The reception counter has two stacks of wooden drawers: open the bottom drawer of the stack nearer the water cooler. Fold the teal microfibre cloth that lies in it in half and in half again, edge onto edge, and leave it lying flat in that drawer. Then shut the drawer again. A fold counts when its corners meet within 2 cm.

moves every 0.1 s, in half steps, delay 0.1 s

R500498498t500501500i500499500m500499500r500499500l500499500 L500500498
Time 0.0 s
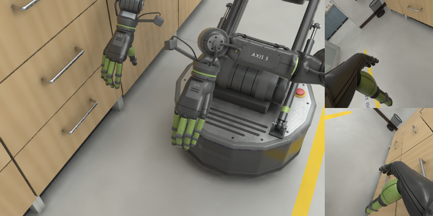C548 R470684460499600500452500412096t515488623i521606624m504606625r487607622l472604602e499622554 L515669392499600500548500588096t515512623i521394624m504394625r487393622l472396602e602638405

R496498496500504502500t500512501i500488501m500488500r500488500l500491505 L514500497
R491498489498510504500t500511501i500487501l500492504 L535500493
R484496482493518507500t500515501i500486501m500488500r500489500 L561500490
R476496478491526509500t500513500i500488500m500488500r500489500l501490504 L582498485
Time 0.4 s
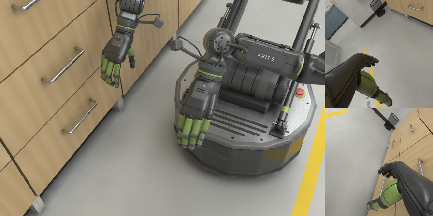C548 R468684458496600498446496416079t515500624i521592625m504595625r488595622l472595607e503625552 L522669391499600500548500588096t515512623i521394624m504394625r487393622l472396602e609639404

R472496473491528511500t500513500i500488500m500488500r500488500l500487502 L594500484
R472496471493528511500t500512500i500490500m500488500r500488500l500487501 L596500483e597490489
R474496474493530511500t500512500i500489500m500488500r500488500l500490500 L596500483e597482489
R472496473491530513500t500510500i500488500m500488500r500488500l500490499 L596500485e599478493
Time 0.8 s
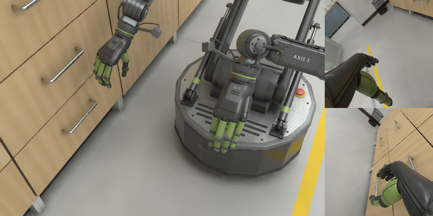C548 R462683452488599493430486430049t515515624i521579626m504580625r488581622l473580609e515636543 L542669388499600500548501588096t515512623i521394624m504394625r487393622l472396602e630637402

R472496473491528513500t500509500i500489500m500488500r500488500l500490500e547536446 L596500485e601472497
R472498473491528511500t500508500i500494500m500495500r500495500l500496500e529528450 L594498482
R476498476493524509500t500503500i500497500m500495500r500495500l500497500e518520459 L594498482
R482498480495518508500t500503500e511516469 L594500484
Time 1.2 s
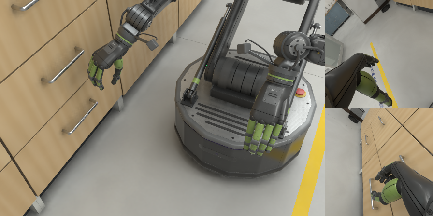C548 R456683447478597490419476446029t515525625i521568626m504570625r488570622l472572609e522642532 L563669385499600500548500588096t515512623i521394624m504394625r487393622l472396602e652629402

R489498489495512506500t500502499i500497499l500498500e506510482 L579500487
R496500496t501508498i500495499m500497499 L559500489
Rt500501500i500499500m500499500 L535500493
Ri500502501m500501500
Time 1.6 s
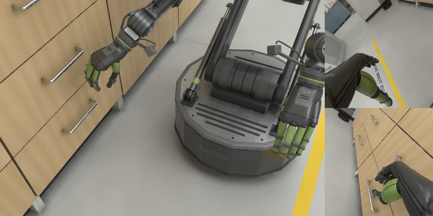C548 R454682445475596489417473451021t516530623i521564625m504566625r488568622l472570609e523643530 L576669383499600500548500588096t515512623i521394624m504394625r487393622l472396602e666619403

Rm500501500
hold
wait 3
R500510500e500508500 L500508500e500508500
R500524500e500524500 L500524500e500522500
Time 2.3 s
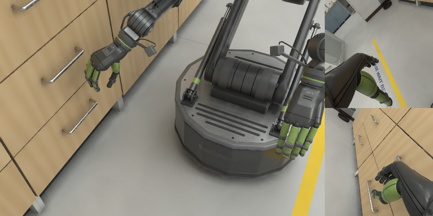C548 R454683445475596489417473451026t515527624i521567626m504567625r488568622l472570609e523644530 L576669382499600500548500588096t515512623i521394624m504394625r487393622l472396602e666620403

R500540500e500538500 L500540500e500538500
R498550500e500544498 L500550498e500546502
R498552498e502544498 L498552498e500546504
R500544498e500542498 L498544498e500542502
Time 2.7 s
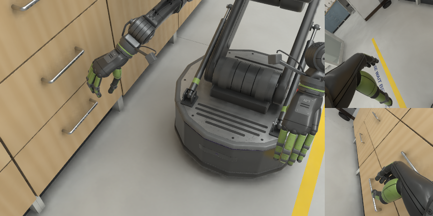C548 R454692445475596489417473451026t515527624i521567626m504567625r488568622l472570609e523653530 L576679382499600500548500588096t515512623i521394624m504394625r487393622l472396602e666629404

R500542500e500542500 L500542500e500540500
R500542500e500542500 L500540500e500542500
R500540500e500542500 L500540500e500542500
R500540500e500542500 L498540500e500542500
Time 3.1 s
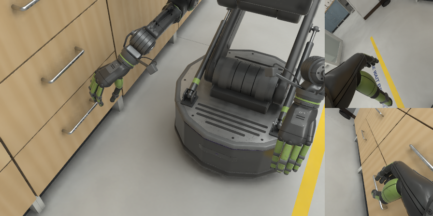C548 R454701445475596489417473451026t515527624i521567626m504567625r488568622l472570609e523662530 L576688382499600500548500588096t515512623i521394624m504394625r487393622l472396602e666638404

R498538500e498542500 L500538500e500540498
R498528500e496540502 L500528500e500538496
R498512500 Le500522498
L498500498
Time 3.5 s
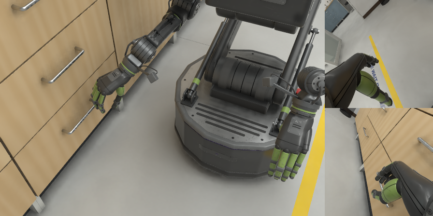C548 R454708445475596489417473451026t515527624i521567626m504567625r488568622l472570609e523669530 L576695383499600500548500588096t515512623i521394624m504394625r487393622l472396602e666645403

R500500498
hold
hold
hold
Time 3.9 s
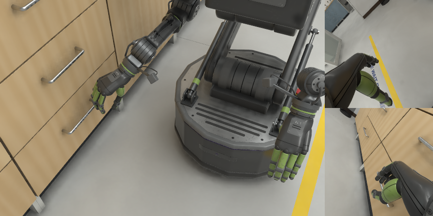C548 R454708445475596489417473451026t515527624i521567626m504567625r488568622l472570609e523669530 L576695382499600500548500588096t515512623i521394624m504394625r487393622l472396602e666645403

R500502500502502498500
R498510502502508496500e494502495
R498522504500516496500e491504491
R495530506503526494500e487506487
R493536507503534494500e484508478
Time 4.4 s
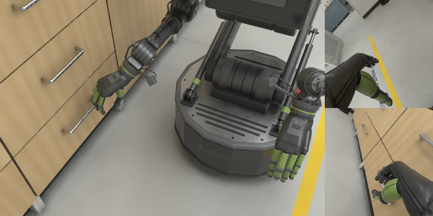C548 R454712446476597492413475458026t515527624i521567626m504567625r488568622l472570609e521670528 L576695382499600500548500588096t515512623i521394624m504394625r487393622l472396602e666645403

R487534511500542498500e480510474
R485530513499548506500e478510472
R481522514497550514500e475510470
R477510514494550520500e475508470
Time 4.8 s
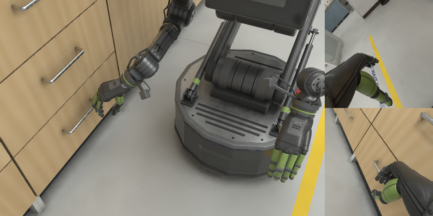C548 R451718448474596499404474488026t515527624i521567626m504567625r488568622l472570609e517672522 L576695382499600500548500588096t515512623i521394624m504394625r487393622l472396602e666645403

R475500512489548527500e475508468
R475488510487544533500e475506468
R477482508485538535500e478504472
R482476504485530533500e482502476
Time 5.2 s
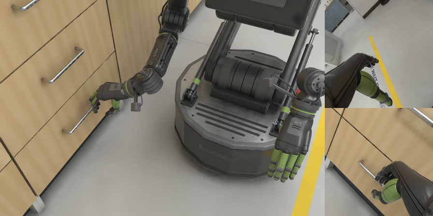C548 R445717451455589503414455523026t515527624i521567626m504567625r488568622l472570609e512673516 L576695382499600500548500588096t515512623i521394624m504394625r487393622l472396602e666645403

R488478501487522527500e486502481
R492484499490514519500e489502487
R496492500495506512500
hold
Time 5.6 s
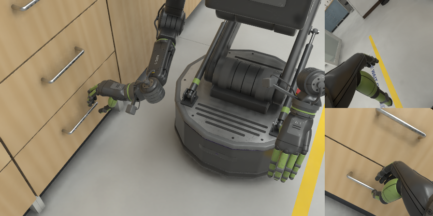C548 R442713452440580503427443539026t515527624i521567626m504567625r488568622l472570609e509674513 L576695382499600500548500588096t515512623i521394624m504394625r487393622l472396602e666645403

hold
hold
hold
R486514499
R474530500
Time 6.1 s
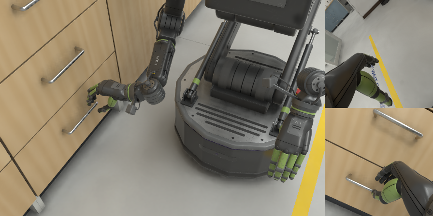C548 R441713452439579503428443539026t515527624i521567626m504567625r488568622l472570609e509674513 L576695382499600500548500588096t515512623i521394624m504394625r487393622l472396602e666645403

R462546501
R456554500
R458548500
R468538501
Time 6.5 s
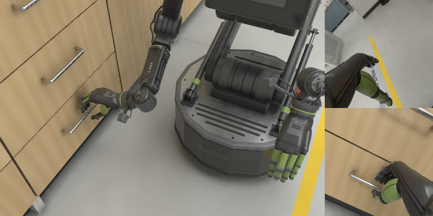C548 R433724452439579503428442539026t515527624i521567626m504567625r488568622l472570609e505674508 L576695382499600500548500588096t515512623i521394624m504394625r487393622l472396602e666645403

R478526502
R486518501
hold
R496504502m500503501
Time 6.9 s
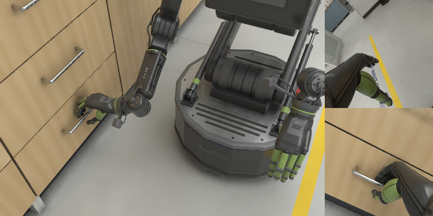C548 R430728452439579503428442539024t515527624i521567626m504565624r488568622l472570609e504674505 L576695382499600500548500588096t515512623i521394624m504394625r487393622l472396602e666645403

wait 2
Rt500505500i500493499m500498501r500495500l500495500
Rm500497501
Rt500505500i500493500m500497501r500495500l500495500
Rt500504500i500495500m500496500r500495500l500495500
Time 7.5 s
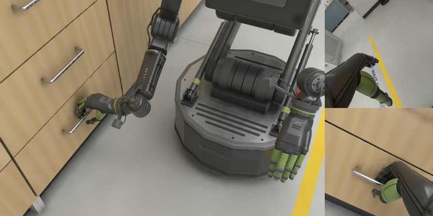C548 R430728452439579503428442539016t515531624i521562625m504562625r488563622l472566609e504674505 L576695382499600500548500588096t515512623i521394624m504394625r487393622l472396602e666645403

Rt500504500i500495500m500495500r500495500l500495500
Rt500504500i500494500m500495500r500495500l500495500
Rt500504500i500495500m500495500r500494500l500495500
Rt500505500i500500499m500495500r500495500l500495500
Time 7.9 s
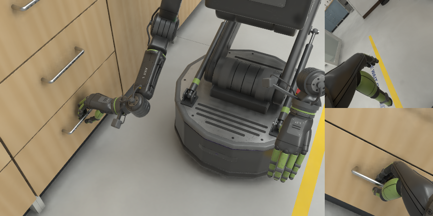C548 R429728452439579503428443539007t515535624i521557626m504557625r488558622l472560609e504674505 L576695382499600500548500588096t515512623i521394624m504394625r487393622l472396602e666645403

Rt500505500m500495500r500494500l500494500
Rt500505500i500501499m500496500l501499500
Rt500505500
R509500495500502500500t501510496i500494499m500498499r500498500l501497499
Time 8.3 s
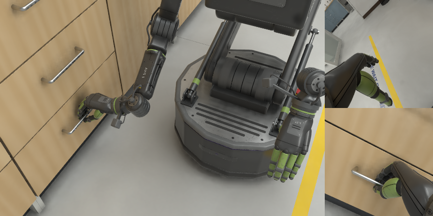C548 R429728452439579503428443539000t515540625i521558625m504551625r488551622l472557610e504674506 L576695382499600500548500588096t515512623i521394624m504394625r487393622l472396602e666645403

R517498490t503525487i499485494m500495496l501497499
R534498479t505536477i498477489m501490493r501493497l501495498
R555498467i498477488m501489493l502494498e520506484
R580494455t505533479i498477489m500490495l501495499e518504480
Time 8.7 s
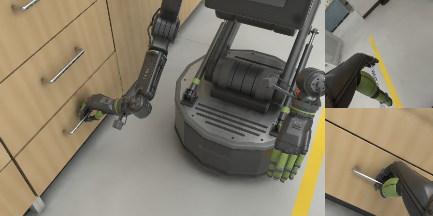C548 R433729450439579504428443539000t516547622i522557625m505550624r487550622l472559610e506675504 L576695382499600500548500588096t515512623i521394624m504394625r487393622l472396602e666645403

R589490450i497479490m499492496e523506472
R591490448i498480491r500498499 L500500500
R591488448m501495497l501496499
R591488448i499479490
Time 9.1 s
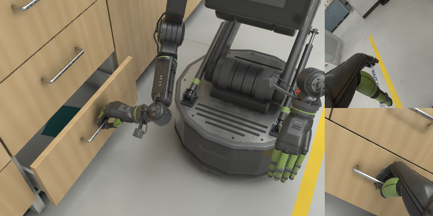C548 R451730440439579504428443538000t516547621i520555625m504547622r488548621l472557610e513676497 L576695382499600500548500588096t515512623i521394624m504394625r487393622l472396602e666645403

R591488448r501497499
R593488448
R591488448e527496450
R576488457e508494455
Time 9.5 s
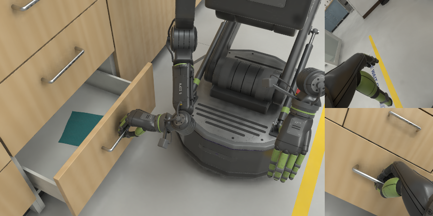C548 R470730430439579504427443538000t516547622i519555624m504547622r488548621l471557610e521676487 L576695382499600500548500588096t515512623i521394624m504394625r487393622l472396602e666645403

R559488467e503494462
R538488477e505494472
R528488484e504496482
R513488491
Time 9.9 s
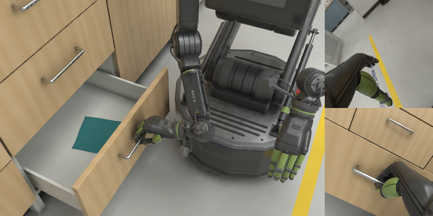C548 R481729424439579504428443539000t516547622i519555624m504546622r488548621l472557610e522675481 L576695382499600500548500588096t515512623i521394624m504394625r487393622l472396602e666645403

hold
Rt505532480r500498499l501496499
hold
Rt503525486i501484493m501496498r500499500l501497499
Rt501509496i501495498m500499499l501499500
Rt500499500i499501500m500501500r500501500l500501500
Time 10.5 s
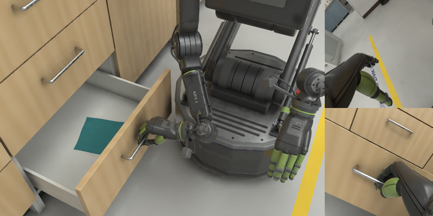C548 R482729424439579504428443539000t516547622i521555625m504547622r487548621l471557610e522675481 L576695382499600500548500588096t515512623i521394624m504394625r487393622l472396602e666645403

Rt500497500i498503500m499503500r500503500l500503500
Rt500496500i499505500m500505500r500505500
Rt500487501i500513500m499517502r499517500l501511499
R502498500t500485501i500513500m500517501r500516500l501509499
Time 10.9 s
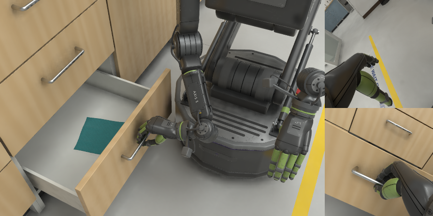C548 R482728423439579503428442539001t515540623i520559625m503552624r487552622l472560610e522675481 L576695382499600500548500588096t515512623i521394624m504394625r487393622l472396602e666645403

Rt500485501i501506501m500518501r501511499l501508499
Rt500494501i501499501m501506501r501505500l500503500
hold
Rm501503502
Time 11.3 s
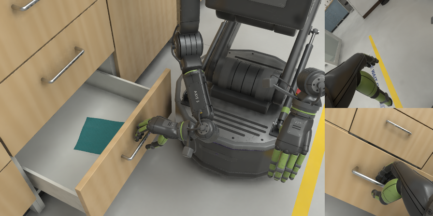C548 R482728423439579503428443540026t515526624i521567626m504566624r488566621l472569609e522675481 L576695382499600500548500588096t515512623i521394624m504394625r487393622l472396602e666645403

R498498502
R502494500e490500503
R512482501e486500505
R522468500500498498500m500503501e491502509
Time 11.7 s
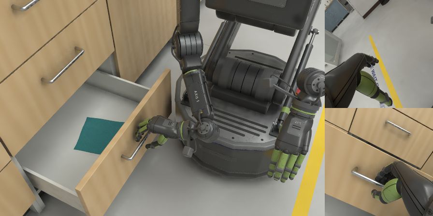C548 R483727423439579504428442540025t516527625i521566626m505568625r488567621l472569609e520675481 L576695382499600500548500588096t515512623i521394624m504394625r487393622l472396602e666645403

R530448497501498494500m499499500e504504520
R528430497501496488500e512506527
R512418495498494480500e517506538
R490412497497490470500m500498500e511504537
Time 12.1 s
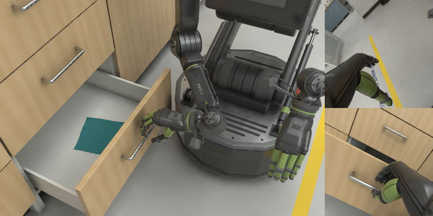C548 R489714423444583502424447538025t516527625i521566626m504568626r488567621l472569609e522676487 L576695382499600500548500588096t515512623i521394624m504394625r487393622l472396602e666645403

R478410498497488466500
R472412503497488466500
R456430518499490468500
R438450539501492468500
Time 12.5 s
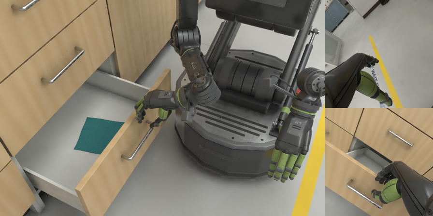C548 R485696423466594496410469532024t516527625i521566626m504566626r488567621l472569609e519676492 L576695382499600500548500588096t515512623i521394624m504394625r487393622l472396602e666645403

R425472555503494472500
R420490565502496476500e451496550
R417498569504498478500e451492554
R417502569504498480500e461490549
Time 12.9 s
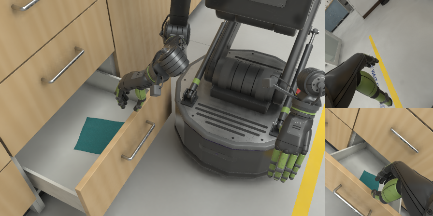C548 R470692435486599497405488528024t516527625i521566626m504566626r488567621l472569609e509675502 L576695382499600500548500588096t515512623i521394624m504394625r487393622l472396602e666645403

R424516567504496482500e492494543
R432534564503496484500e504494547
R449560556503496490500
R464582547502496498500
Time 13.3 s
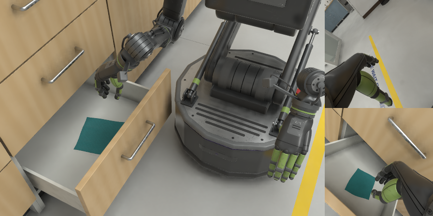C548 R455697449500600499403500525024t516527625i521566626m504566626r488567621l472569609e508674512 L576695382499600500548500588096t515512623i521394624m504394625r487393622l472396602e666645403

R472594542502496500500
R474594538500496500500
R475590536500496500500
R473588536500496502500e497492530
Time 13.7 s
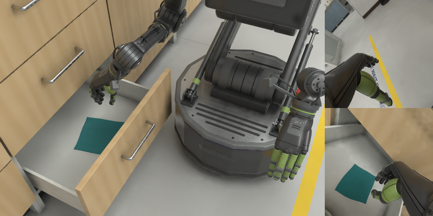C548 R449717458501600500402501522024t516527625i521566626m504566626r488567621l472569609e511672521 L576695382499600500548500588096t515512623i521394624m504394625r487393622l472396602e666645403

R469584533e490492519
R469578531e491496509
R474558522e492498501
R483540514
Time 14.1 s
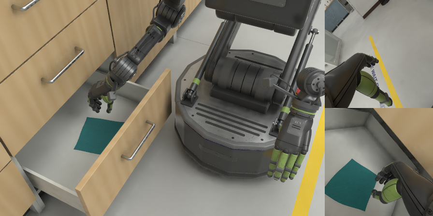C548 R443734465500600500402500520024t516527625i521566626m504566626r488567621l472569609e509671523 L576695382499600500548500588096t515512623i521394624m504394625r487393622l472396602e666645403

R491520507
hold
hold
hold
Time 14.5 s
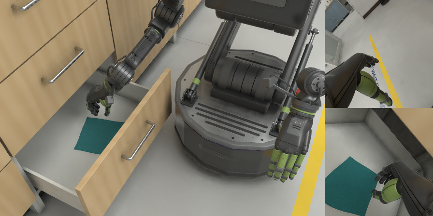C548 R441738466500600500402500520024t516527625i521566626m504566626r488567621l472569609e508671523 L576695382499600500548500588096t515512623i521394624m504394625r487393622l472396602e666645403

hold
hold
Rt499496501i500506501m500497497r500499500
Rt499485502i498519502m501485485r500488493l502494499
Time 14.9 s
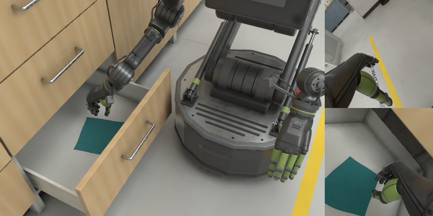C548 R441738466500600500402500520025t515526625i521567626m504565625r488567621l472569609e508671523 L576695382499600500548500588096t515512623i521394624m504394625r487393622l472396602e666645403

Rt499471501i496531500m502479468r501475476l505480489
Rt500467498i495532497m502481460r502474455l507471471
Rt500475496i496522496m501491468r502485456l505476460
Rt501487497r501497470l502489466
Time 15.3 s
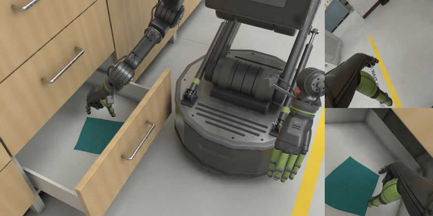C548 R441738466500600500402500520064t515493625i516603625m506543584r489538579l479540582e508671523 L576695382499600500548500588096t515512623i521394624m504394625r487393622l472396602e666645403

Rm500501491r500501491l501498480
Rr500500498l500500493
Rt500499500m500501496r500500498
R498502498r500501497l500500498
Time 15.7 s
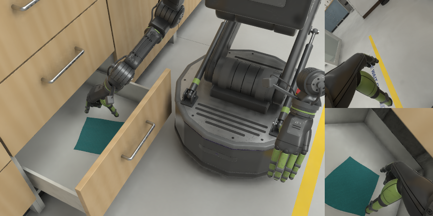C548 R441738466500600500402500520071t515488623i515604624m506544575r490539569l479538563e508671523 L576695382499600500548500588096t515512623i521394624m504394625r487393622l472396602e666645403

R493514485m500500499
R489530471
R486552459l500500498
R484564454500500498500
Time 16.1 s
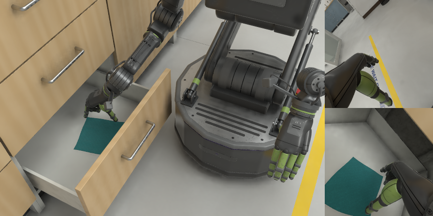C548 R439744461500600500402500520071t515488623i515604624m506544574r490540566l479538561e506673516 L576695382499600500548500588096t515512623i521394624m504394625r487393622l472396602e666645403

R489556465l500501499
R492540481l500501499
R497528494
R498522498
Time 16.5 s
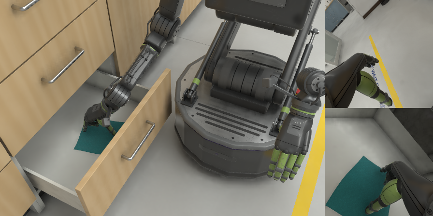C548 R437754456501600500402501520071t515488623i515604624m506544574r490540566l478539560e504674507 L576695382499600500548500588096t515512623i521394624m504394625r487393622l472396602e666645403

R500516498
R500510500
R502510502
hold
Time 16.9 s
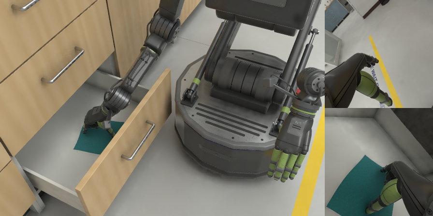C548 R437756456499600500402499520072t515487623i514605624m506544574r490540566l478539560e504674506 L576695382499600500548500588096t515512623i521394624m504394625r487393622l472396602e666645403

R504510502i502501500
hold
Ri502502499
R502506502i502501500
hold
R502506502
Ri502501500
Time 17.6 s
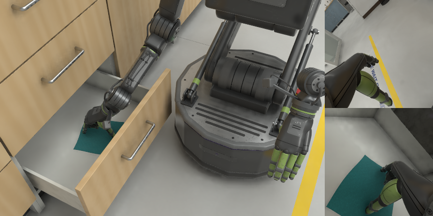C548 R437756456500600500402500520072t515488623i515606623m506544574r490540566l478539560e504674506 L576695382499600500548500588096t515512623i521394624m504394625r487393622l472396602e666645403

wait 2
R495504508500502498500
R487504513500506498500
R476506518500510498500i501500500
R470506523500512498500
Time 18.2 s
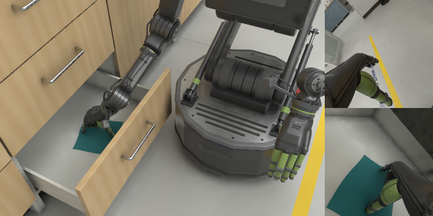C548 R435756457500600500403500523072t515488623i517606624m506544574r490540566l478539560e503674505 L576695382499600500548500588096t515512623i521394624m504394625r487393622l472396602e666645403

R468506525500514498500i499500500
R467504527500514496500
R469504527500514496500t500501500
R470506525500514498500i499499500
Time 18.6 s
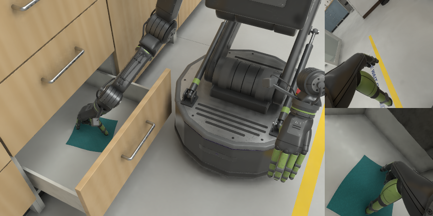C548 R428756462500600500405500532072t515488623i516607624m506544574r490540566l478539560e499673503 L576695382499600500548500588096t515512623i521394624m504394625r487393622l472396602e666645403

R476506520500512498500
R482504516500508498500
R491502511i499499500
R497498506
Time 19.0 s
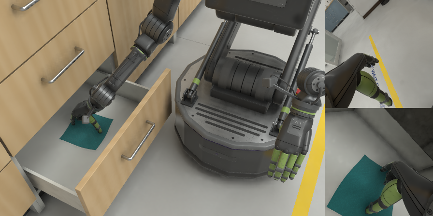C548 R423756465500600499408500538072t515488623i516606623m506544574r490540566l478539560e497672502 L576695382499600500548500588096t515512623i521394624m504394625r487393622l472396602e666645403

R500486502e495498512
R500476500
R500480500
hold
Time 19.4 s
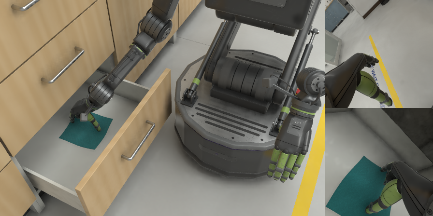C548 R423753465500600499408501539071t515488623i515605623m506544574r490540566l478539560e497672505 L576695382499600500548500588096t515512623i521394624m504394625r487393622l472396602e666645403

Ri500501500
hold
hold
hold
hold
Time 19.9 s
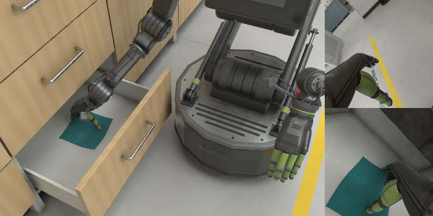C548 R423752466501600499408501539072t515488623i515606623m506544574r490540566l478539560e497672505 L576695382499600500548500588096t515512623i521394624m504394625r487393622l472396602e666645403

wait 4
R500488500t500506501i500496501
R502476502t500517502i500488502
R509470511t500517501i500484501
R518472520t500514501i500486501
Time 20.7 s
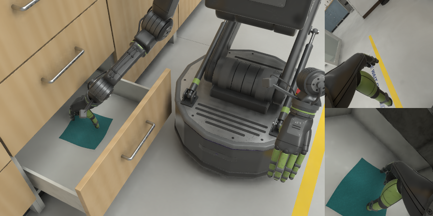C548 R424748466500600499408501539053t515501625i515595625m506544574r490540566l478539560e498672508 L576695382499600500548500588096t515512623i521394624m504394625r487393622l472396602e666645403

R526478528502498500500t500511500i500488500
R529484533t500515500i500487500
R531486535500498500500t500515500i500488500
R531486533500498500500i500488500
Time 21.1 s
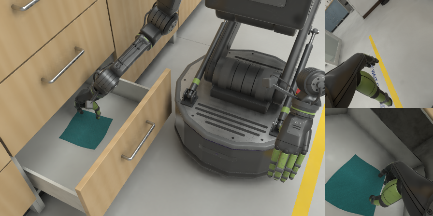C548 R430744473500600500407500538029t515517625i515579625m506544574r490540566l478539560e504672517 L576695382499600500548500588096t515512623i521394624m504394625r487393622l472396602e666645403

R524490526t500504500
R516494518t500508498i501489498m500500499r500500499l501500499
R507496509500498500500t500502500i500495500m500500501r500500499l501500500
Rt501509498i501490498m500500499
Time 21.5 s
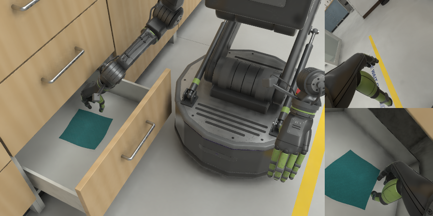C548 R434743478500600500407500537015t515526624i516568624m506543574r490540566l479539559e507671522 L576695382499600500548500588096t515512623i521394624m504394625r487393622l472396602e666645403

Rt502522493i503478493m500500497r500500497l500500498
Rt500504499i500496499m500501500r501500500l500500501
R498502500t499493502i499508502m500500502r500500501l500500501
R484516501m500500502
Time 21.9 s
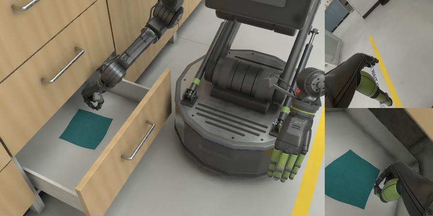C548 R433743478500600500407500536003t516534622i516560623m506544573r490540565l479539559e507671522 L576695382499600500548500588096t515512623i521394624m504394625r487393622l472396602e666645403

R470534501i499508502m500500501
R468544499e468500473
R476546500e472500473
R486538501
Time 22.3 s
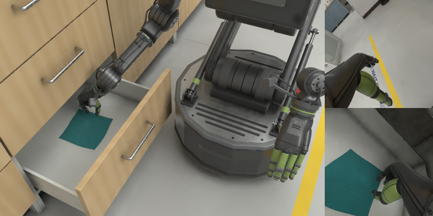C548 R427751478500600500407500536016t515525624i515568625m506544574r490540566l479539560e502671517 L576695382499600500548500588096t515512623i521394624m504394625r487393622l472396602e666645403

R496528502
R500518500
R500512500
R502510500
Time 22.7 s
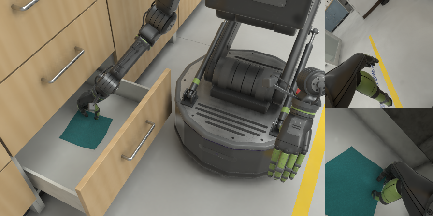C548 R427755478500600500407500536016t514524624i515568625m506544574r490540566l479539560e501671515 L576695382499600500548500588096t515512623i521394624m504394625r487393622l472396602e666645403

R502510500
Rt502501500
Rt502502500
Rt502507500i500497501
Rt502506500
Rt501506500i500496500
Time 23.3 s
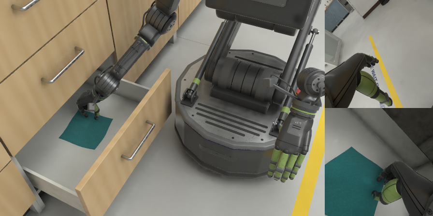C548 R426755478500600500407500536012t515528625i515566626m506544574r490540566l479539560e500671515 L576695382499600500548500588096t515512623i521394624m504394625r487393622l472396602e666645403

Rt500505500i500494500
Rt500504500i501494500
Rt500505500i501493500
Rt500505500i501491499
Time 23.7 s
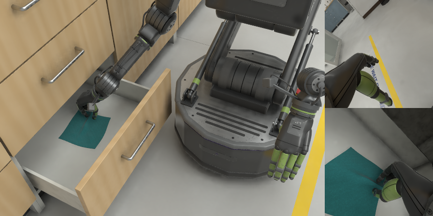C548 R426755478499600500407499536006t515532625i515563626m506544574r490540566l479539560e500671515 L576695382499600500548500588096t515512623i521394624m504394625r487393622l472396602e666645403

Rt500505500i501491499
Rt500505500i501490499
Rt500505500i501489499
Rt500505500i502489498
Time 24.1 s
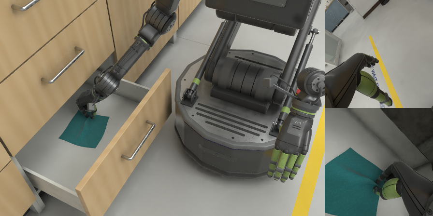C548 R426755478498600500407498536000t515538625i515560627m506544574r490540566l479539560e500671515 L576695382499600500548500588096t515512623i521394624m504394625r487393622l472396602e666645403

Rt500505500i502488497
Rt500506500i501492498
Rt501505498i501491497l500500499
Rt502511496i502486495m500500497r500500497l500500497
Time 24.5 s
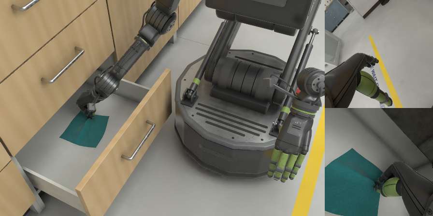C548 R426755477499600499407499536000t514542625i516555626m506544574r490540566l479539560e500671515 L576695382499600500548500588096t515512623i521394624m504394625r487393622l472396602e666645403

Rt503515493i504480492l501500497
Rm500500497r500500497
Rm500500497r500500497l501501497
Rm500500497
Rm500500497r500500497
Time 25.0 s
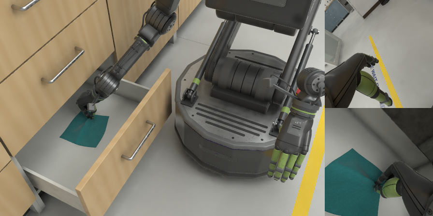C548 R426755478499600499407499536000t514541624i516553626m506544570r490540561l479540555e500671515 L576695382499600500548500588096t515512623i521394624m504394625r487393622l472396602e666645403

Rm500500497r500500497l500500498
Rm500500497l500500498
R506502501m500500497r500501497l500500498
R506490499502500500500m500500497l500501498
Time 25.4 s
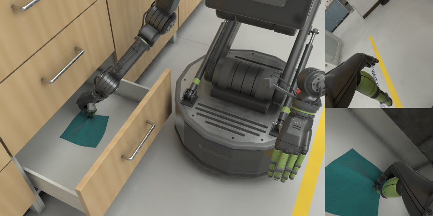C548 R426755478499600500407500536000t514541624i516553626m506544566r490540558l479540553e501671515 L576695382499600500548500588096t515512623i521394624m504394625r487393622l472396602e666645403

R500476496504500502500m500500497
R497462494504500504500m500501498r500501499
R497458494501500506500l500501499
R497460492501500506500m500501499r500501499
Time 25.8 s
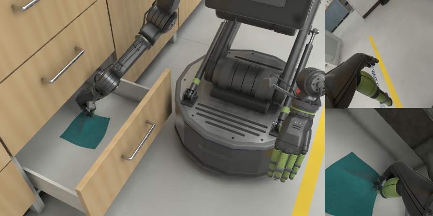C548 R426748477496600501407496536000t514540624i516553626m506545563r490541557l478541552e502671517 L576695382499600500548500588096t515512623i521394624m504394625r487393622l472396602e666645403

R493462487502500504500r499501499
R491466487504500504500r499501499
R493474489502500504500
R497482492502500504500r500501500
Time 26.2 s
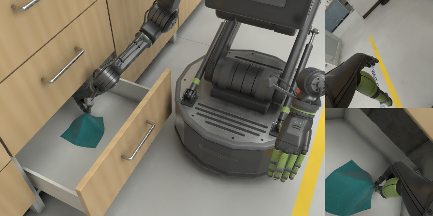C548 R425741474493600503407492536000t514540624i516553626m506545563r490542556l478542551e502671517 L576695382499600500548500588096t515512623i521394624m504394625r487393622l472396602e666645403

R498492496
hold
hold
hold
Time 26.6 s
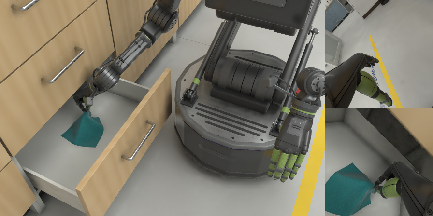C548 R424740474492600503407491536000t514540624i516553626m506545563r490543556l478542551e502671517 L576695382499600500548500588096t515512623i521394624m504394625r487393622l472396602e666645403

hold
hold
R500494498500500502500
R500490496502500504500
R503486494503500508500
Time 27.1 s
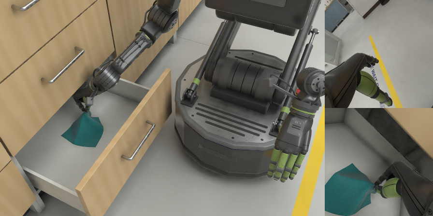C548 R424739474490599504407489536000t514540624i516553626m506545563r490543556l478542551e503671517 L576695382499600500548500588096t515512623i521394624m504394625r487393622l472396602e666645403

R503484492505500511500
R503486494503500508500
R502490496502500504500
R502496500502500502500i503482493
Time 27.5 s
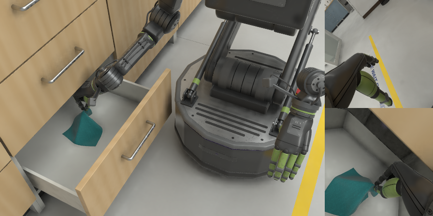C548 R425736472484599506408483536000t514540624i517552626m506545562r490543556l478542551e504672517 L576695382499600500548500588096t515512623i521394624m504394625r487393622l472396602e666645403

R500498500
hold
Rt502517494
hold
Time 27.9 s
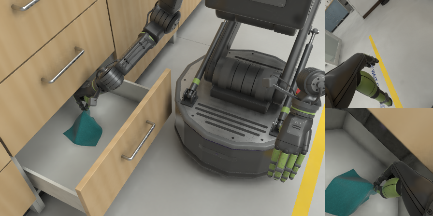C548 R425736472484598506408483536000t515540625i520550626m506545562r490543556l478542551e504672517 L576695382499600500548500588096t515512623i521394624m504394625r487393622l472396602e666645403

R500500500
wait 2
R511500495500500498500e498500504
R521502492499500494500
R529504489497500490500
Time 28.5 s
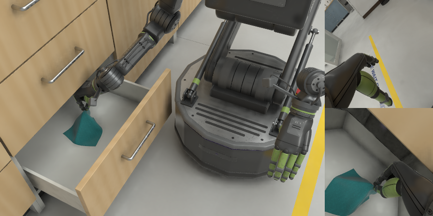C548 R426736472485599506408484536000t515540625i520551626m506545562r490543556l478542551e504672517 L576695383499600500548500588096t515512623i521394624m504394625r487393622l472396602e666645403

R536506483495500488500
R538512483495500488500
R536518483495500489500
R534524485495500489500
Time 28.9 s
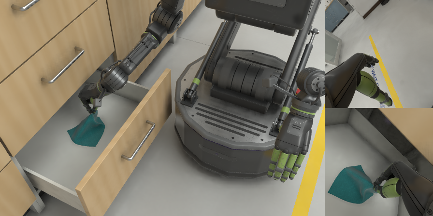C548 R434738469493600503407493536000t515540625i520551626m506545562r490543556l478542551e508673517 L576695382499600500548500588096t515512623i521394624m504394625r487393622l472396602e666645403

R534526485497500490500
R531528487497500490500
R533528487497500490500
R529526489497500492500
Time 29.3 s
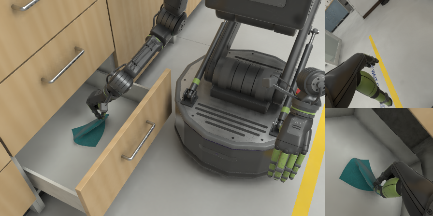C548 R441744466501600500407501536000t515540625i520551626m506545562r490543556l478542551e511674515 L576695382499600500548500588096t515512623i521394624m504394625r487393622l472396602e666645403

R527524488497500494500
R527524488499500494500e496500500
R525524490498500496500e486496505
R517518493e490498503
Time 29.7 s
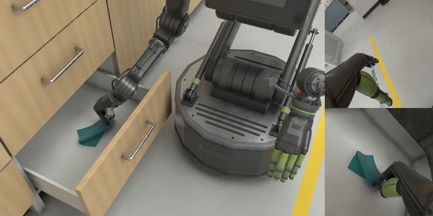C548 R448750463505600498407506536000t514540625i520550626m506545562r490543556l478542551e511674514 L576695382499600500548500588096t515512623i521394624m504394625r487393622l472396602e666645403

R512514495500500498500
R506506497
hold
hold
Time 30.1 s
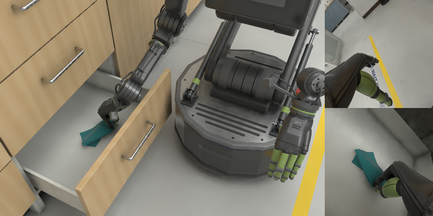C548 R450752462506600498407507536000t514540625i520550626m506545562r490543556l478542551e511674514 L576695382499600500548500588096t515512623i521394624m504394625r487393622l472396602e666645403

hold
Rt502514495i500486494m500500501l500500501
Rt501503498i498497498m500499505r500499504
Rt501490500i496511500m500498510r500497508l501499504
Rt502483501i495522502m500500508r500498506l501498505
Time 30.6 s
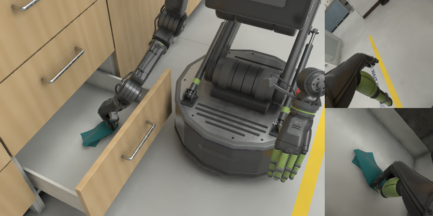C548 R450752462506600498407507536000t512541623i519550625m506544567r490542560l478542552e511674514 L576695382499600500548500588096t515512623i521394624m504394625r487393622l472396602e666645403

Rt503485501i497518501m500500506
Ri498510500m500500503r500500502
Rm500500502r500500502l500500502
Rm500500501r500500502
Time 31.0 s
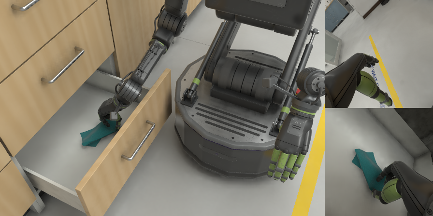C548 R450752462506600498407507536014t515527624i516567625m506544574r490540564l478540557e511674514 L576695382499600500548500588096t515512623i521394624m504394625r487393622l472396602e666645403

Ri499500500r500500502l500500502
R500498500
hold
R500496500
R500492500l501499501
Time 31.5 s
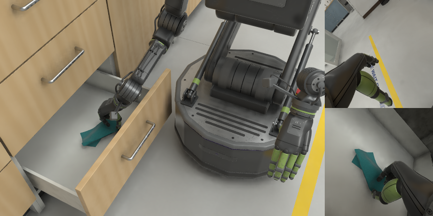C548 R450752462506600498407507536014t515526624i515567625m506544574r490540566l478540559e511674514 L576695382499600500548500588096t515512623i521394624m504394625r487393622l472396602e666645403

R500486500
R500478500
R498470498500502502500
R492466495500506502500
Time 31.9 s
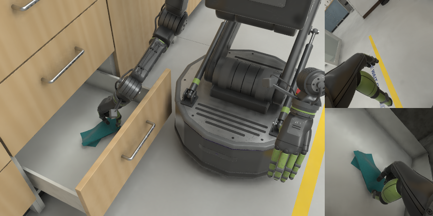C548 R450747462506600497407506537014t515526624i515567625m506544574r490540566l479539560e511673516 L576695382499600500548500588096t515512623i521394624m504394625r487393622l472396602e666645403

R483466492502512502500
R469472487502520502500
R459480482504528502500
R457488482504532502500
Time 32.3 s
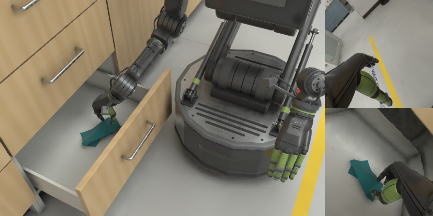C548 R444741460504600498413504550014t515526624i515567625m506544574r490540566l479539560e509674509 L576695382499600500548500588096t515512623i521394624m504394625r487393622l472396602e666645403

R461492482502534502500
R465496485502534502500e467496447
R467498485504534502500e456490452
R471498489504530504500e460490458
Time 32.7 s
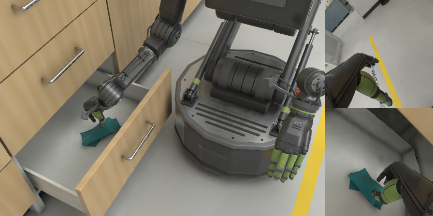C548 R436740457501600499428502570014t515526624i515567625m506544574r490540566l479539560e502674497 L576695382499600500548500588096t515512623i521394624m504394625r487393622l472396602e666645403

R479498490502522502500
R486500495502512500500
R494500497
hold
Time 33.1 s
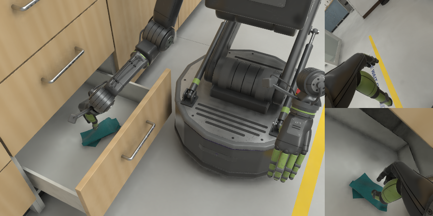C548 R433740455500600500436500577014t515526624i515567625m506544574r490540566l479539560e498673492 L576695382499600500548500588096t515512623i521394624m504394625r487393622l472396602e666645403

hold
R493510489500508502500t500493500i500507500
R482522480500514502500
R476536472500518500500
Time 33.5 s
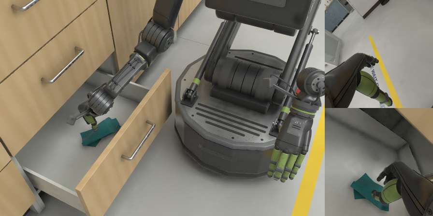C548 R431743453500600500440500580021t515522624i515572625m506544574r490540566l479539560e496671487 L576695382499600500548500588096t515512623i521394624m504394625r487393622l472396602e666645403

R475546470500518500500t500497500
R480546474500514500500
R487534485500508500500
R495526493
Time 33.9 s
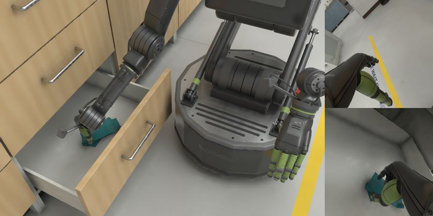C548 R427752448500600500449500586025t515519624i515574625m506544574r490540566l479539560e488664472 L576695382499600500548500588096t515512623i521394624m504394625r487393622l472396602e666645403

R498522498
R500518502
R500512502
R502508500i500501500
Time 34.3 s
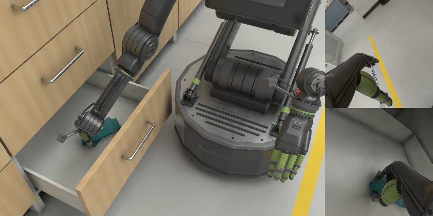C548 R427755448499600500449499586025t515519624i515573625m506544574r490540566l479539560e484659466 L576695382499600500548500588096t515512623i521394624m504394625r487393622l472396602e666645403

R502508500
hold
R504508502i500502500
Ri501502501
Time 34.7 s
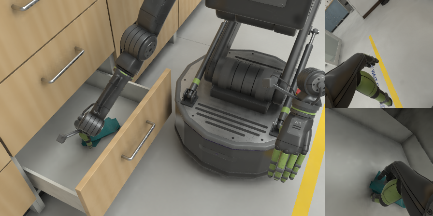C548 R426755448499600500449499586025t515519624i515574625m506544574r490540566l479539560e484658465 L576695382499600500548500588096t515512623i521394624m504394625r487393622l472396602e666645403

hold
Rt500504501i500497501
Rt500505500i500496500
Ri500495500
Rt501506500i501494500
Rt501506500
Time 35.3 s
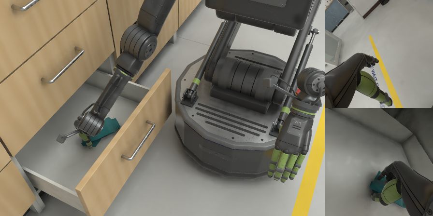C548 R426755448499600500449499586021t514522624i514573625m506544574r490540566l479539560e484659465 L576695382499600500548500588096t515512623i521394624m504394625r487393622l472396602e666645403

Ri501494500
Rt501506500i501494500
Rt500506500i500493500
Rt500506500i500496500
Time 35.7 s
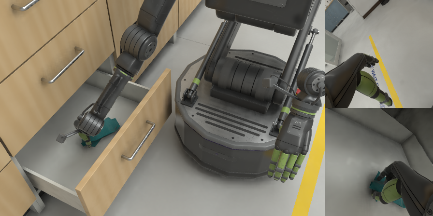C548 R426755448499600500449499586016t515526625i515570626m506544574r490540566l479539560e484659465 L576695382499600500548500588096t515512623i521394624m504394625r487393622l472396602e666645403

Rt500506499i500499499
Rt500506499
Rt500506499
hold
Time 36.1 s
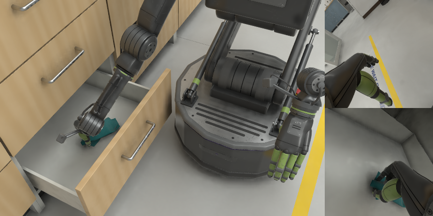C548 R426755447499600500449500586010t515532624i514570625m506544574r490540566l479539560e484659465 L576695382499600500548500588096t515512623i521394624m504394625r487393622l472396602e666645403

Rt500505500i501500500
hold
Rt500505500i500501501
Rt501506499i500501500
Rt501506499
Rt501507499
hold
Ri500501500
Rt501507499
hold
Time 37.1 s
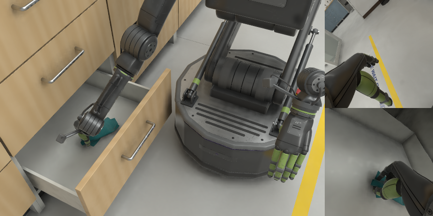C548 R426755446499600499449501586006t514536625i515572625m506544574r490540566l479539560e484659465 L576695382499600500548500588096t515512623i521394624m504394625r487393622l472396602e666645403

Rt501507499i500501500
Rt501509499
hold
Rt501509499i500501501
Rt502509498
Rt502508498i500499500
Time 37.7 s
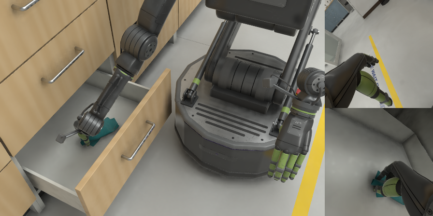C548 R426755446499600498449501586005t514539626i515573625m506544574r490540566l479539560e484659465 L576695382499600500548500588096t515512623i521394624m504394625r487393622l472396602e666645403

Rt502512496i501492499m500500499r500500498l500500499
Rt502514495i501488498m500500497r500500497l500500497
Rt501514494i501488497l501500497
Rt501509496m500500497r500500497
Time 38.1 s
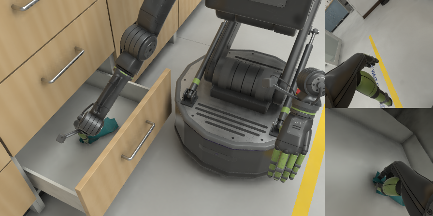C548 R426755448499600500449499586000t516551622i516566625m506544572r490540564l479539558e484659465 L576695382499600500548500588096t515512623i521394624m504394625r487393622l472396602e666645403

R508508503i501491498m500500497r500500497l501501498
Rm500500497l500500498
Rm500500497r500500497l500500498
Rm500500497r500500497l500500498
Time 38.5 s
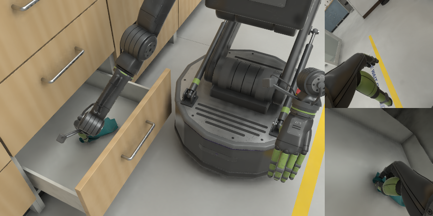C548 R426755448499600500449499586000t516551622i516566624m506544568r490540561l479539555e484658465 L576695382499600500548500588096t515512623i521394624m504394625r487393622l472396602e666645403

R506504501m500500497l500501498
R508498501m500500497r500501497l500501498
R506488503m500500497l500501498
R504478502
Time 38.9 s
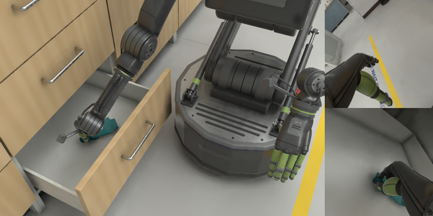C548 R427755448500600500449500586000t516551622i516566625m506544565r490541558l479540553e486662468 L576695382499600500548500588096t515512623i521394624m504394625r487393622l472396602e666645403

R502470500t501509497m500501498r500501499l500501499
R502470498500498498500
R502472498r499501499
R502474498498496500500i501490497r499501499
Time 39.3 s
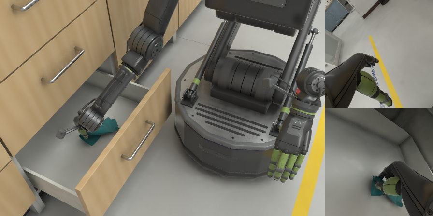C548 R427749448500600500448500586000t516551623i516567625m506545563r490542557l478541551e490666474 L576695382499600500548500588096t515512623i521394624m504394625r487393622l472396602e666645403

R502478498498496500500
R502484498498498498500r500501499
R502490500498498498500
hold
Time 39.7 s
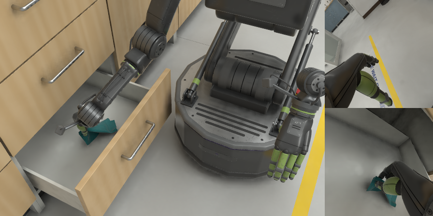C548 R428745447501600499447502585000t516551623i516567625m506545563r490542556l478541551e491668477 L576695382499600500548500588096t515512623i521394624m504394625r487393622l472396602e666645403

hold
hold
hold
R500504500506500505500
R500508498511500507500
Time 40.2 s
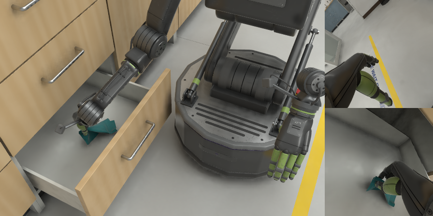C548 R428744448501600499446502584000t516551623i516567625m506545563r490543556l478541551e491667477 L576695382499600500548500588096t515512623i521394624m504394625r487393622l472396602e666645403

R502514496515500509500
R504518496517498512500
R509518491
R514516481500498500500
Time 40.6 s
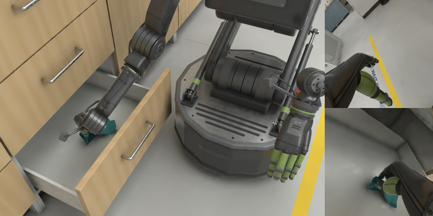C548 R428748447494599510446489583000t516551623i516567625m506545563r490543556l478541551e490664469 L576695382499600500548500588096t515512623i521394624m504394625r487393622l472396602e666645403

R518512474492498495500
R521510470487498491500
R519510470483496488500
R519510470483494488500
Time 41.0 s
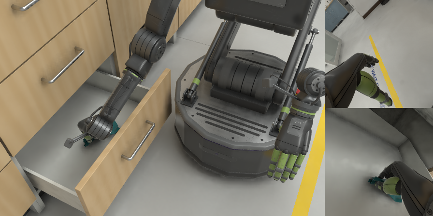C548 R432751441498600503444496583000t516551623i516567625m506545563r490543556l478541551e492664468 L576695382499600500548500588096t515512623i521394624m504394625r487393622l472396602e666645403

R521508472483492486500
R519506472481492486500
R517506471481490486500
R516506473483490486500
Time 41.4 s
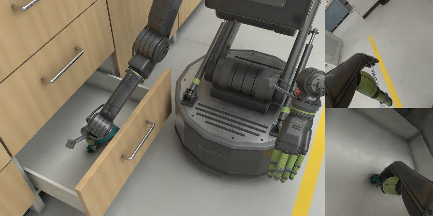C548 R437753434508599490440513579000t516551623i516567625m506545563r490543556l478541551e494666471 L576695382499600500548500588096t515512623i521394624m504394625r487393622l472396602e666645403

R512504477487492489500
R507504485491494493500
hold
hold
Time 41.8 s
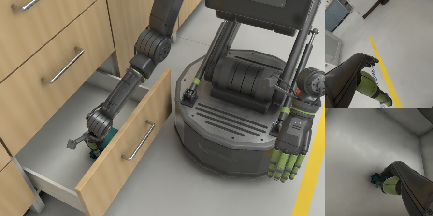C548 R439753430515597482437523574000t516551623i516566625m506545563r490543556l478541551e495667471 L576695382499600500548500588096t515512623i521394624m504394625r487393622l472396602e666645403

R500500500498500500500
hold
hold
R504494500498500498500
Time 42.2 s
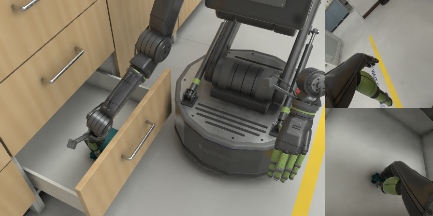C548 R439754430515597481437524574000t516551623i516566625m506545563r490543556l478541551e495667471 L576695382499600500548500588096t515512623i521394624m504394625r487393622l472396602e666645403

R510490501496500496500
R514488499494500495500
R518488500493500493500
R520496498493500491500
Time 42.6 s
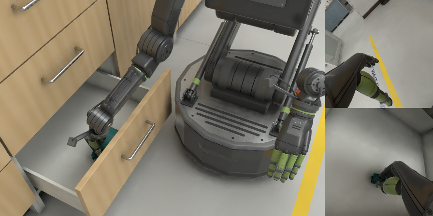C548 R442752430518596478438528573000t516551623i516566625m506545563r490543556l478541551e498669475 L576695382499600500548500588096t515512623i521394624m504394625r487393622l472396602e666645403

R520506500493500493500
R516508497492500495500
R512506499494500495500
R506504501
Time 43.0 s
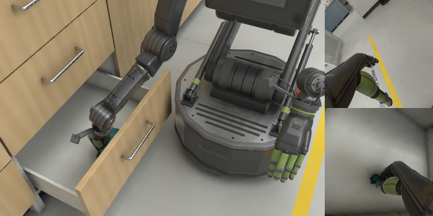C548 R446752429522594473439535571000t516551623i516566625m506545563r490543556l478541551e500670477 L576695382499600500548500588096t515512623i521394624m504394625r487393622l472396602e666645403

hold
R500500500
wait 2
Rt500500499i501494499m500500502r500499502l500500501
Rt499483502i500501500m500499507r500498506l500499503
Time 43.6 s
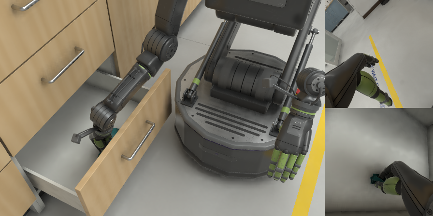C548 R446753429523593473439536571000t516551623i516566625m506545563r490542556l478541551e500671477 L576695382499600500548500588096t515512623i521394624m504394625r487393622l472396602e666645403

Rt499474502i499505501r500497507l501498507
Rt499471501i499508501r500499507
Rt500482500i499505501m500500502
Ri500504500m500500502r500501503l500500502
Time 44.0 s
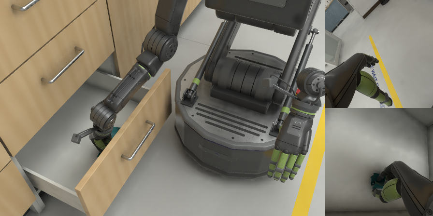C548 R446753429523593472439536571019t515523624i515570625m506544570r490540564l479539558e500671477 L576695382499600500548500588096t515512623i521394624m504394625r487393622l472396602e666645403

Rm500500502r500500502l500500502
R500500500i500503500m500500502
Ri499503500m500500502
Rm500500502
hold
Rm500500502
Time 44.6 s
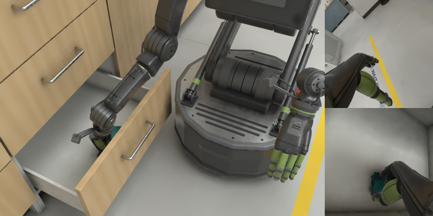C548 R446753429523593473439536571022t515521624i515572625m506544573r490540566l479539560e500671477 L576695382499600500548500588096t515512623i521394624m504394625r487393622l472396602e666645403

R500498500i500502501
hold
R500498500
R500498500
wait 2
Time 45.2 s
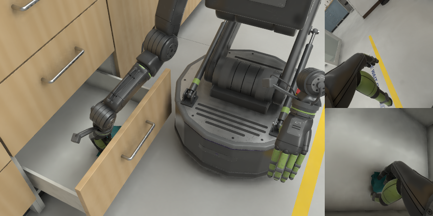C548 R446752429523593473439536571023t515521624i515574626m506544574r490540566l479539560e500671477 L576695382499600500548500588096t515512623i521394624m504394625r487393622l472396602e666645403

R500490498500502500500t500499500i500502500
R500478496502504500500
R500468496504504502500i500501499
R500462498504508502500t500499500i500499499e497502510
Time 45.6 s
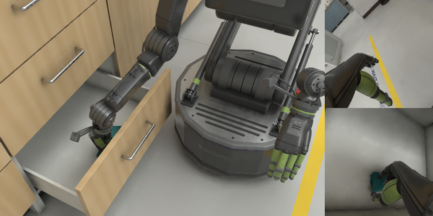C548 R446748429522594473441534573025t515520624i515575626m506544574r490540566l479539560e501671477 L576695382499600500548500588096t515512623i521394624m504394625r487393622l472396602e666645403

R503466508510516505500i500499500e491502515
R502472520515522509500e489500511
R504478524519524510500e491498505
R503480528519526510500e494498497
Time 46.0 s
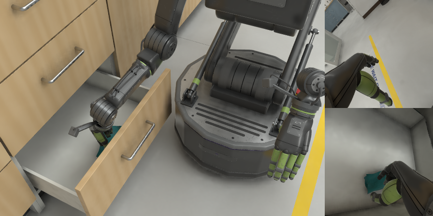C548 R447742432513597480450524583025t515520624i515575626m506544574r490540566l479539560e499671480 L576695382499600500548500588096t515512623i521394624m504394625r487393622l472396602e666645403

R503482528519528510500
R503486528517528510500
R501490528516530505500
R501494528514532503500
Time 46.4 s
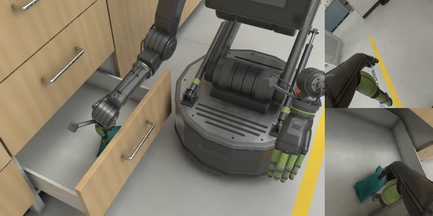C548 R447739439503600491468510594025t515520624i515575626m506544574r490540566l479539560e500671478 L576695382499600500548500588096t515512623i521394624m504394625r487393622l472396602e666645403

R501498528514532503500
R503500528512530503500
R502500524508526501500
R501498516506518501500
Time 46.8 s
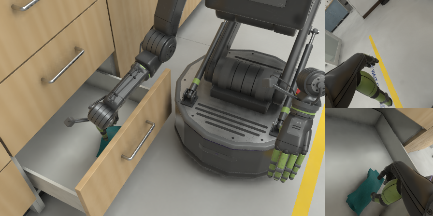C548 R447739445500600498490502599025t515520624i515575626m506544574r490540566l479539560e499670475 L576695382499600500548500588096t515512623i521394624m504394625r487393622l472396602e666645403

hold
R500500502502502500500
hold
hold
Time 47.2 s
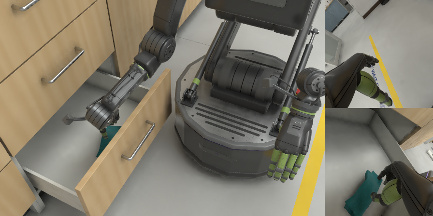C548 R447739446500600500494500600025t515520624i515575626m506544574r490540566l479539560e498669474 L576695382499600500548500588096t515512623i521394624m504394625r487393622l472396602e666645403

R499500506500492500500t500505500i500494500
R497500512500482500500
R494500518500474500500
R492500519500468500500t500501500i500497499
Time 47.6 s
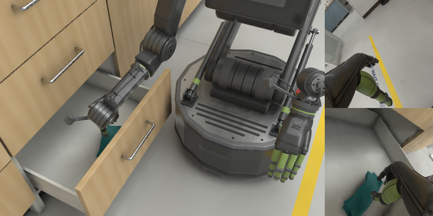C548 R446739448500600500483500598018t515524624i515569626m506544574r490540566l479539560e499671479 L576695382499600500548500588096t515512623i521394624m504394625r487393622l472396602e666645403

R492502521500464500500t501506499i501492498m500500498r500500499l500500499
R492502521498464500500t500501500i500497500m500499500r500500499
R494502522498464500500t500506499i500494499m500500498
R492500523500464500500t499498501i499504501m500500501r500500501l500500501
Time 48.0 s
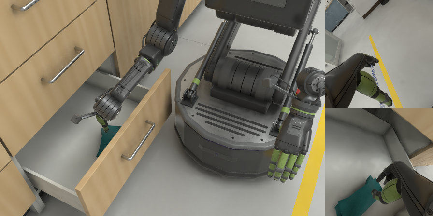C548 R445739453500600500457500590012t515527624i516565625m507543574r490540565l478539559e501673489 L576695382499600500548500588096t515512623i521394624m504394625r487393622l472396602e666645403

R492500521500464500500r500500501
R492502521500466500500e495500556
R494502522500466500500t500499500e493496558
R494502522500464500500
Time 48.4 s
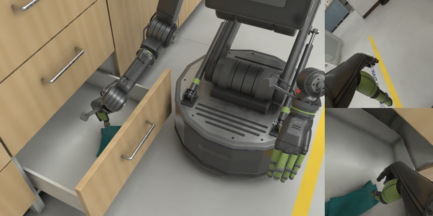C548 R443740458500600500435500576015t515525625i515568625m507544574r490540566l478539560e500673501 L576695382499600500548500588096t515512623i521394624m504394625r487393622l472396602e666645403

R496502518500464500500
R499504514500464500500
R499506510500466500500
R501508510500466500500
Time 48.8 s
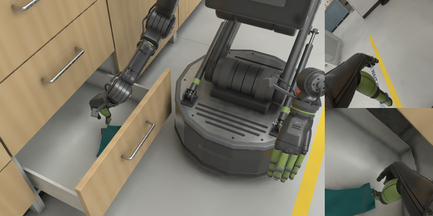C548 R443741461500600500417500556015t515526624i515568625m507544574r490540566l478539560e500672512 L576695382499600500548500588096t515512623i521394624m504394625r487393622l472396602e666645403

R501508508500464500500
R501506508500464500500
R501506508500466498500
R501506508500464500500
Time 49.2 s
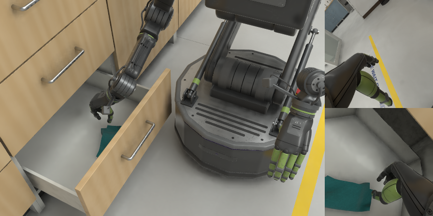C548 R443742463500600500405500533015t515526624i515568625m507544574r490540566l478539560e498669520 L576695382499600500548500588096t515512623i521394624m504394625r487393622l472396602e666645403

R501508508498464500500e480480540
R501508506498466500500e478478538
R499508506500466500500
R501512506500464500500
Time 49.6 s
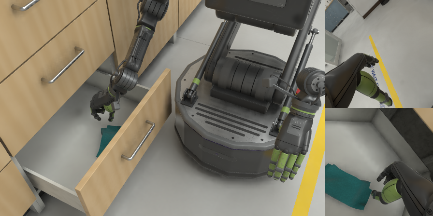C548 R443744464500600500400500507015t515526624i515568625m507544574r490540566l478539560e494665528 L576695383499600500548500588096t515512623i521394624m504394625r487393622l472396602e666645403

R501520506500464500500
R502526504500466500500
R500526502500474500500
R498520502500482500500
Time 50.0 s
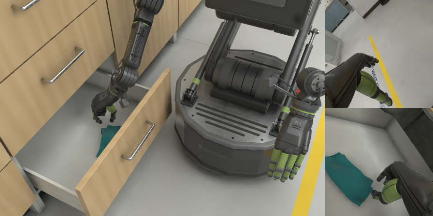C548 R444749465500600500402500483015t515526624i515568625m507544574r490540566l478539560e491662532 L576695382499600500548500588096t515512623i521394624m504394625r487393622l472396602e666645403

R500510500500490500500
hold
R500500500
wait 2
R498504498
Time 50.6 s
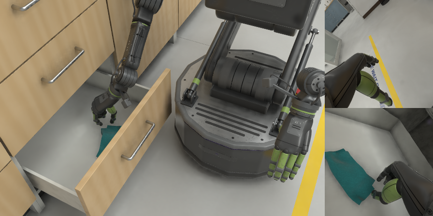C548 R443751465500600500402500478015t515526624i515568625m507544574r490540566l478539560e491661532 L576695382499600500548500588096t515512623i521394624m504394625r487393622l472396602e666645403

R498508496500500498500
R498512496
R496514496
R498516498
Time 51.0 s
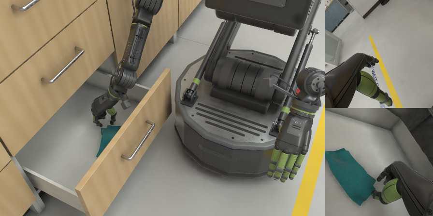C548 R443753465501600500402501478015t515526624i515568625m507544574r490540566l478539560e491662530 L576695382499600500548500588096t515512623i521394624m504394625r487393622l472396602e666645403

R498514500
R500510500
R500506500
R500506500
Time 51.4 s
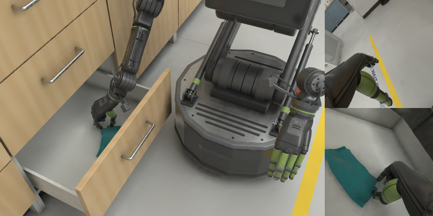C548 R443755464500600500402500478015t514525624i515567625m507544574r490540566l478539560e491663528 L576695382499600500548500588096t515512623i521394624m504394625r487393622l472396602e666645403

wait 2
Rt501501500
Rt501507500i500495500
R498506502500498500500t501506499i501494499l501500499
R496506502500496500500t502516496i502486496m500500498r500500498l501500498
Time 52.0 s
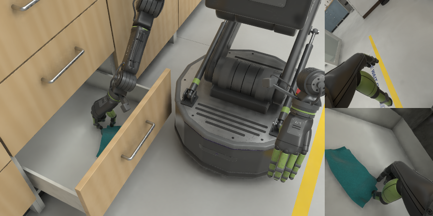C548 R443755464501600500403501477012t514527624i515564625m507544574r490540566l478539560e491663528 L576695382499600500548500588096t515512623i521394624m504394625r487393622l472396602e666645403

R494506501500496500500t503526491i504477491m500500497r500500497l501500497
R492504499500496500500t503526490i504477490m500500497
R492500499500496500500t502517493i503485493m500500497r500500497l501500497
R494500499500496500500t502517493m500500497r500500497
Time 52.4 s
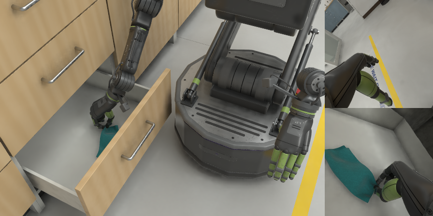C548 R441755464501600500403501474000t516540621i519553622m507544571r490540563l479539557e490663528 L576695382499600500548500588096t515512623i521394624m504394625r487393622l472396602e666645403

R494500499500496500500i501484493m500500497l500500498
R494500499500494500500t502517493m500500497r500500497l500500498
R496500500t502518493i500483493m500500497l500500498
Rt503519492i501482491m500500497r500501497l500501498
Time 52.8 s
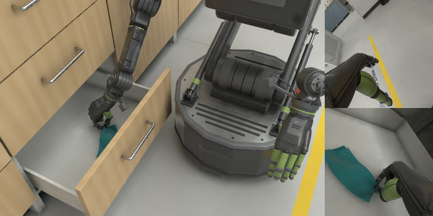C548 R440755464501600500404501471000t515540621i518553622m507544567r490540560l479540554e488662528 L576695382499600500548500588096t515512623i521394624m504394625r487393622l472396602e666645403

Rt503520492m500500497l500501498
Ri504481491m500500497r500501498l500501498
hold
R500500500502502500500t504520491m500501498r500501499l500501499
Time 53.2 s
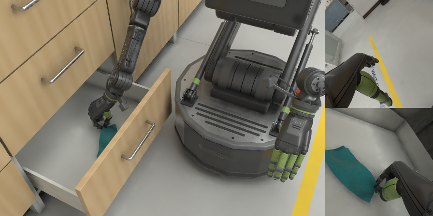C548 R440755464501600500404501471000t514541622i517553623m507544564r490541557l479541552e488662528 L576695382499600500548500588096t515512623i521394624m504394625r487393622l472396602e666645403

R500496500502508500500l500501499
R502490498500516500500t504519492i504481491r499501499
R502484496500526502500t503518493i503482492r499501499
R504480496500532502500t503517493i503483492r499501499e517512491
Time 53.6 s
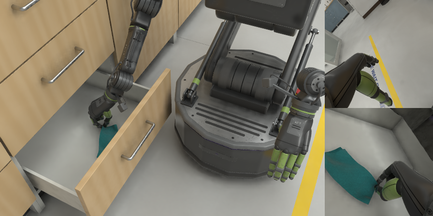C548 R440754464501600500402501482000t514542622i517553623m507545563r490542556l478542551e491663527 L576695382499600500548500588096t515512623i521394624m504394625r487393622l472396602e666645403

R504480498500534500500t504516494i503484493r500501499
R502482498500536500500t502513495i501486494
R502486496500536500500t502511496i500488495
R502490496500536500500t502509497i501489496
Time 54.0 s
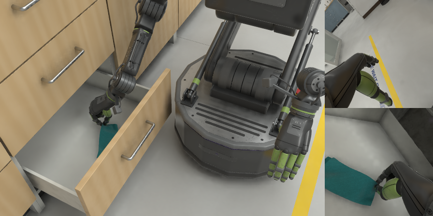C548 R441750463500600499400500509000t514542622i518553624m507545563r490543556l478542551e495667524 L576695382499600500548500588096t515512623i521394624m504394625r487393622l472396602e666645403

R502494498502534500500t502507498i500491497
R502494498502534500500t502506498i501492497
R500492496502536500500t502505499i501494498
R502494498502536500500t502503500i500496499
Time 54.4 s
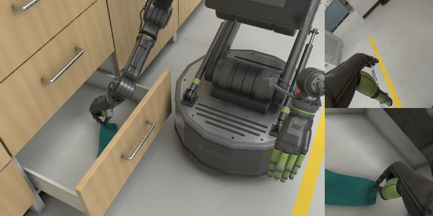C548 R442748463500600500406500534000t513541623i517553624m507545563r490543556l478542551e499670517 L576695382499600500548500588096t515512623i521394624m504394625r487393622l472396602e666645403

R502494498500534500500t502502500i500498499m500500501r500500501l500500501
R502494498500534500500t502501500i500498499m500499502r500500502e505508466
R500494498500536500500t502500500i500499500m500499504r500499503l501499503
R502494496502536500500m500499504r500499503
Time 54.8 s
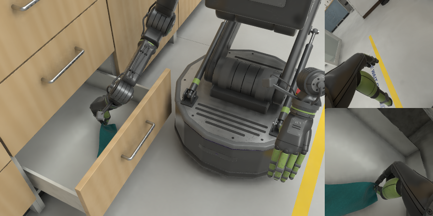C548 R442747463500600499418500558000t514540623i516554625m507544564r490542558l478541552e501672510 L576695382499600500548500588096t515512623i521394624m504394625r487393622l472396602e666645403

R502494498502534500500t501499500i500499500m500500504r500499504l501499503
R502494498500534500500m500500504l500499503
R500494498500536500500t501500500i500501500r500499503
R502494498502536500500i500501500m499500503l500499502
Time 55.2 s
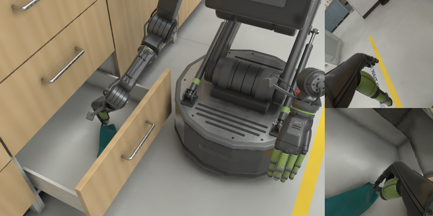C548 R443746463500600500436500577000t514539624i516554625m507544569r490541562l478540556e502673502 L576695382499600500548500588096t515512623i521394624m504394625r487393622l472396602e666645403

R500494498502536500500r500499502
R502494498500534500500m500500502l501500502
R500494498500526500500
R502496498500518500500t500499500r500500501
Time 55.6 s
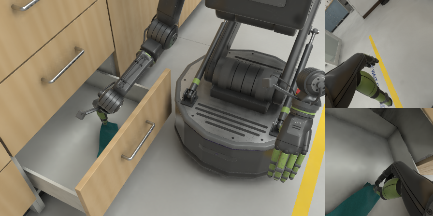C548 R443745462500600500456500590000t515539624i516555625m506544572r490540564l479540558e502674495 L576695382499600500548500588096t515512623i521394624m504394625r487393622l472396602e666645403

Rm500500501
hold
hold
Rt500501500i500499500
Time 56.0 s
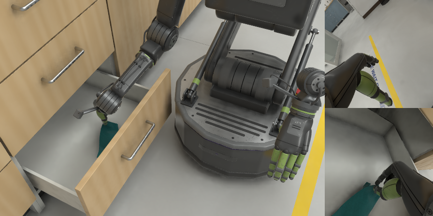C548 R443745462500600500460500592000t515538624i516555625m506544573r490540564l479540558e502674494 L576695382499600500548500588096t515512623i521394624m504394625r487393622l472396602e666645403

Rt500502500m500500499
R500500500500502498500i500498500r500500499l500500499
R502496498t501505499i501495499m500500498
R509490495498504500500t501510497i502490497m500500497r500500497l500500498
R517486493496506500500t501513496i502487495m500500497l500500498
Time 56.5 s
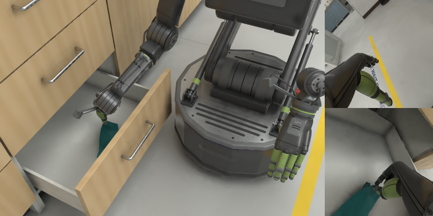C548 R444744462500600499461501592000t515540624i517553625m507544571r490540563l479540557e502674494 L576695382499600500548500588096t515512623i521394624m504394625r487393622l472396602e666645403

R525484490494510497500m500500497r500500497l501501498
R529484487494512497500t501513496m500500497r500500497l501501498e512504501
R530486485494512497500m500500497l501501498
R528490484496510498500t502513495i503487494m500500497r500501497l500500498
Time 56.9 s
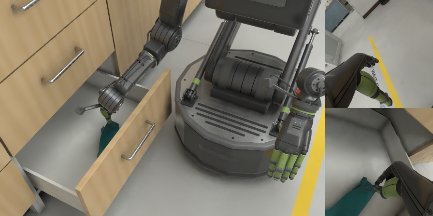C548 R450741459501600495469505595000t515541624i516553625m507544567r490540560l479541554e505675494 L576695382499600500548500588096t515512623i521394624m504394625r487393622l472396602e666645403

R530494485496510498500i503486494m500500497l500500498
R530496483496512498500l500500498
R530496485496512498500m500501498r499501498
R526496484496510500500l500501498
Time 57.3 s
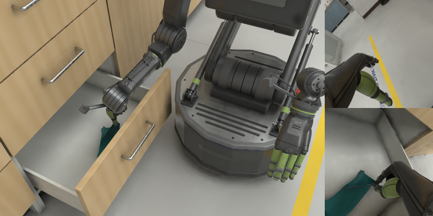C548 R456740455502600492477509597000t516542623i519553625m507544564r490541557l479541552e509675492 L576695382499600500548500588096t515512623i521394624m504394625r487393622l472396602e666645403

R519498490496508500500r499501499
R513498493r500502499
hold
hold
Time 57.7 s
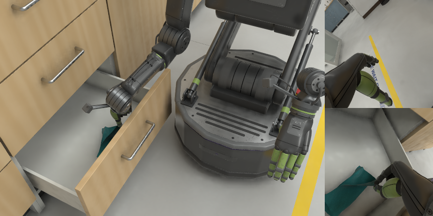C548 R459739454502599490480510597000t516542623i519553625m507545563r490543556l478542551e511675491 L576695382499600500548500588096t515512623i521394624m504394625r487393622l472396602e666645403

hold
hold
R489502505498496500500
R481504512498494500500
R470506517496490500500
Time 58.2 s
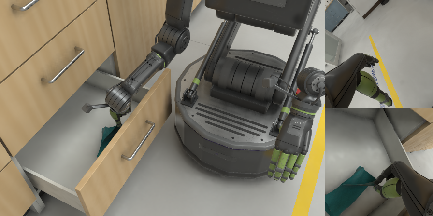C548 R457740455502599489478511597000t516542623i519553625m507545563r490543556l478542551e510675493 L576695382499600500548500588096t515512623i521394624m504394625r487393622l472396602e666645403

R464508519496486498500
R464510521496484498500
R466514521496484500500e471494531
R468518519494484499500e469494533
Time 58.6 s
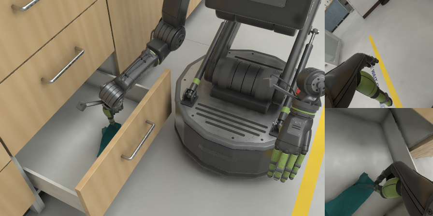C548 R450742459505599486468514593000t516542623i519553625m507545563r490543556l478542551e506675498 L576695382499600500548500588096t515512623i521394624m504394625r487393622l472396602e666645403

R468522517494482497500
R473522514496482498500
R477522512496484498500
R479524510496486498500
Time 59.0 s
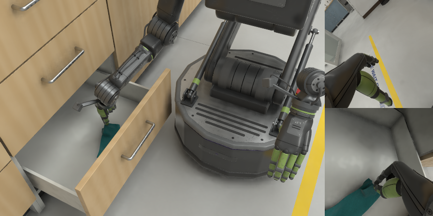C548 R444747462508598484456518588000t516542623i519553625m507545563r490543556l478542551e501673502 L576695382499600500548500588096t515512623i521394624m504394625r487393622l472396602e666645403

R481524510496486498500
R485518507496488500500
R491512505498492500500
R496506502
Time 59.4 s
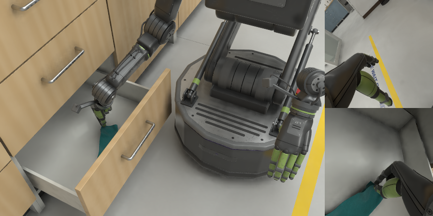C548 R441751464511598482449521584000t515542623i519553625m507545563r490543556l478542551e499673503 L576695382499600500548500588096t515512623i521394624m504394625r487393622l472396602e666645403

hold
hold
hold
R498502498502498502500
R496506498506494505500
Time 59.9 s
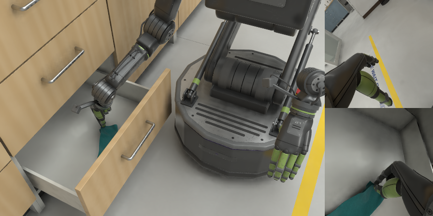C548 R440751464510598483448520583000t515542623i519553625m507545563r490543556l478542551e499673503 L576695382499600500548500588096t515512623i521394624m504394625r487393622l472396602e666645403

R494510495509490507500
R492512495513486509500
R494510497511488507500
R496506498508492505500
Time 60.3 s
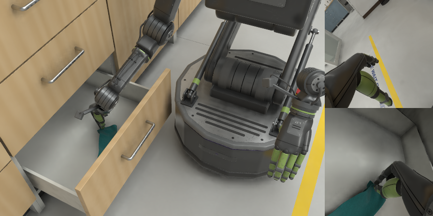C548 R439754464506599492441511580000t515542623i519552625m507545563r490543556l478542551e498673500 L576695382499600500548500588096t515512623i521394624m504394625r487393622l472396602e666645403

R496502498
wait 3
Rt501509497i500490496r500500501l500500501
Rt500496499i498502499m500499504r500499502l501498502
Rt500482501i497517501m500498508r500498505l501498505
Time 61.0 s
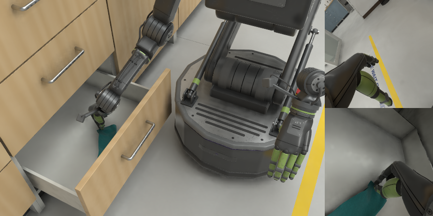C548 R439754463505600493439509579000t515542623i518553625m507545563r490543556l478542551e498673500 L576695382499600500548500588096t515512623i521394624m504394625r487393622l472396602e666645403

Rt501477501i498521500m500499507r500497509l501498507
Rt500479501i498520500l500499506
Rt500490500i499510500m500500502
Ri500503500m500500504r500500502l500500502
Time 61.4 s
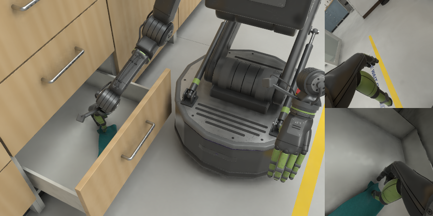C548 R439754463505600493439509579023t515520624i515573625m507544571r490540565l479539558e498673500 L576695382499600500548500588096t515512623i521394624m504394625r487393622l472396602e666645403

hold
Ri500499500
R500498500
hold
R500496500
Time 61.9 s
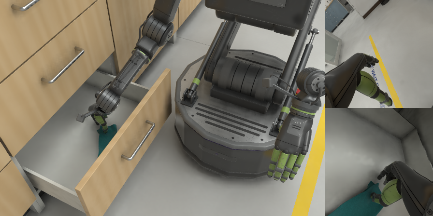C548 R439754463505600493439509579025t515519624i515574625m507543574r490540566l479539559e498673500 L576695382499600500548500588096t515512623i521394624m504394625r487393622l472396602e666645403

R500492500
R500484500
R500476498502500500500
R500466498
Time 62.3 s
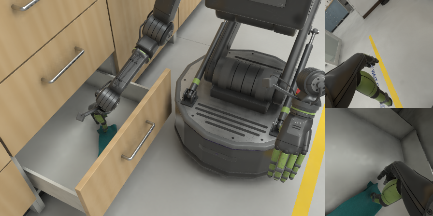C548 R439752463505600493439509579025t515519624i515574625m507543574r490540566l479539559e498673501 L576695382499600500548500588096t515512623i521394624m504394625r487393622l472396602e666645403

R503460492504506502500
R507458485504516502500
R513460473504526502500
R517466467504532500500
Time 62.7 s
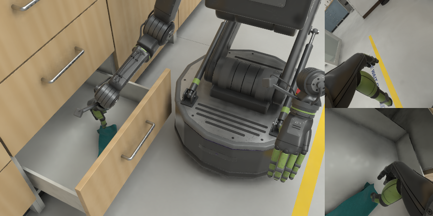C548 R440743461503600495446506584025t515519624i515574625m507543574r490540566l479539560e499673498 L576695382499600500548500588096t515512623i521394624m504394625r487393622l472396602e666645403

R515476467504534500500
R515486469506536501500
R513494473506536503500
R513498473504536502500
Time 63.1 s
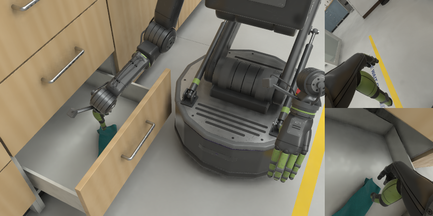C548 R443739454501600497469503595025t515519624i515574625m507543574r490540566l479539560e499672486 L576695382499600500548500588096t515512623i521394624m504394625r487393622l472396602e666645403

R510500477504532500500
R508498483504524500500
R505498490502514500500
hold
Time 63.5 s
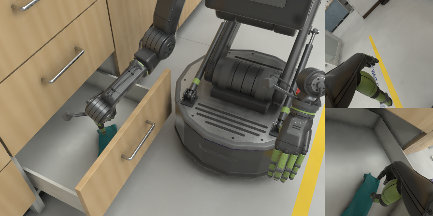C548 R445739450500600500489500599025t515519624i515574625m507543574r490540566l479539560e498670478 L576695382499600500548500588096t515512623i521394624m504394625r487393622l472396602e666645403

R500500500
R500500500
hold
R500508496
R503526490500502500500
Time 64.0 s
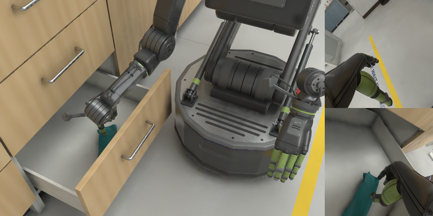C548 R445739450500600500491500600025t515519624i515574625m507543574r490540566l479539560e498670477 L576695382499600500548500588096t515512623i521394624m504394625r487393622l472396602e666645403

R505544484500504500500
R506558482500504500500
R505554484500504500500
R503536492
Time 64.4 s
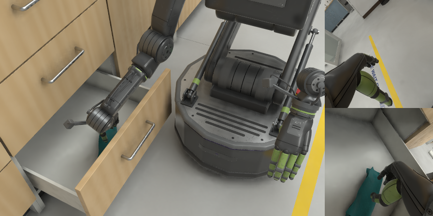C548 R446749447500600500493500600025t515519624i515574625m507543574r490540566l479539560e494666469 L576695382499600500548500588096t515512623i521394624m504394625r487393622l472396602e666645403

R500522498
R500518500
R500516500
R500512500
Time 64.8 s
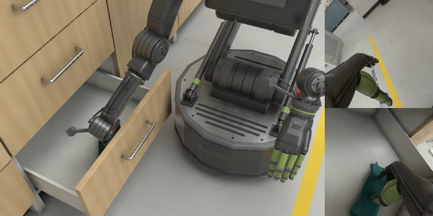C548 R447755446500600500494500600025t515519624i515574625m507543574r490540566l479539560e491663465 L576695382499600500548500588096t515512623i521394624m504394625r487393622l472396602e666645403

R500506502
hold
R502506502
hold
Rt502500501
Rt501504500i500496500
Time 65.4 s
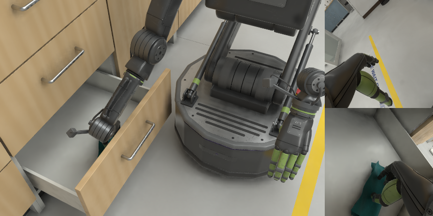C548 R446755446500600500494500600023t514520624i515574625m507543574r490540566l479539560e491662464 L576695382499600500548500588096t515512623i521394624m504394625r487393622l472396602e666645403

hold
Rt501504500i500495500
Rt501504500i500495500
Rt501504500
Rt501499500i501495500
Rt501499500i501494500
hold
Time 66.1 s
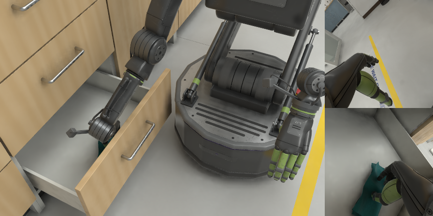C548 R446755446500600500494500600020t514521624i515568626m507543574r490540566l479539560e491662464 L576695382499600500548500588096t515512623i521394624m504394625r487393622l472396602e666645403

Ri501494500
Ri501494500
Ri501494500
R502508500i501493499
Ri501492499
Rt501503500i500495499
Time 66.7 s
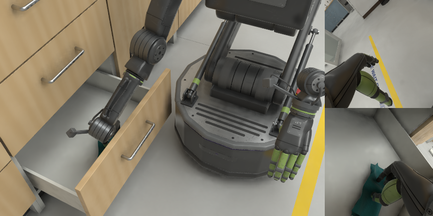C548 R446755446500600500494500600017t514521624i516563625m507543574r490540566l479539560e490662463 L576695382499600500548500588096t515512623i521394624m504394625r487393622l472396602e666645403

Rt502509499i501492498m500500498r500500498l500500499
Rt502514498i502488496m500500497r500500497l501500497
Rt502515497i502488496
Ri501491497m500500497r500500497
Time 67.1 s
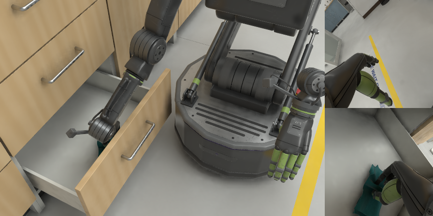C548 R446755445500600499493501600001t515531623i517551622m507543572r490540564l479539557e491662463 L576695382499600500548500588096t515512623i521394624m504394625r487393622l472396602e666645403

Rt501508498m500500497r500500497l501500497
Ri501495499m500500497
Rt501507499m500500497r500500497
Ri501494498m500500497r500500497l500500498
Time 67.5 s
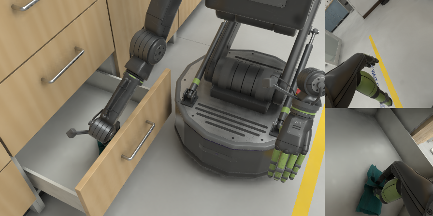C548 R446755446500600499494501600000t515534622i517550623m507544568r490540560l479539554e491662463 L576695382499600500548500588096t515512623i521394624m504394625r487393622l472396602e666645403

Rt501509498i501493497m500500497l500500498
Rm500500497r500501498l500501498
R503500506i501492498m500500497
R504492504r499501499l500501499
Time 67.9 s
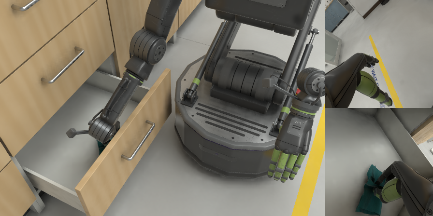C548 R446755446500600499494501600000t515534623i517550623m507544565r491540558l479540552e491662464 L576695382499600500548500588096t515512623i521394624m504394625r487393622l472396602e666645403

R502480502t501509498m500501498r499501499l500501499
R500466500500500500500t501511497i501491496
R502460502498500500500i502490496r500501499l500501499
R502460500r500501499
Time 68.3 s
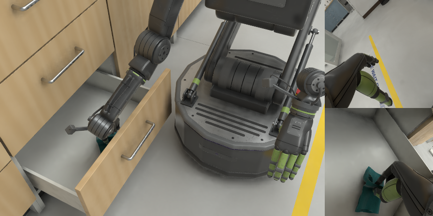C548 R446749446500600499494501600000t515534623i517549624m507545563r490541557l479541551e495667470 L576695382499600500548500588096t515512623i521394624m504394625r487393622l472396602e666645403

R504458498496500500500
R506454497494500499500t501512497r500502499e513514531
R510454497494500499500e513514531
R512454495492500499500i501490496
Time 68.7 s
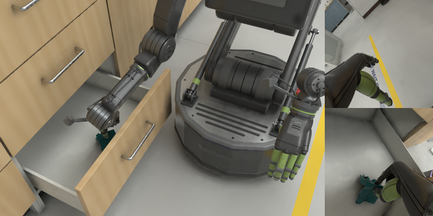C548 R448739446500600495494505600000t515534624i518549624m507545563r490543556l478541551e499670476 L576695382499600500548500588096t515512623i521394624m504394625r487393622l472396602e666645403

R521462490490500499500i501489496
R527474486490500499500t501512496
R527484486492500499500t502513496
R521490488492500499500t502514496i502488496
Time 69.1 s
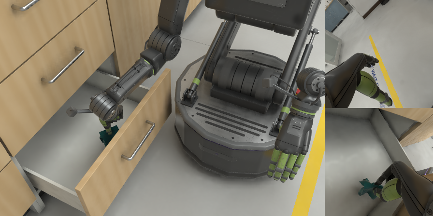C548 R453733443500599488494512599000t515533624i517549624m507545563r490543556l478541551e504672480 L576695382499600500548500588096t515512623i521394624m504394625r487393622l472396602e666645403

R513496493
R506498497i502488495
Rt502517495i503487494
R500500500t502518495
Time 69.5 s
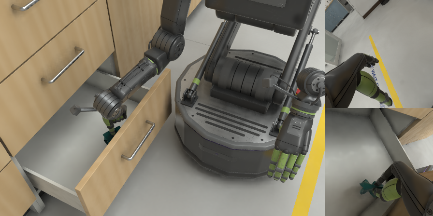C548 R455733442500599486494514599000t515533624i517548624m507545563r490543556l478541551e506673480 L576695382499600500548500588096t515512623i521394624m504394625r487393622l472396602e666645403

hold
hold
hold
hold
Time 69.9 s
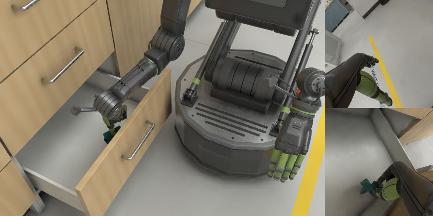C548 R455733442500599486494514599000t515534625i517549625m507545563r490543556l478541551e506673480 L576695382499600500548500588096t515512623i521394624m504394625r487393622l472396602e666645403

hold
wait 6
R500502502
R499508508498500500500
R499516516496500500500
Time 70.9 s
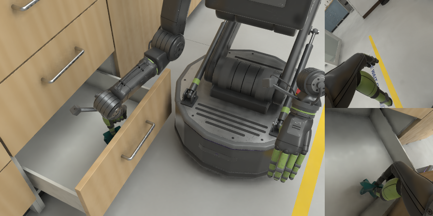C548 R455734443500599486494514599000t515534625i517549625m507545563r490543556l478541551e506673481 L576695382499600500548500588096t515512623i521394624m504394625r487393622l472396602e666645403

R498522526494500499500
R497526536494500499500
R496528540494500499500
R496526540494500499500
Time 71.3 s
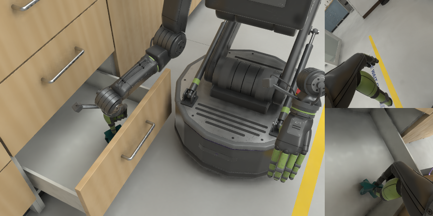C548 R454739449501598481494519598000t515534625i517549625m507545563r490543556l478541551e508674487 L576695382499600500548500588096t515512623i521394624m504394625r487393622l472396602e666645403

R498524540494500499500
R498524540494500499500
R499524538
R497522536496500500500e495500538
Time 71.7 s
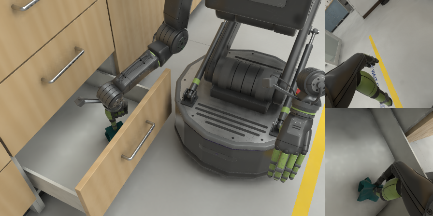C548 R454744457501597478494522597000t515534625i517549625m507545563r490543556l478541551e510675494 L576695382499600500548500588096t515512623i521394624m504394625r487393622l472396602e666645403

R497522536496500500500e486498547
R497522538e484496547
R499520534498500500500e486494541
R499518530e491496531
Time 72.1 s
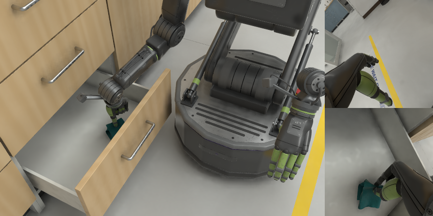C548 R453749465501597475494525597000t515534625i517549625m507545563r490543556l478541551e507675503 L576695382499600500548500588096t515512623i521394624m504394625r487393622l472396602e666645403

R499518530498500500500
R497516528
R498512524
R499508516
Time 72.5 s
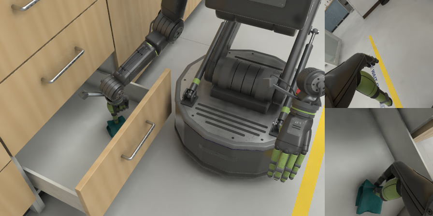C548 R453752471501597474494526596000t515534625i517549625m507545563r490543556l478541551e507674507 L576695382499600500548500588096t515512623i521394624m504394625r487393622l472396602e666645403

R499504508
hold
hold
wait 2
R502502502496498498500
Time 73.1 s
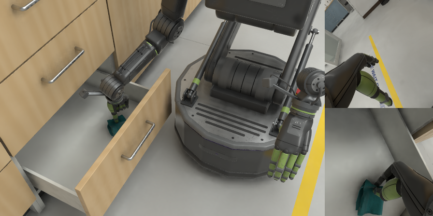C548 R453753472501597475494526596000t515534625i517549625m507545563r490543556l478541551e507674508 L576695382499600500548500588096t515512623i521394624m504394625r487393622l472396602e666645403

R503504506492496497500
R503504510490494499500
R503504512490492499500
R505506514488490499500
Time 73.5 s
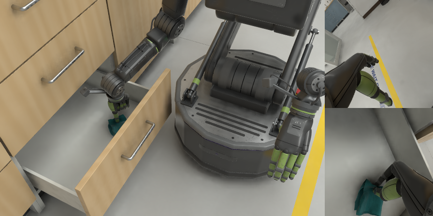C548 R454754474504595468490532594000t515534625i517549625m507545563r490543556l478541551e508674512 L576695382499600500548500588096t515512623i521394624m504394625r487393622l472396602e666645403

R505506512488490499500
R503506510490494499500
R501504506494496499500
hold
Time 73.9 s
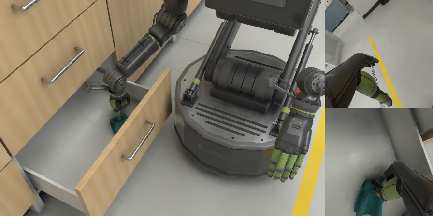C548 R454755475506592462485539591000t515534625i517549625m507545563r490543556l478541551e510673517 L576695382499600500548500588096t515512623i521394624m504394625r487393622l472396602e666645403

R502500502
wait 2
Rt502516495
Rt501510496i501494497m500500502r500499502l500499501
Rt501499499i499509501m500498507r500499503l501498506
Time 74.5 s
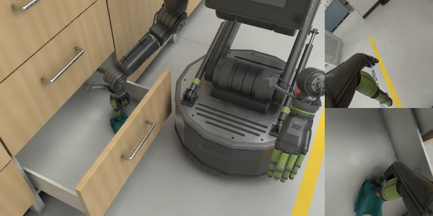C548 R455755476506592462485539591000t515534625i517549625m507545563r490543556l478541551e510673517 L576695382499600500548500588096t515512623i521394624m504394625r487393622l472396602e666645403

Rt501491500i498521502m500499507r500498508l501498505
Rt501489500i498521500m499500506r500499505l500499504
R500500500i498522500m499500505
Rt500496500i498521500r500500502l500500502
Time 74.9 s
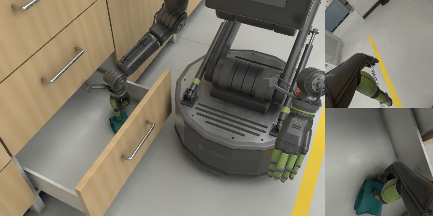C548 R455755475506592462485539591012t515525624i516561623m506544571r490541562l478539556e510673517 L576695382499600500548500588096t515512623i521394624m504394625r487393622l472396602e666645403

Ri498519501m500500502
Ri498517502m500500502r500500502
Ri497517503r500500502l500500502
Rm500500501
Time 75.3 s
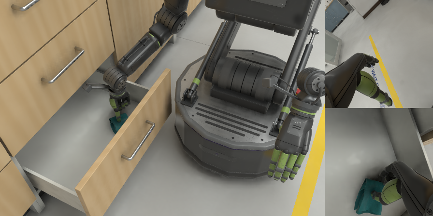C548 R454754475506592462485539591016t515524624i516567622m506543574r490541565l478539558e510673517 L576695382499600500548500588096t515512623i521394624m504394625r487393622l472396602e666645403

R502504504500500498500i497517504r500499501
R501502506r500499501l501500501
R501498506502500498500i497517503
R504490504506500501500
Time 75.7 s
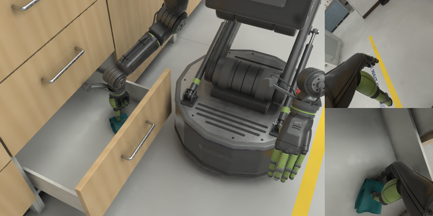C548 R454753475506592462485539591018t515524624i515571625m506543574r490540566l479539560e510673517 L576695382499600500548500588096t515512623i521394624m504394625r487393622l472396602e666645403

R504480502508500501500
R502472498510500501500
R499462492514496503500i501493500
R501460488518492504500i502487499
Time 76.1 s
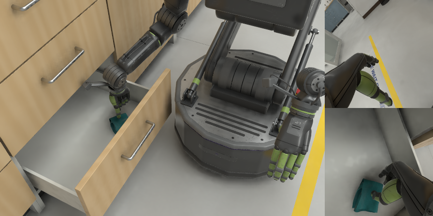C548 R455747475505595469483531593025t515524624i513583626m506543574r490540566l479539560e510673517 L576695382499600500548500588096t515512623i521394624m504394625r487393622l472396602e666645403

R503468484524488504500i502487499
R506478480528486507500i501492499
R506488478528486507500
R506496482528486507500i500498500
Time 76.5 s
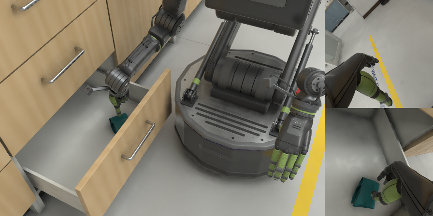C548 R456742472503599488473513596018t515524624i515571625m506543574r490540566l479539560e508674512 L576695382499600500548500588096t515512623i521394624m504394625r487393622l472396602e666645403

R503500488522488506500
R501500492516492503500e487498485
R501500494508496501500
R500500498502498500500
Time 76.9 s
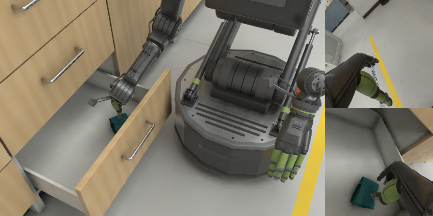C548 R456742471500600500467500594018t516524624i515570626m506543574r490540566l479539560e505674508 L576695382499600500548500588096t515512623i521394624m504394625r487393622l472396602e666645403

hold
hold
R496504504502500500500
R491508509
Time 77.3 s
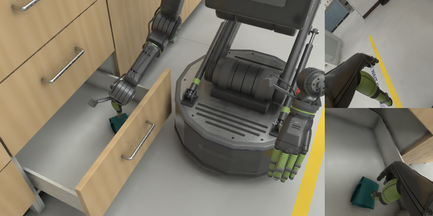C548 R456743471500600500467500594018t516524624i515570626m506543574r490540566l479539560e505674508 L576695382499600500548500588096t515512623i521394624m504394625r487393622l472396602e666645403

R489514515504500500500
R486518519506500503500
R484520517506500503500
R485518515
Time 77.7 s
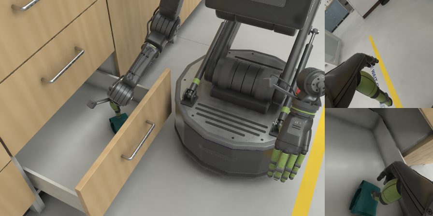C548 R453747475499600504467496594018t516524624i515570626m506543574r490540566l479539560e504673508 L576695382499600500548500588096t515512623i521394624m504394625r487393622l472396602e666645403

R489516513502500502500
R493514511
R495514508502500500500
R495512506
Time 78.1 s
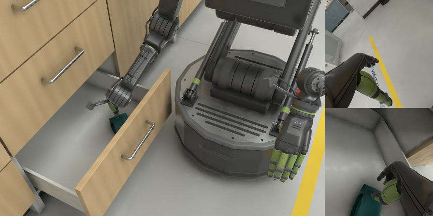C548 R451750477498600505467495594018t516524624i515570626m506543574r490540566l479539560e503673507 L576695382499600500548500588096t515512623i521394624m504394625r487393622l472396602e666645403

R498510504
R497508506
R495506506
R495506506
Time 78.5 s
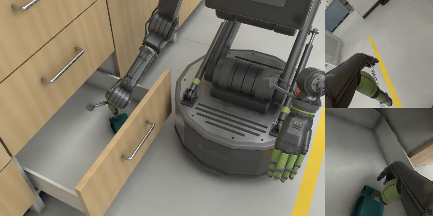C548 R451752479498600505467495594018t515524624i515570626m506543574r490540566l479539560e502673507 L576695382499600500548500588096t515512623i521394624m504394625r487393622l472396602e666645403

R495506506
R497506506
R497506506
R498504504
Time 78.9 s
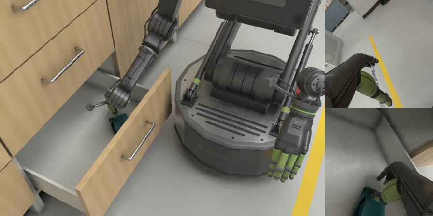C548 R450753480498600505467495594018t515524624i515570626m506543574r490540566l479539560e502673507 L576695382499600500548500588096t515512623i521394624m504394625r487393622l472396602e666645403

hold
hold
R500490500
R500480500
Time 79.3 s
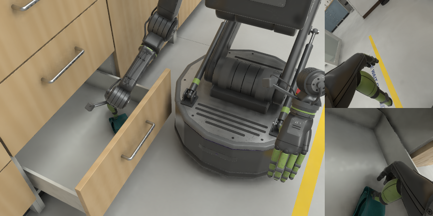C548 R450753480498600505467495594018t515524624i515570626m506543574r490540566l479539560e502673507 L576695382499600500548500588096t515512623i521394624m504394625r487393622l472396602e666645403

R500470498
R501462494498498500500
R504456480494494497500
R509456463492488495500e497498512
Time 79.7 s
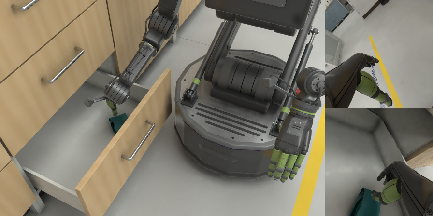C548 R450745478499600503465497594018t515524624i515570626m506543574r490540566l479539560e503673511 L576695382499600500548500588096t515512623i521394624m504394625r487393622l472396602e666645403

R512458439490482495500e492498499
R511462423488478495500
R510466413490474495500
R510474415494474495500
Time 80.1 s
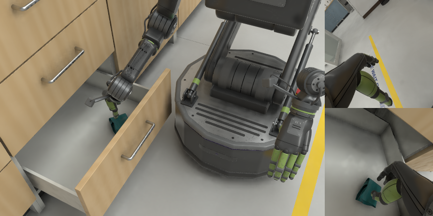C548 R453737463502600496451505587018t515524624i515570626m506543574r490540566l479539560e501673508 L576695382499600500548500588096t515512623i521394624m504394625r487393622l472396602e666645403

R506480430496478498500
R502486452498484498500
R500494476
hold
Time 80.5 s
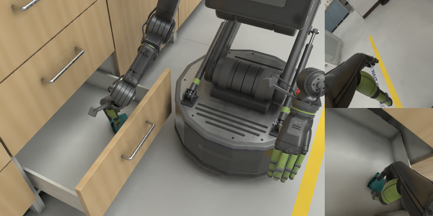C548 R454734452504600495441507580018t515524624i515570626m506543574r490540566l479539560e500673502 L576695382499600500548500588096t515512623i521394624m504394625r487393622l472396602e666645403

R500500500
hold
R500498500500498500500i500499500
R500492498500492502500t500504499i501495499m500500499r500500499l500500499
R498486498500486502500t500502500i500497500m500501500r499500500
R498478498502476502500t500505499i500495499m500500499r500500499
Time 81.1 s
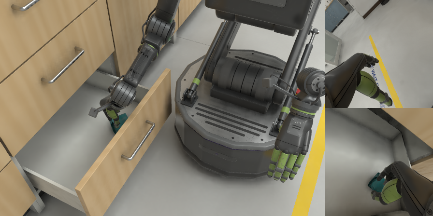C548 R454733451504600495438506578015t516525624i516568625m506543574r490540566l479539559e499673504 L576695382499600500548500588096t515512623i521394624m504394625r487393622l472396602e666645403

R498472498504470502500t500509498i501491498m500500497r500500497l500500498
R500468496504468502500t500501500i500498500m500500501r500501500l500500501
R498468496502468502500t499497501i499503501r500500501l500500501e477488532
R500468496502466504500m500500502
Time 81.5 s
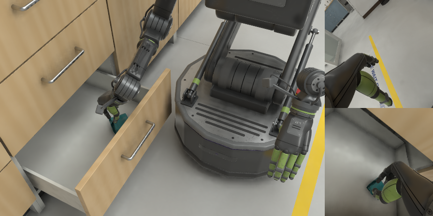C548 R454727451503600498422504563007t516531623i516562625m506543573r490540565l479539559e496671510 L576695382499600500548500588096t515512623i521394624m504394625r487393622l472396602e666645403

R501464494504466504500
R505450490503468506500
R509434485503472510500
R516422481505474512500
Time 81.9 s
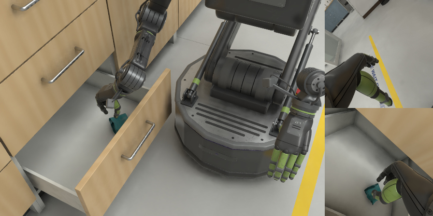C548 R454717449498600500409498542014t515526624i515567626m506543574r490540566l479539560e492668515 L576695382499600500548500588096t515512623i521394624m504394625r487393622l472396602e666645403

R518420480507478513500e474490496
R516434483505484512500e477490492
R511454487503490508500
R505476492502494504500
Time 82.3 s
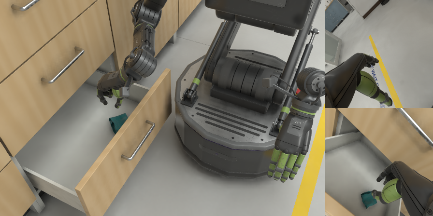C548 R457702446489599503405488528014t515526624i515567626m506543574r490540566l479539560e487666513 L576695382499600500548500588096t515512623i521394624m504394625r487393622l472396602e666645403

hold
R500500500
hold
R502498498
R513482491499498506500
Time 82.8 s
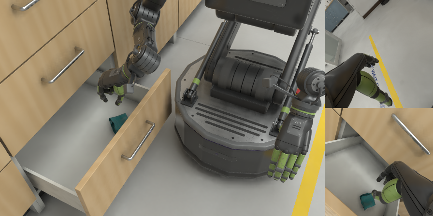C548 R458700445488599503405487527014t515526624i515567626m506543574r490540566l479539560e487666513 L576695382499600500548500588096t515512623i521394624m504394625r487393622l472396602e666645403

R526466480499494514500e514510483
R545466468498492522500e545526474
R562476459497492530500e569536468
R572488456495492536500e583534467
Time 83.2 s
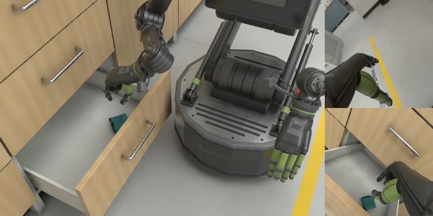C548 R466694439472596500406473522014t515526624i515567626m506543574r490540566l479539560e495671508 L576695382499600500548500588096t515512623i521394624m504394625r487393622l472396602e666645403

R574498457495494536500e589528472
R574504459495494536500e591522476
R572510460495494536500e586514480
R563532466495494536500e564508482
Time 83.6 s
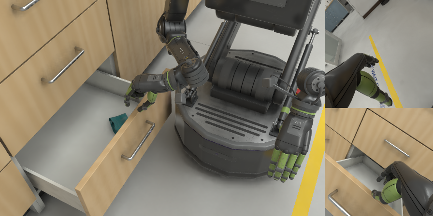C548 R481694430448585495416450520014t515526624i515567626m506543574r490540566l479539560e514676502 L576695382499600500548500588096t515512623i521394624m504394625r487393622l472396602e666645403

R549556472497494534500
R530580485499494532500
R508586497500494526500
R481566512499496516500
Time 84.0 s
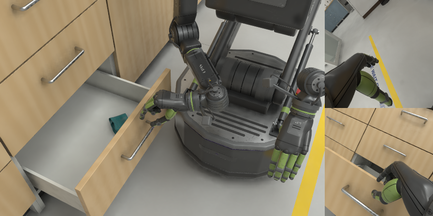C548 R488708426430571491429431517014t515526624i515567626m506543574r490540566l479539560e520676499 L576695382499600500548500588096t515512623i521394624m504394625r487393622l472396602e666645403

R456534524499498506500
R437514534
R428506538
R415504547i499507501
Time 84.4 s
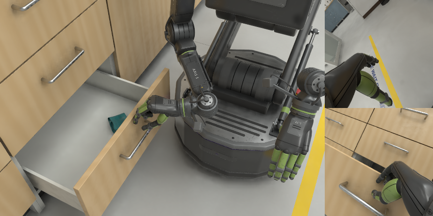C548 R477713432428568490431429516011t515526624i516562624m506543574r490540566l479539560e514676504 L577695382499600500548500588096t515512623i521394624m504394625r487393622l472396602e666645404

R407502550i499508501e465488553
R405502552i499509501
R405500552
R405500552i498509502
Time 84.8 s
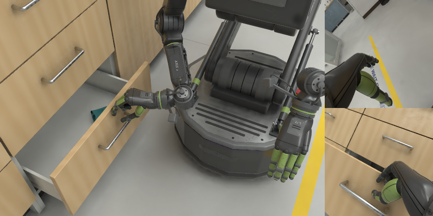C548 R458713442428569490431430516013t515526624i516564624m506543574r490540566l479539560e506673515 L576695382499600500548500588096t515512623i521394624m504394625r487393622l472396602e666645403

R407498550i498509502
R418498545i498509502
R430498538i498509501
R449498528e468484517
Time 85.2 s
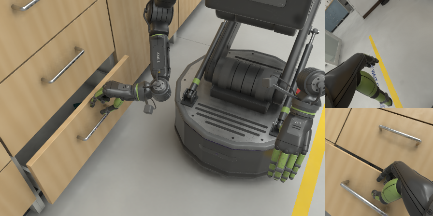C548 R441713452428569490431430516014t515526624i515567626m506543574r490540566l479539560e498668523 L576695382499600500548500588096t515512623i521394624m504394625r487393622l472396602e666645403

R462498521
R470498515
R473500514i499505500
R477500512
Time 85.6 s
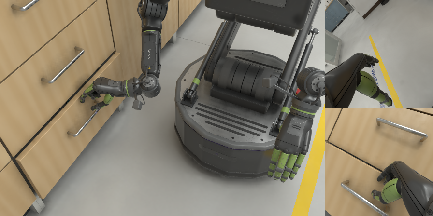C548 R435713455428569490431430516015t515526624i514569625m506543574r490540566l479539560e494666525 L576695382499600500548500588096t515512623i521394624m504394625r487393622l472396602e666645403

R483500509i500505501
R491500505i500502501
Ri501496500
Ri500494499
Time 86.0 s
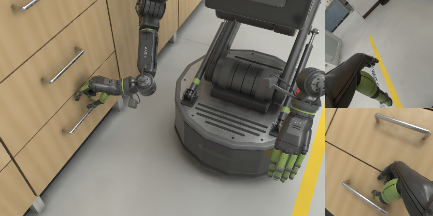C548 R432713457428569491431430516017t515526624i514573626m506543574r490540566l479539560e493665526 L576695382499600500548500588096t515512623i521394624m504394625r487393622l472396602e666645403

hold
Ri500497499
hold
R511496493t500488500i500511500
R530488483
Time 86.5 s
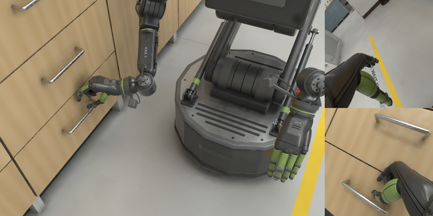C548 R432713457428569491431430516015t515526624i515568625m506543574r490540566l479539560e493665526 L576695382499600500548500588096t515512623i521394624m504394625r487393622l472396602e666645403

R553482469i500510500
R572476458
R572474460e528518476
R555480469
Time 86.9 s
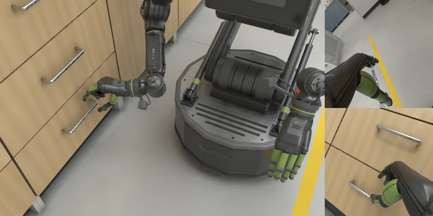C548 R445709450428569491431430516032t515514624i515579625m506543574r490540566l479539560e499669522 L576695382499600500548500588096t515512623i521394624m504394625r487393622l472396602e666645403

R534488481
hold
R502500498
hold
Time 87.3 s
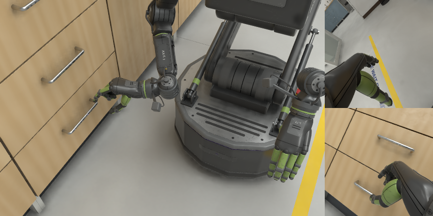C548 R451706447428569491431430517032t515514624i515579625m506543574r490540566l479539560e501670520 L576695382499600500548500588096t515512623i521394624m504394625r487393622l472396602e666645403

hold
hold
hold
hold
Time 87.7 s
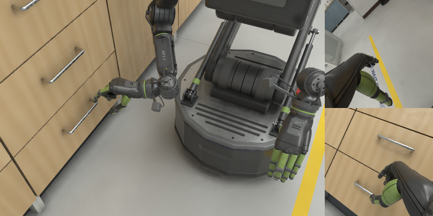C548 R451707446428569491431430517032t515514624i515579625m506543574r490540566l479539560e501670520 L576695382499600500548500588096t515512623i521394624m504394625r487393622l472396602e666645403

hold
hold
hold
hold
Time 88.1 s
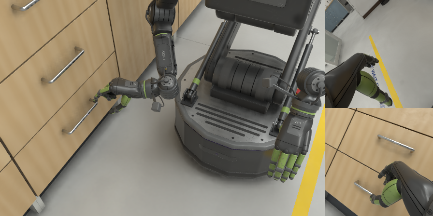C548 R451707446428569491431430517032t515514624i515579625m506543574r490540566l479539560e501670520 L576695382499600500548500588096t515512623i521394624m504394625r487393622l472396602e666645403

done
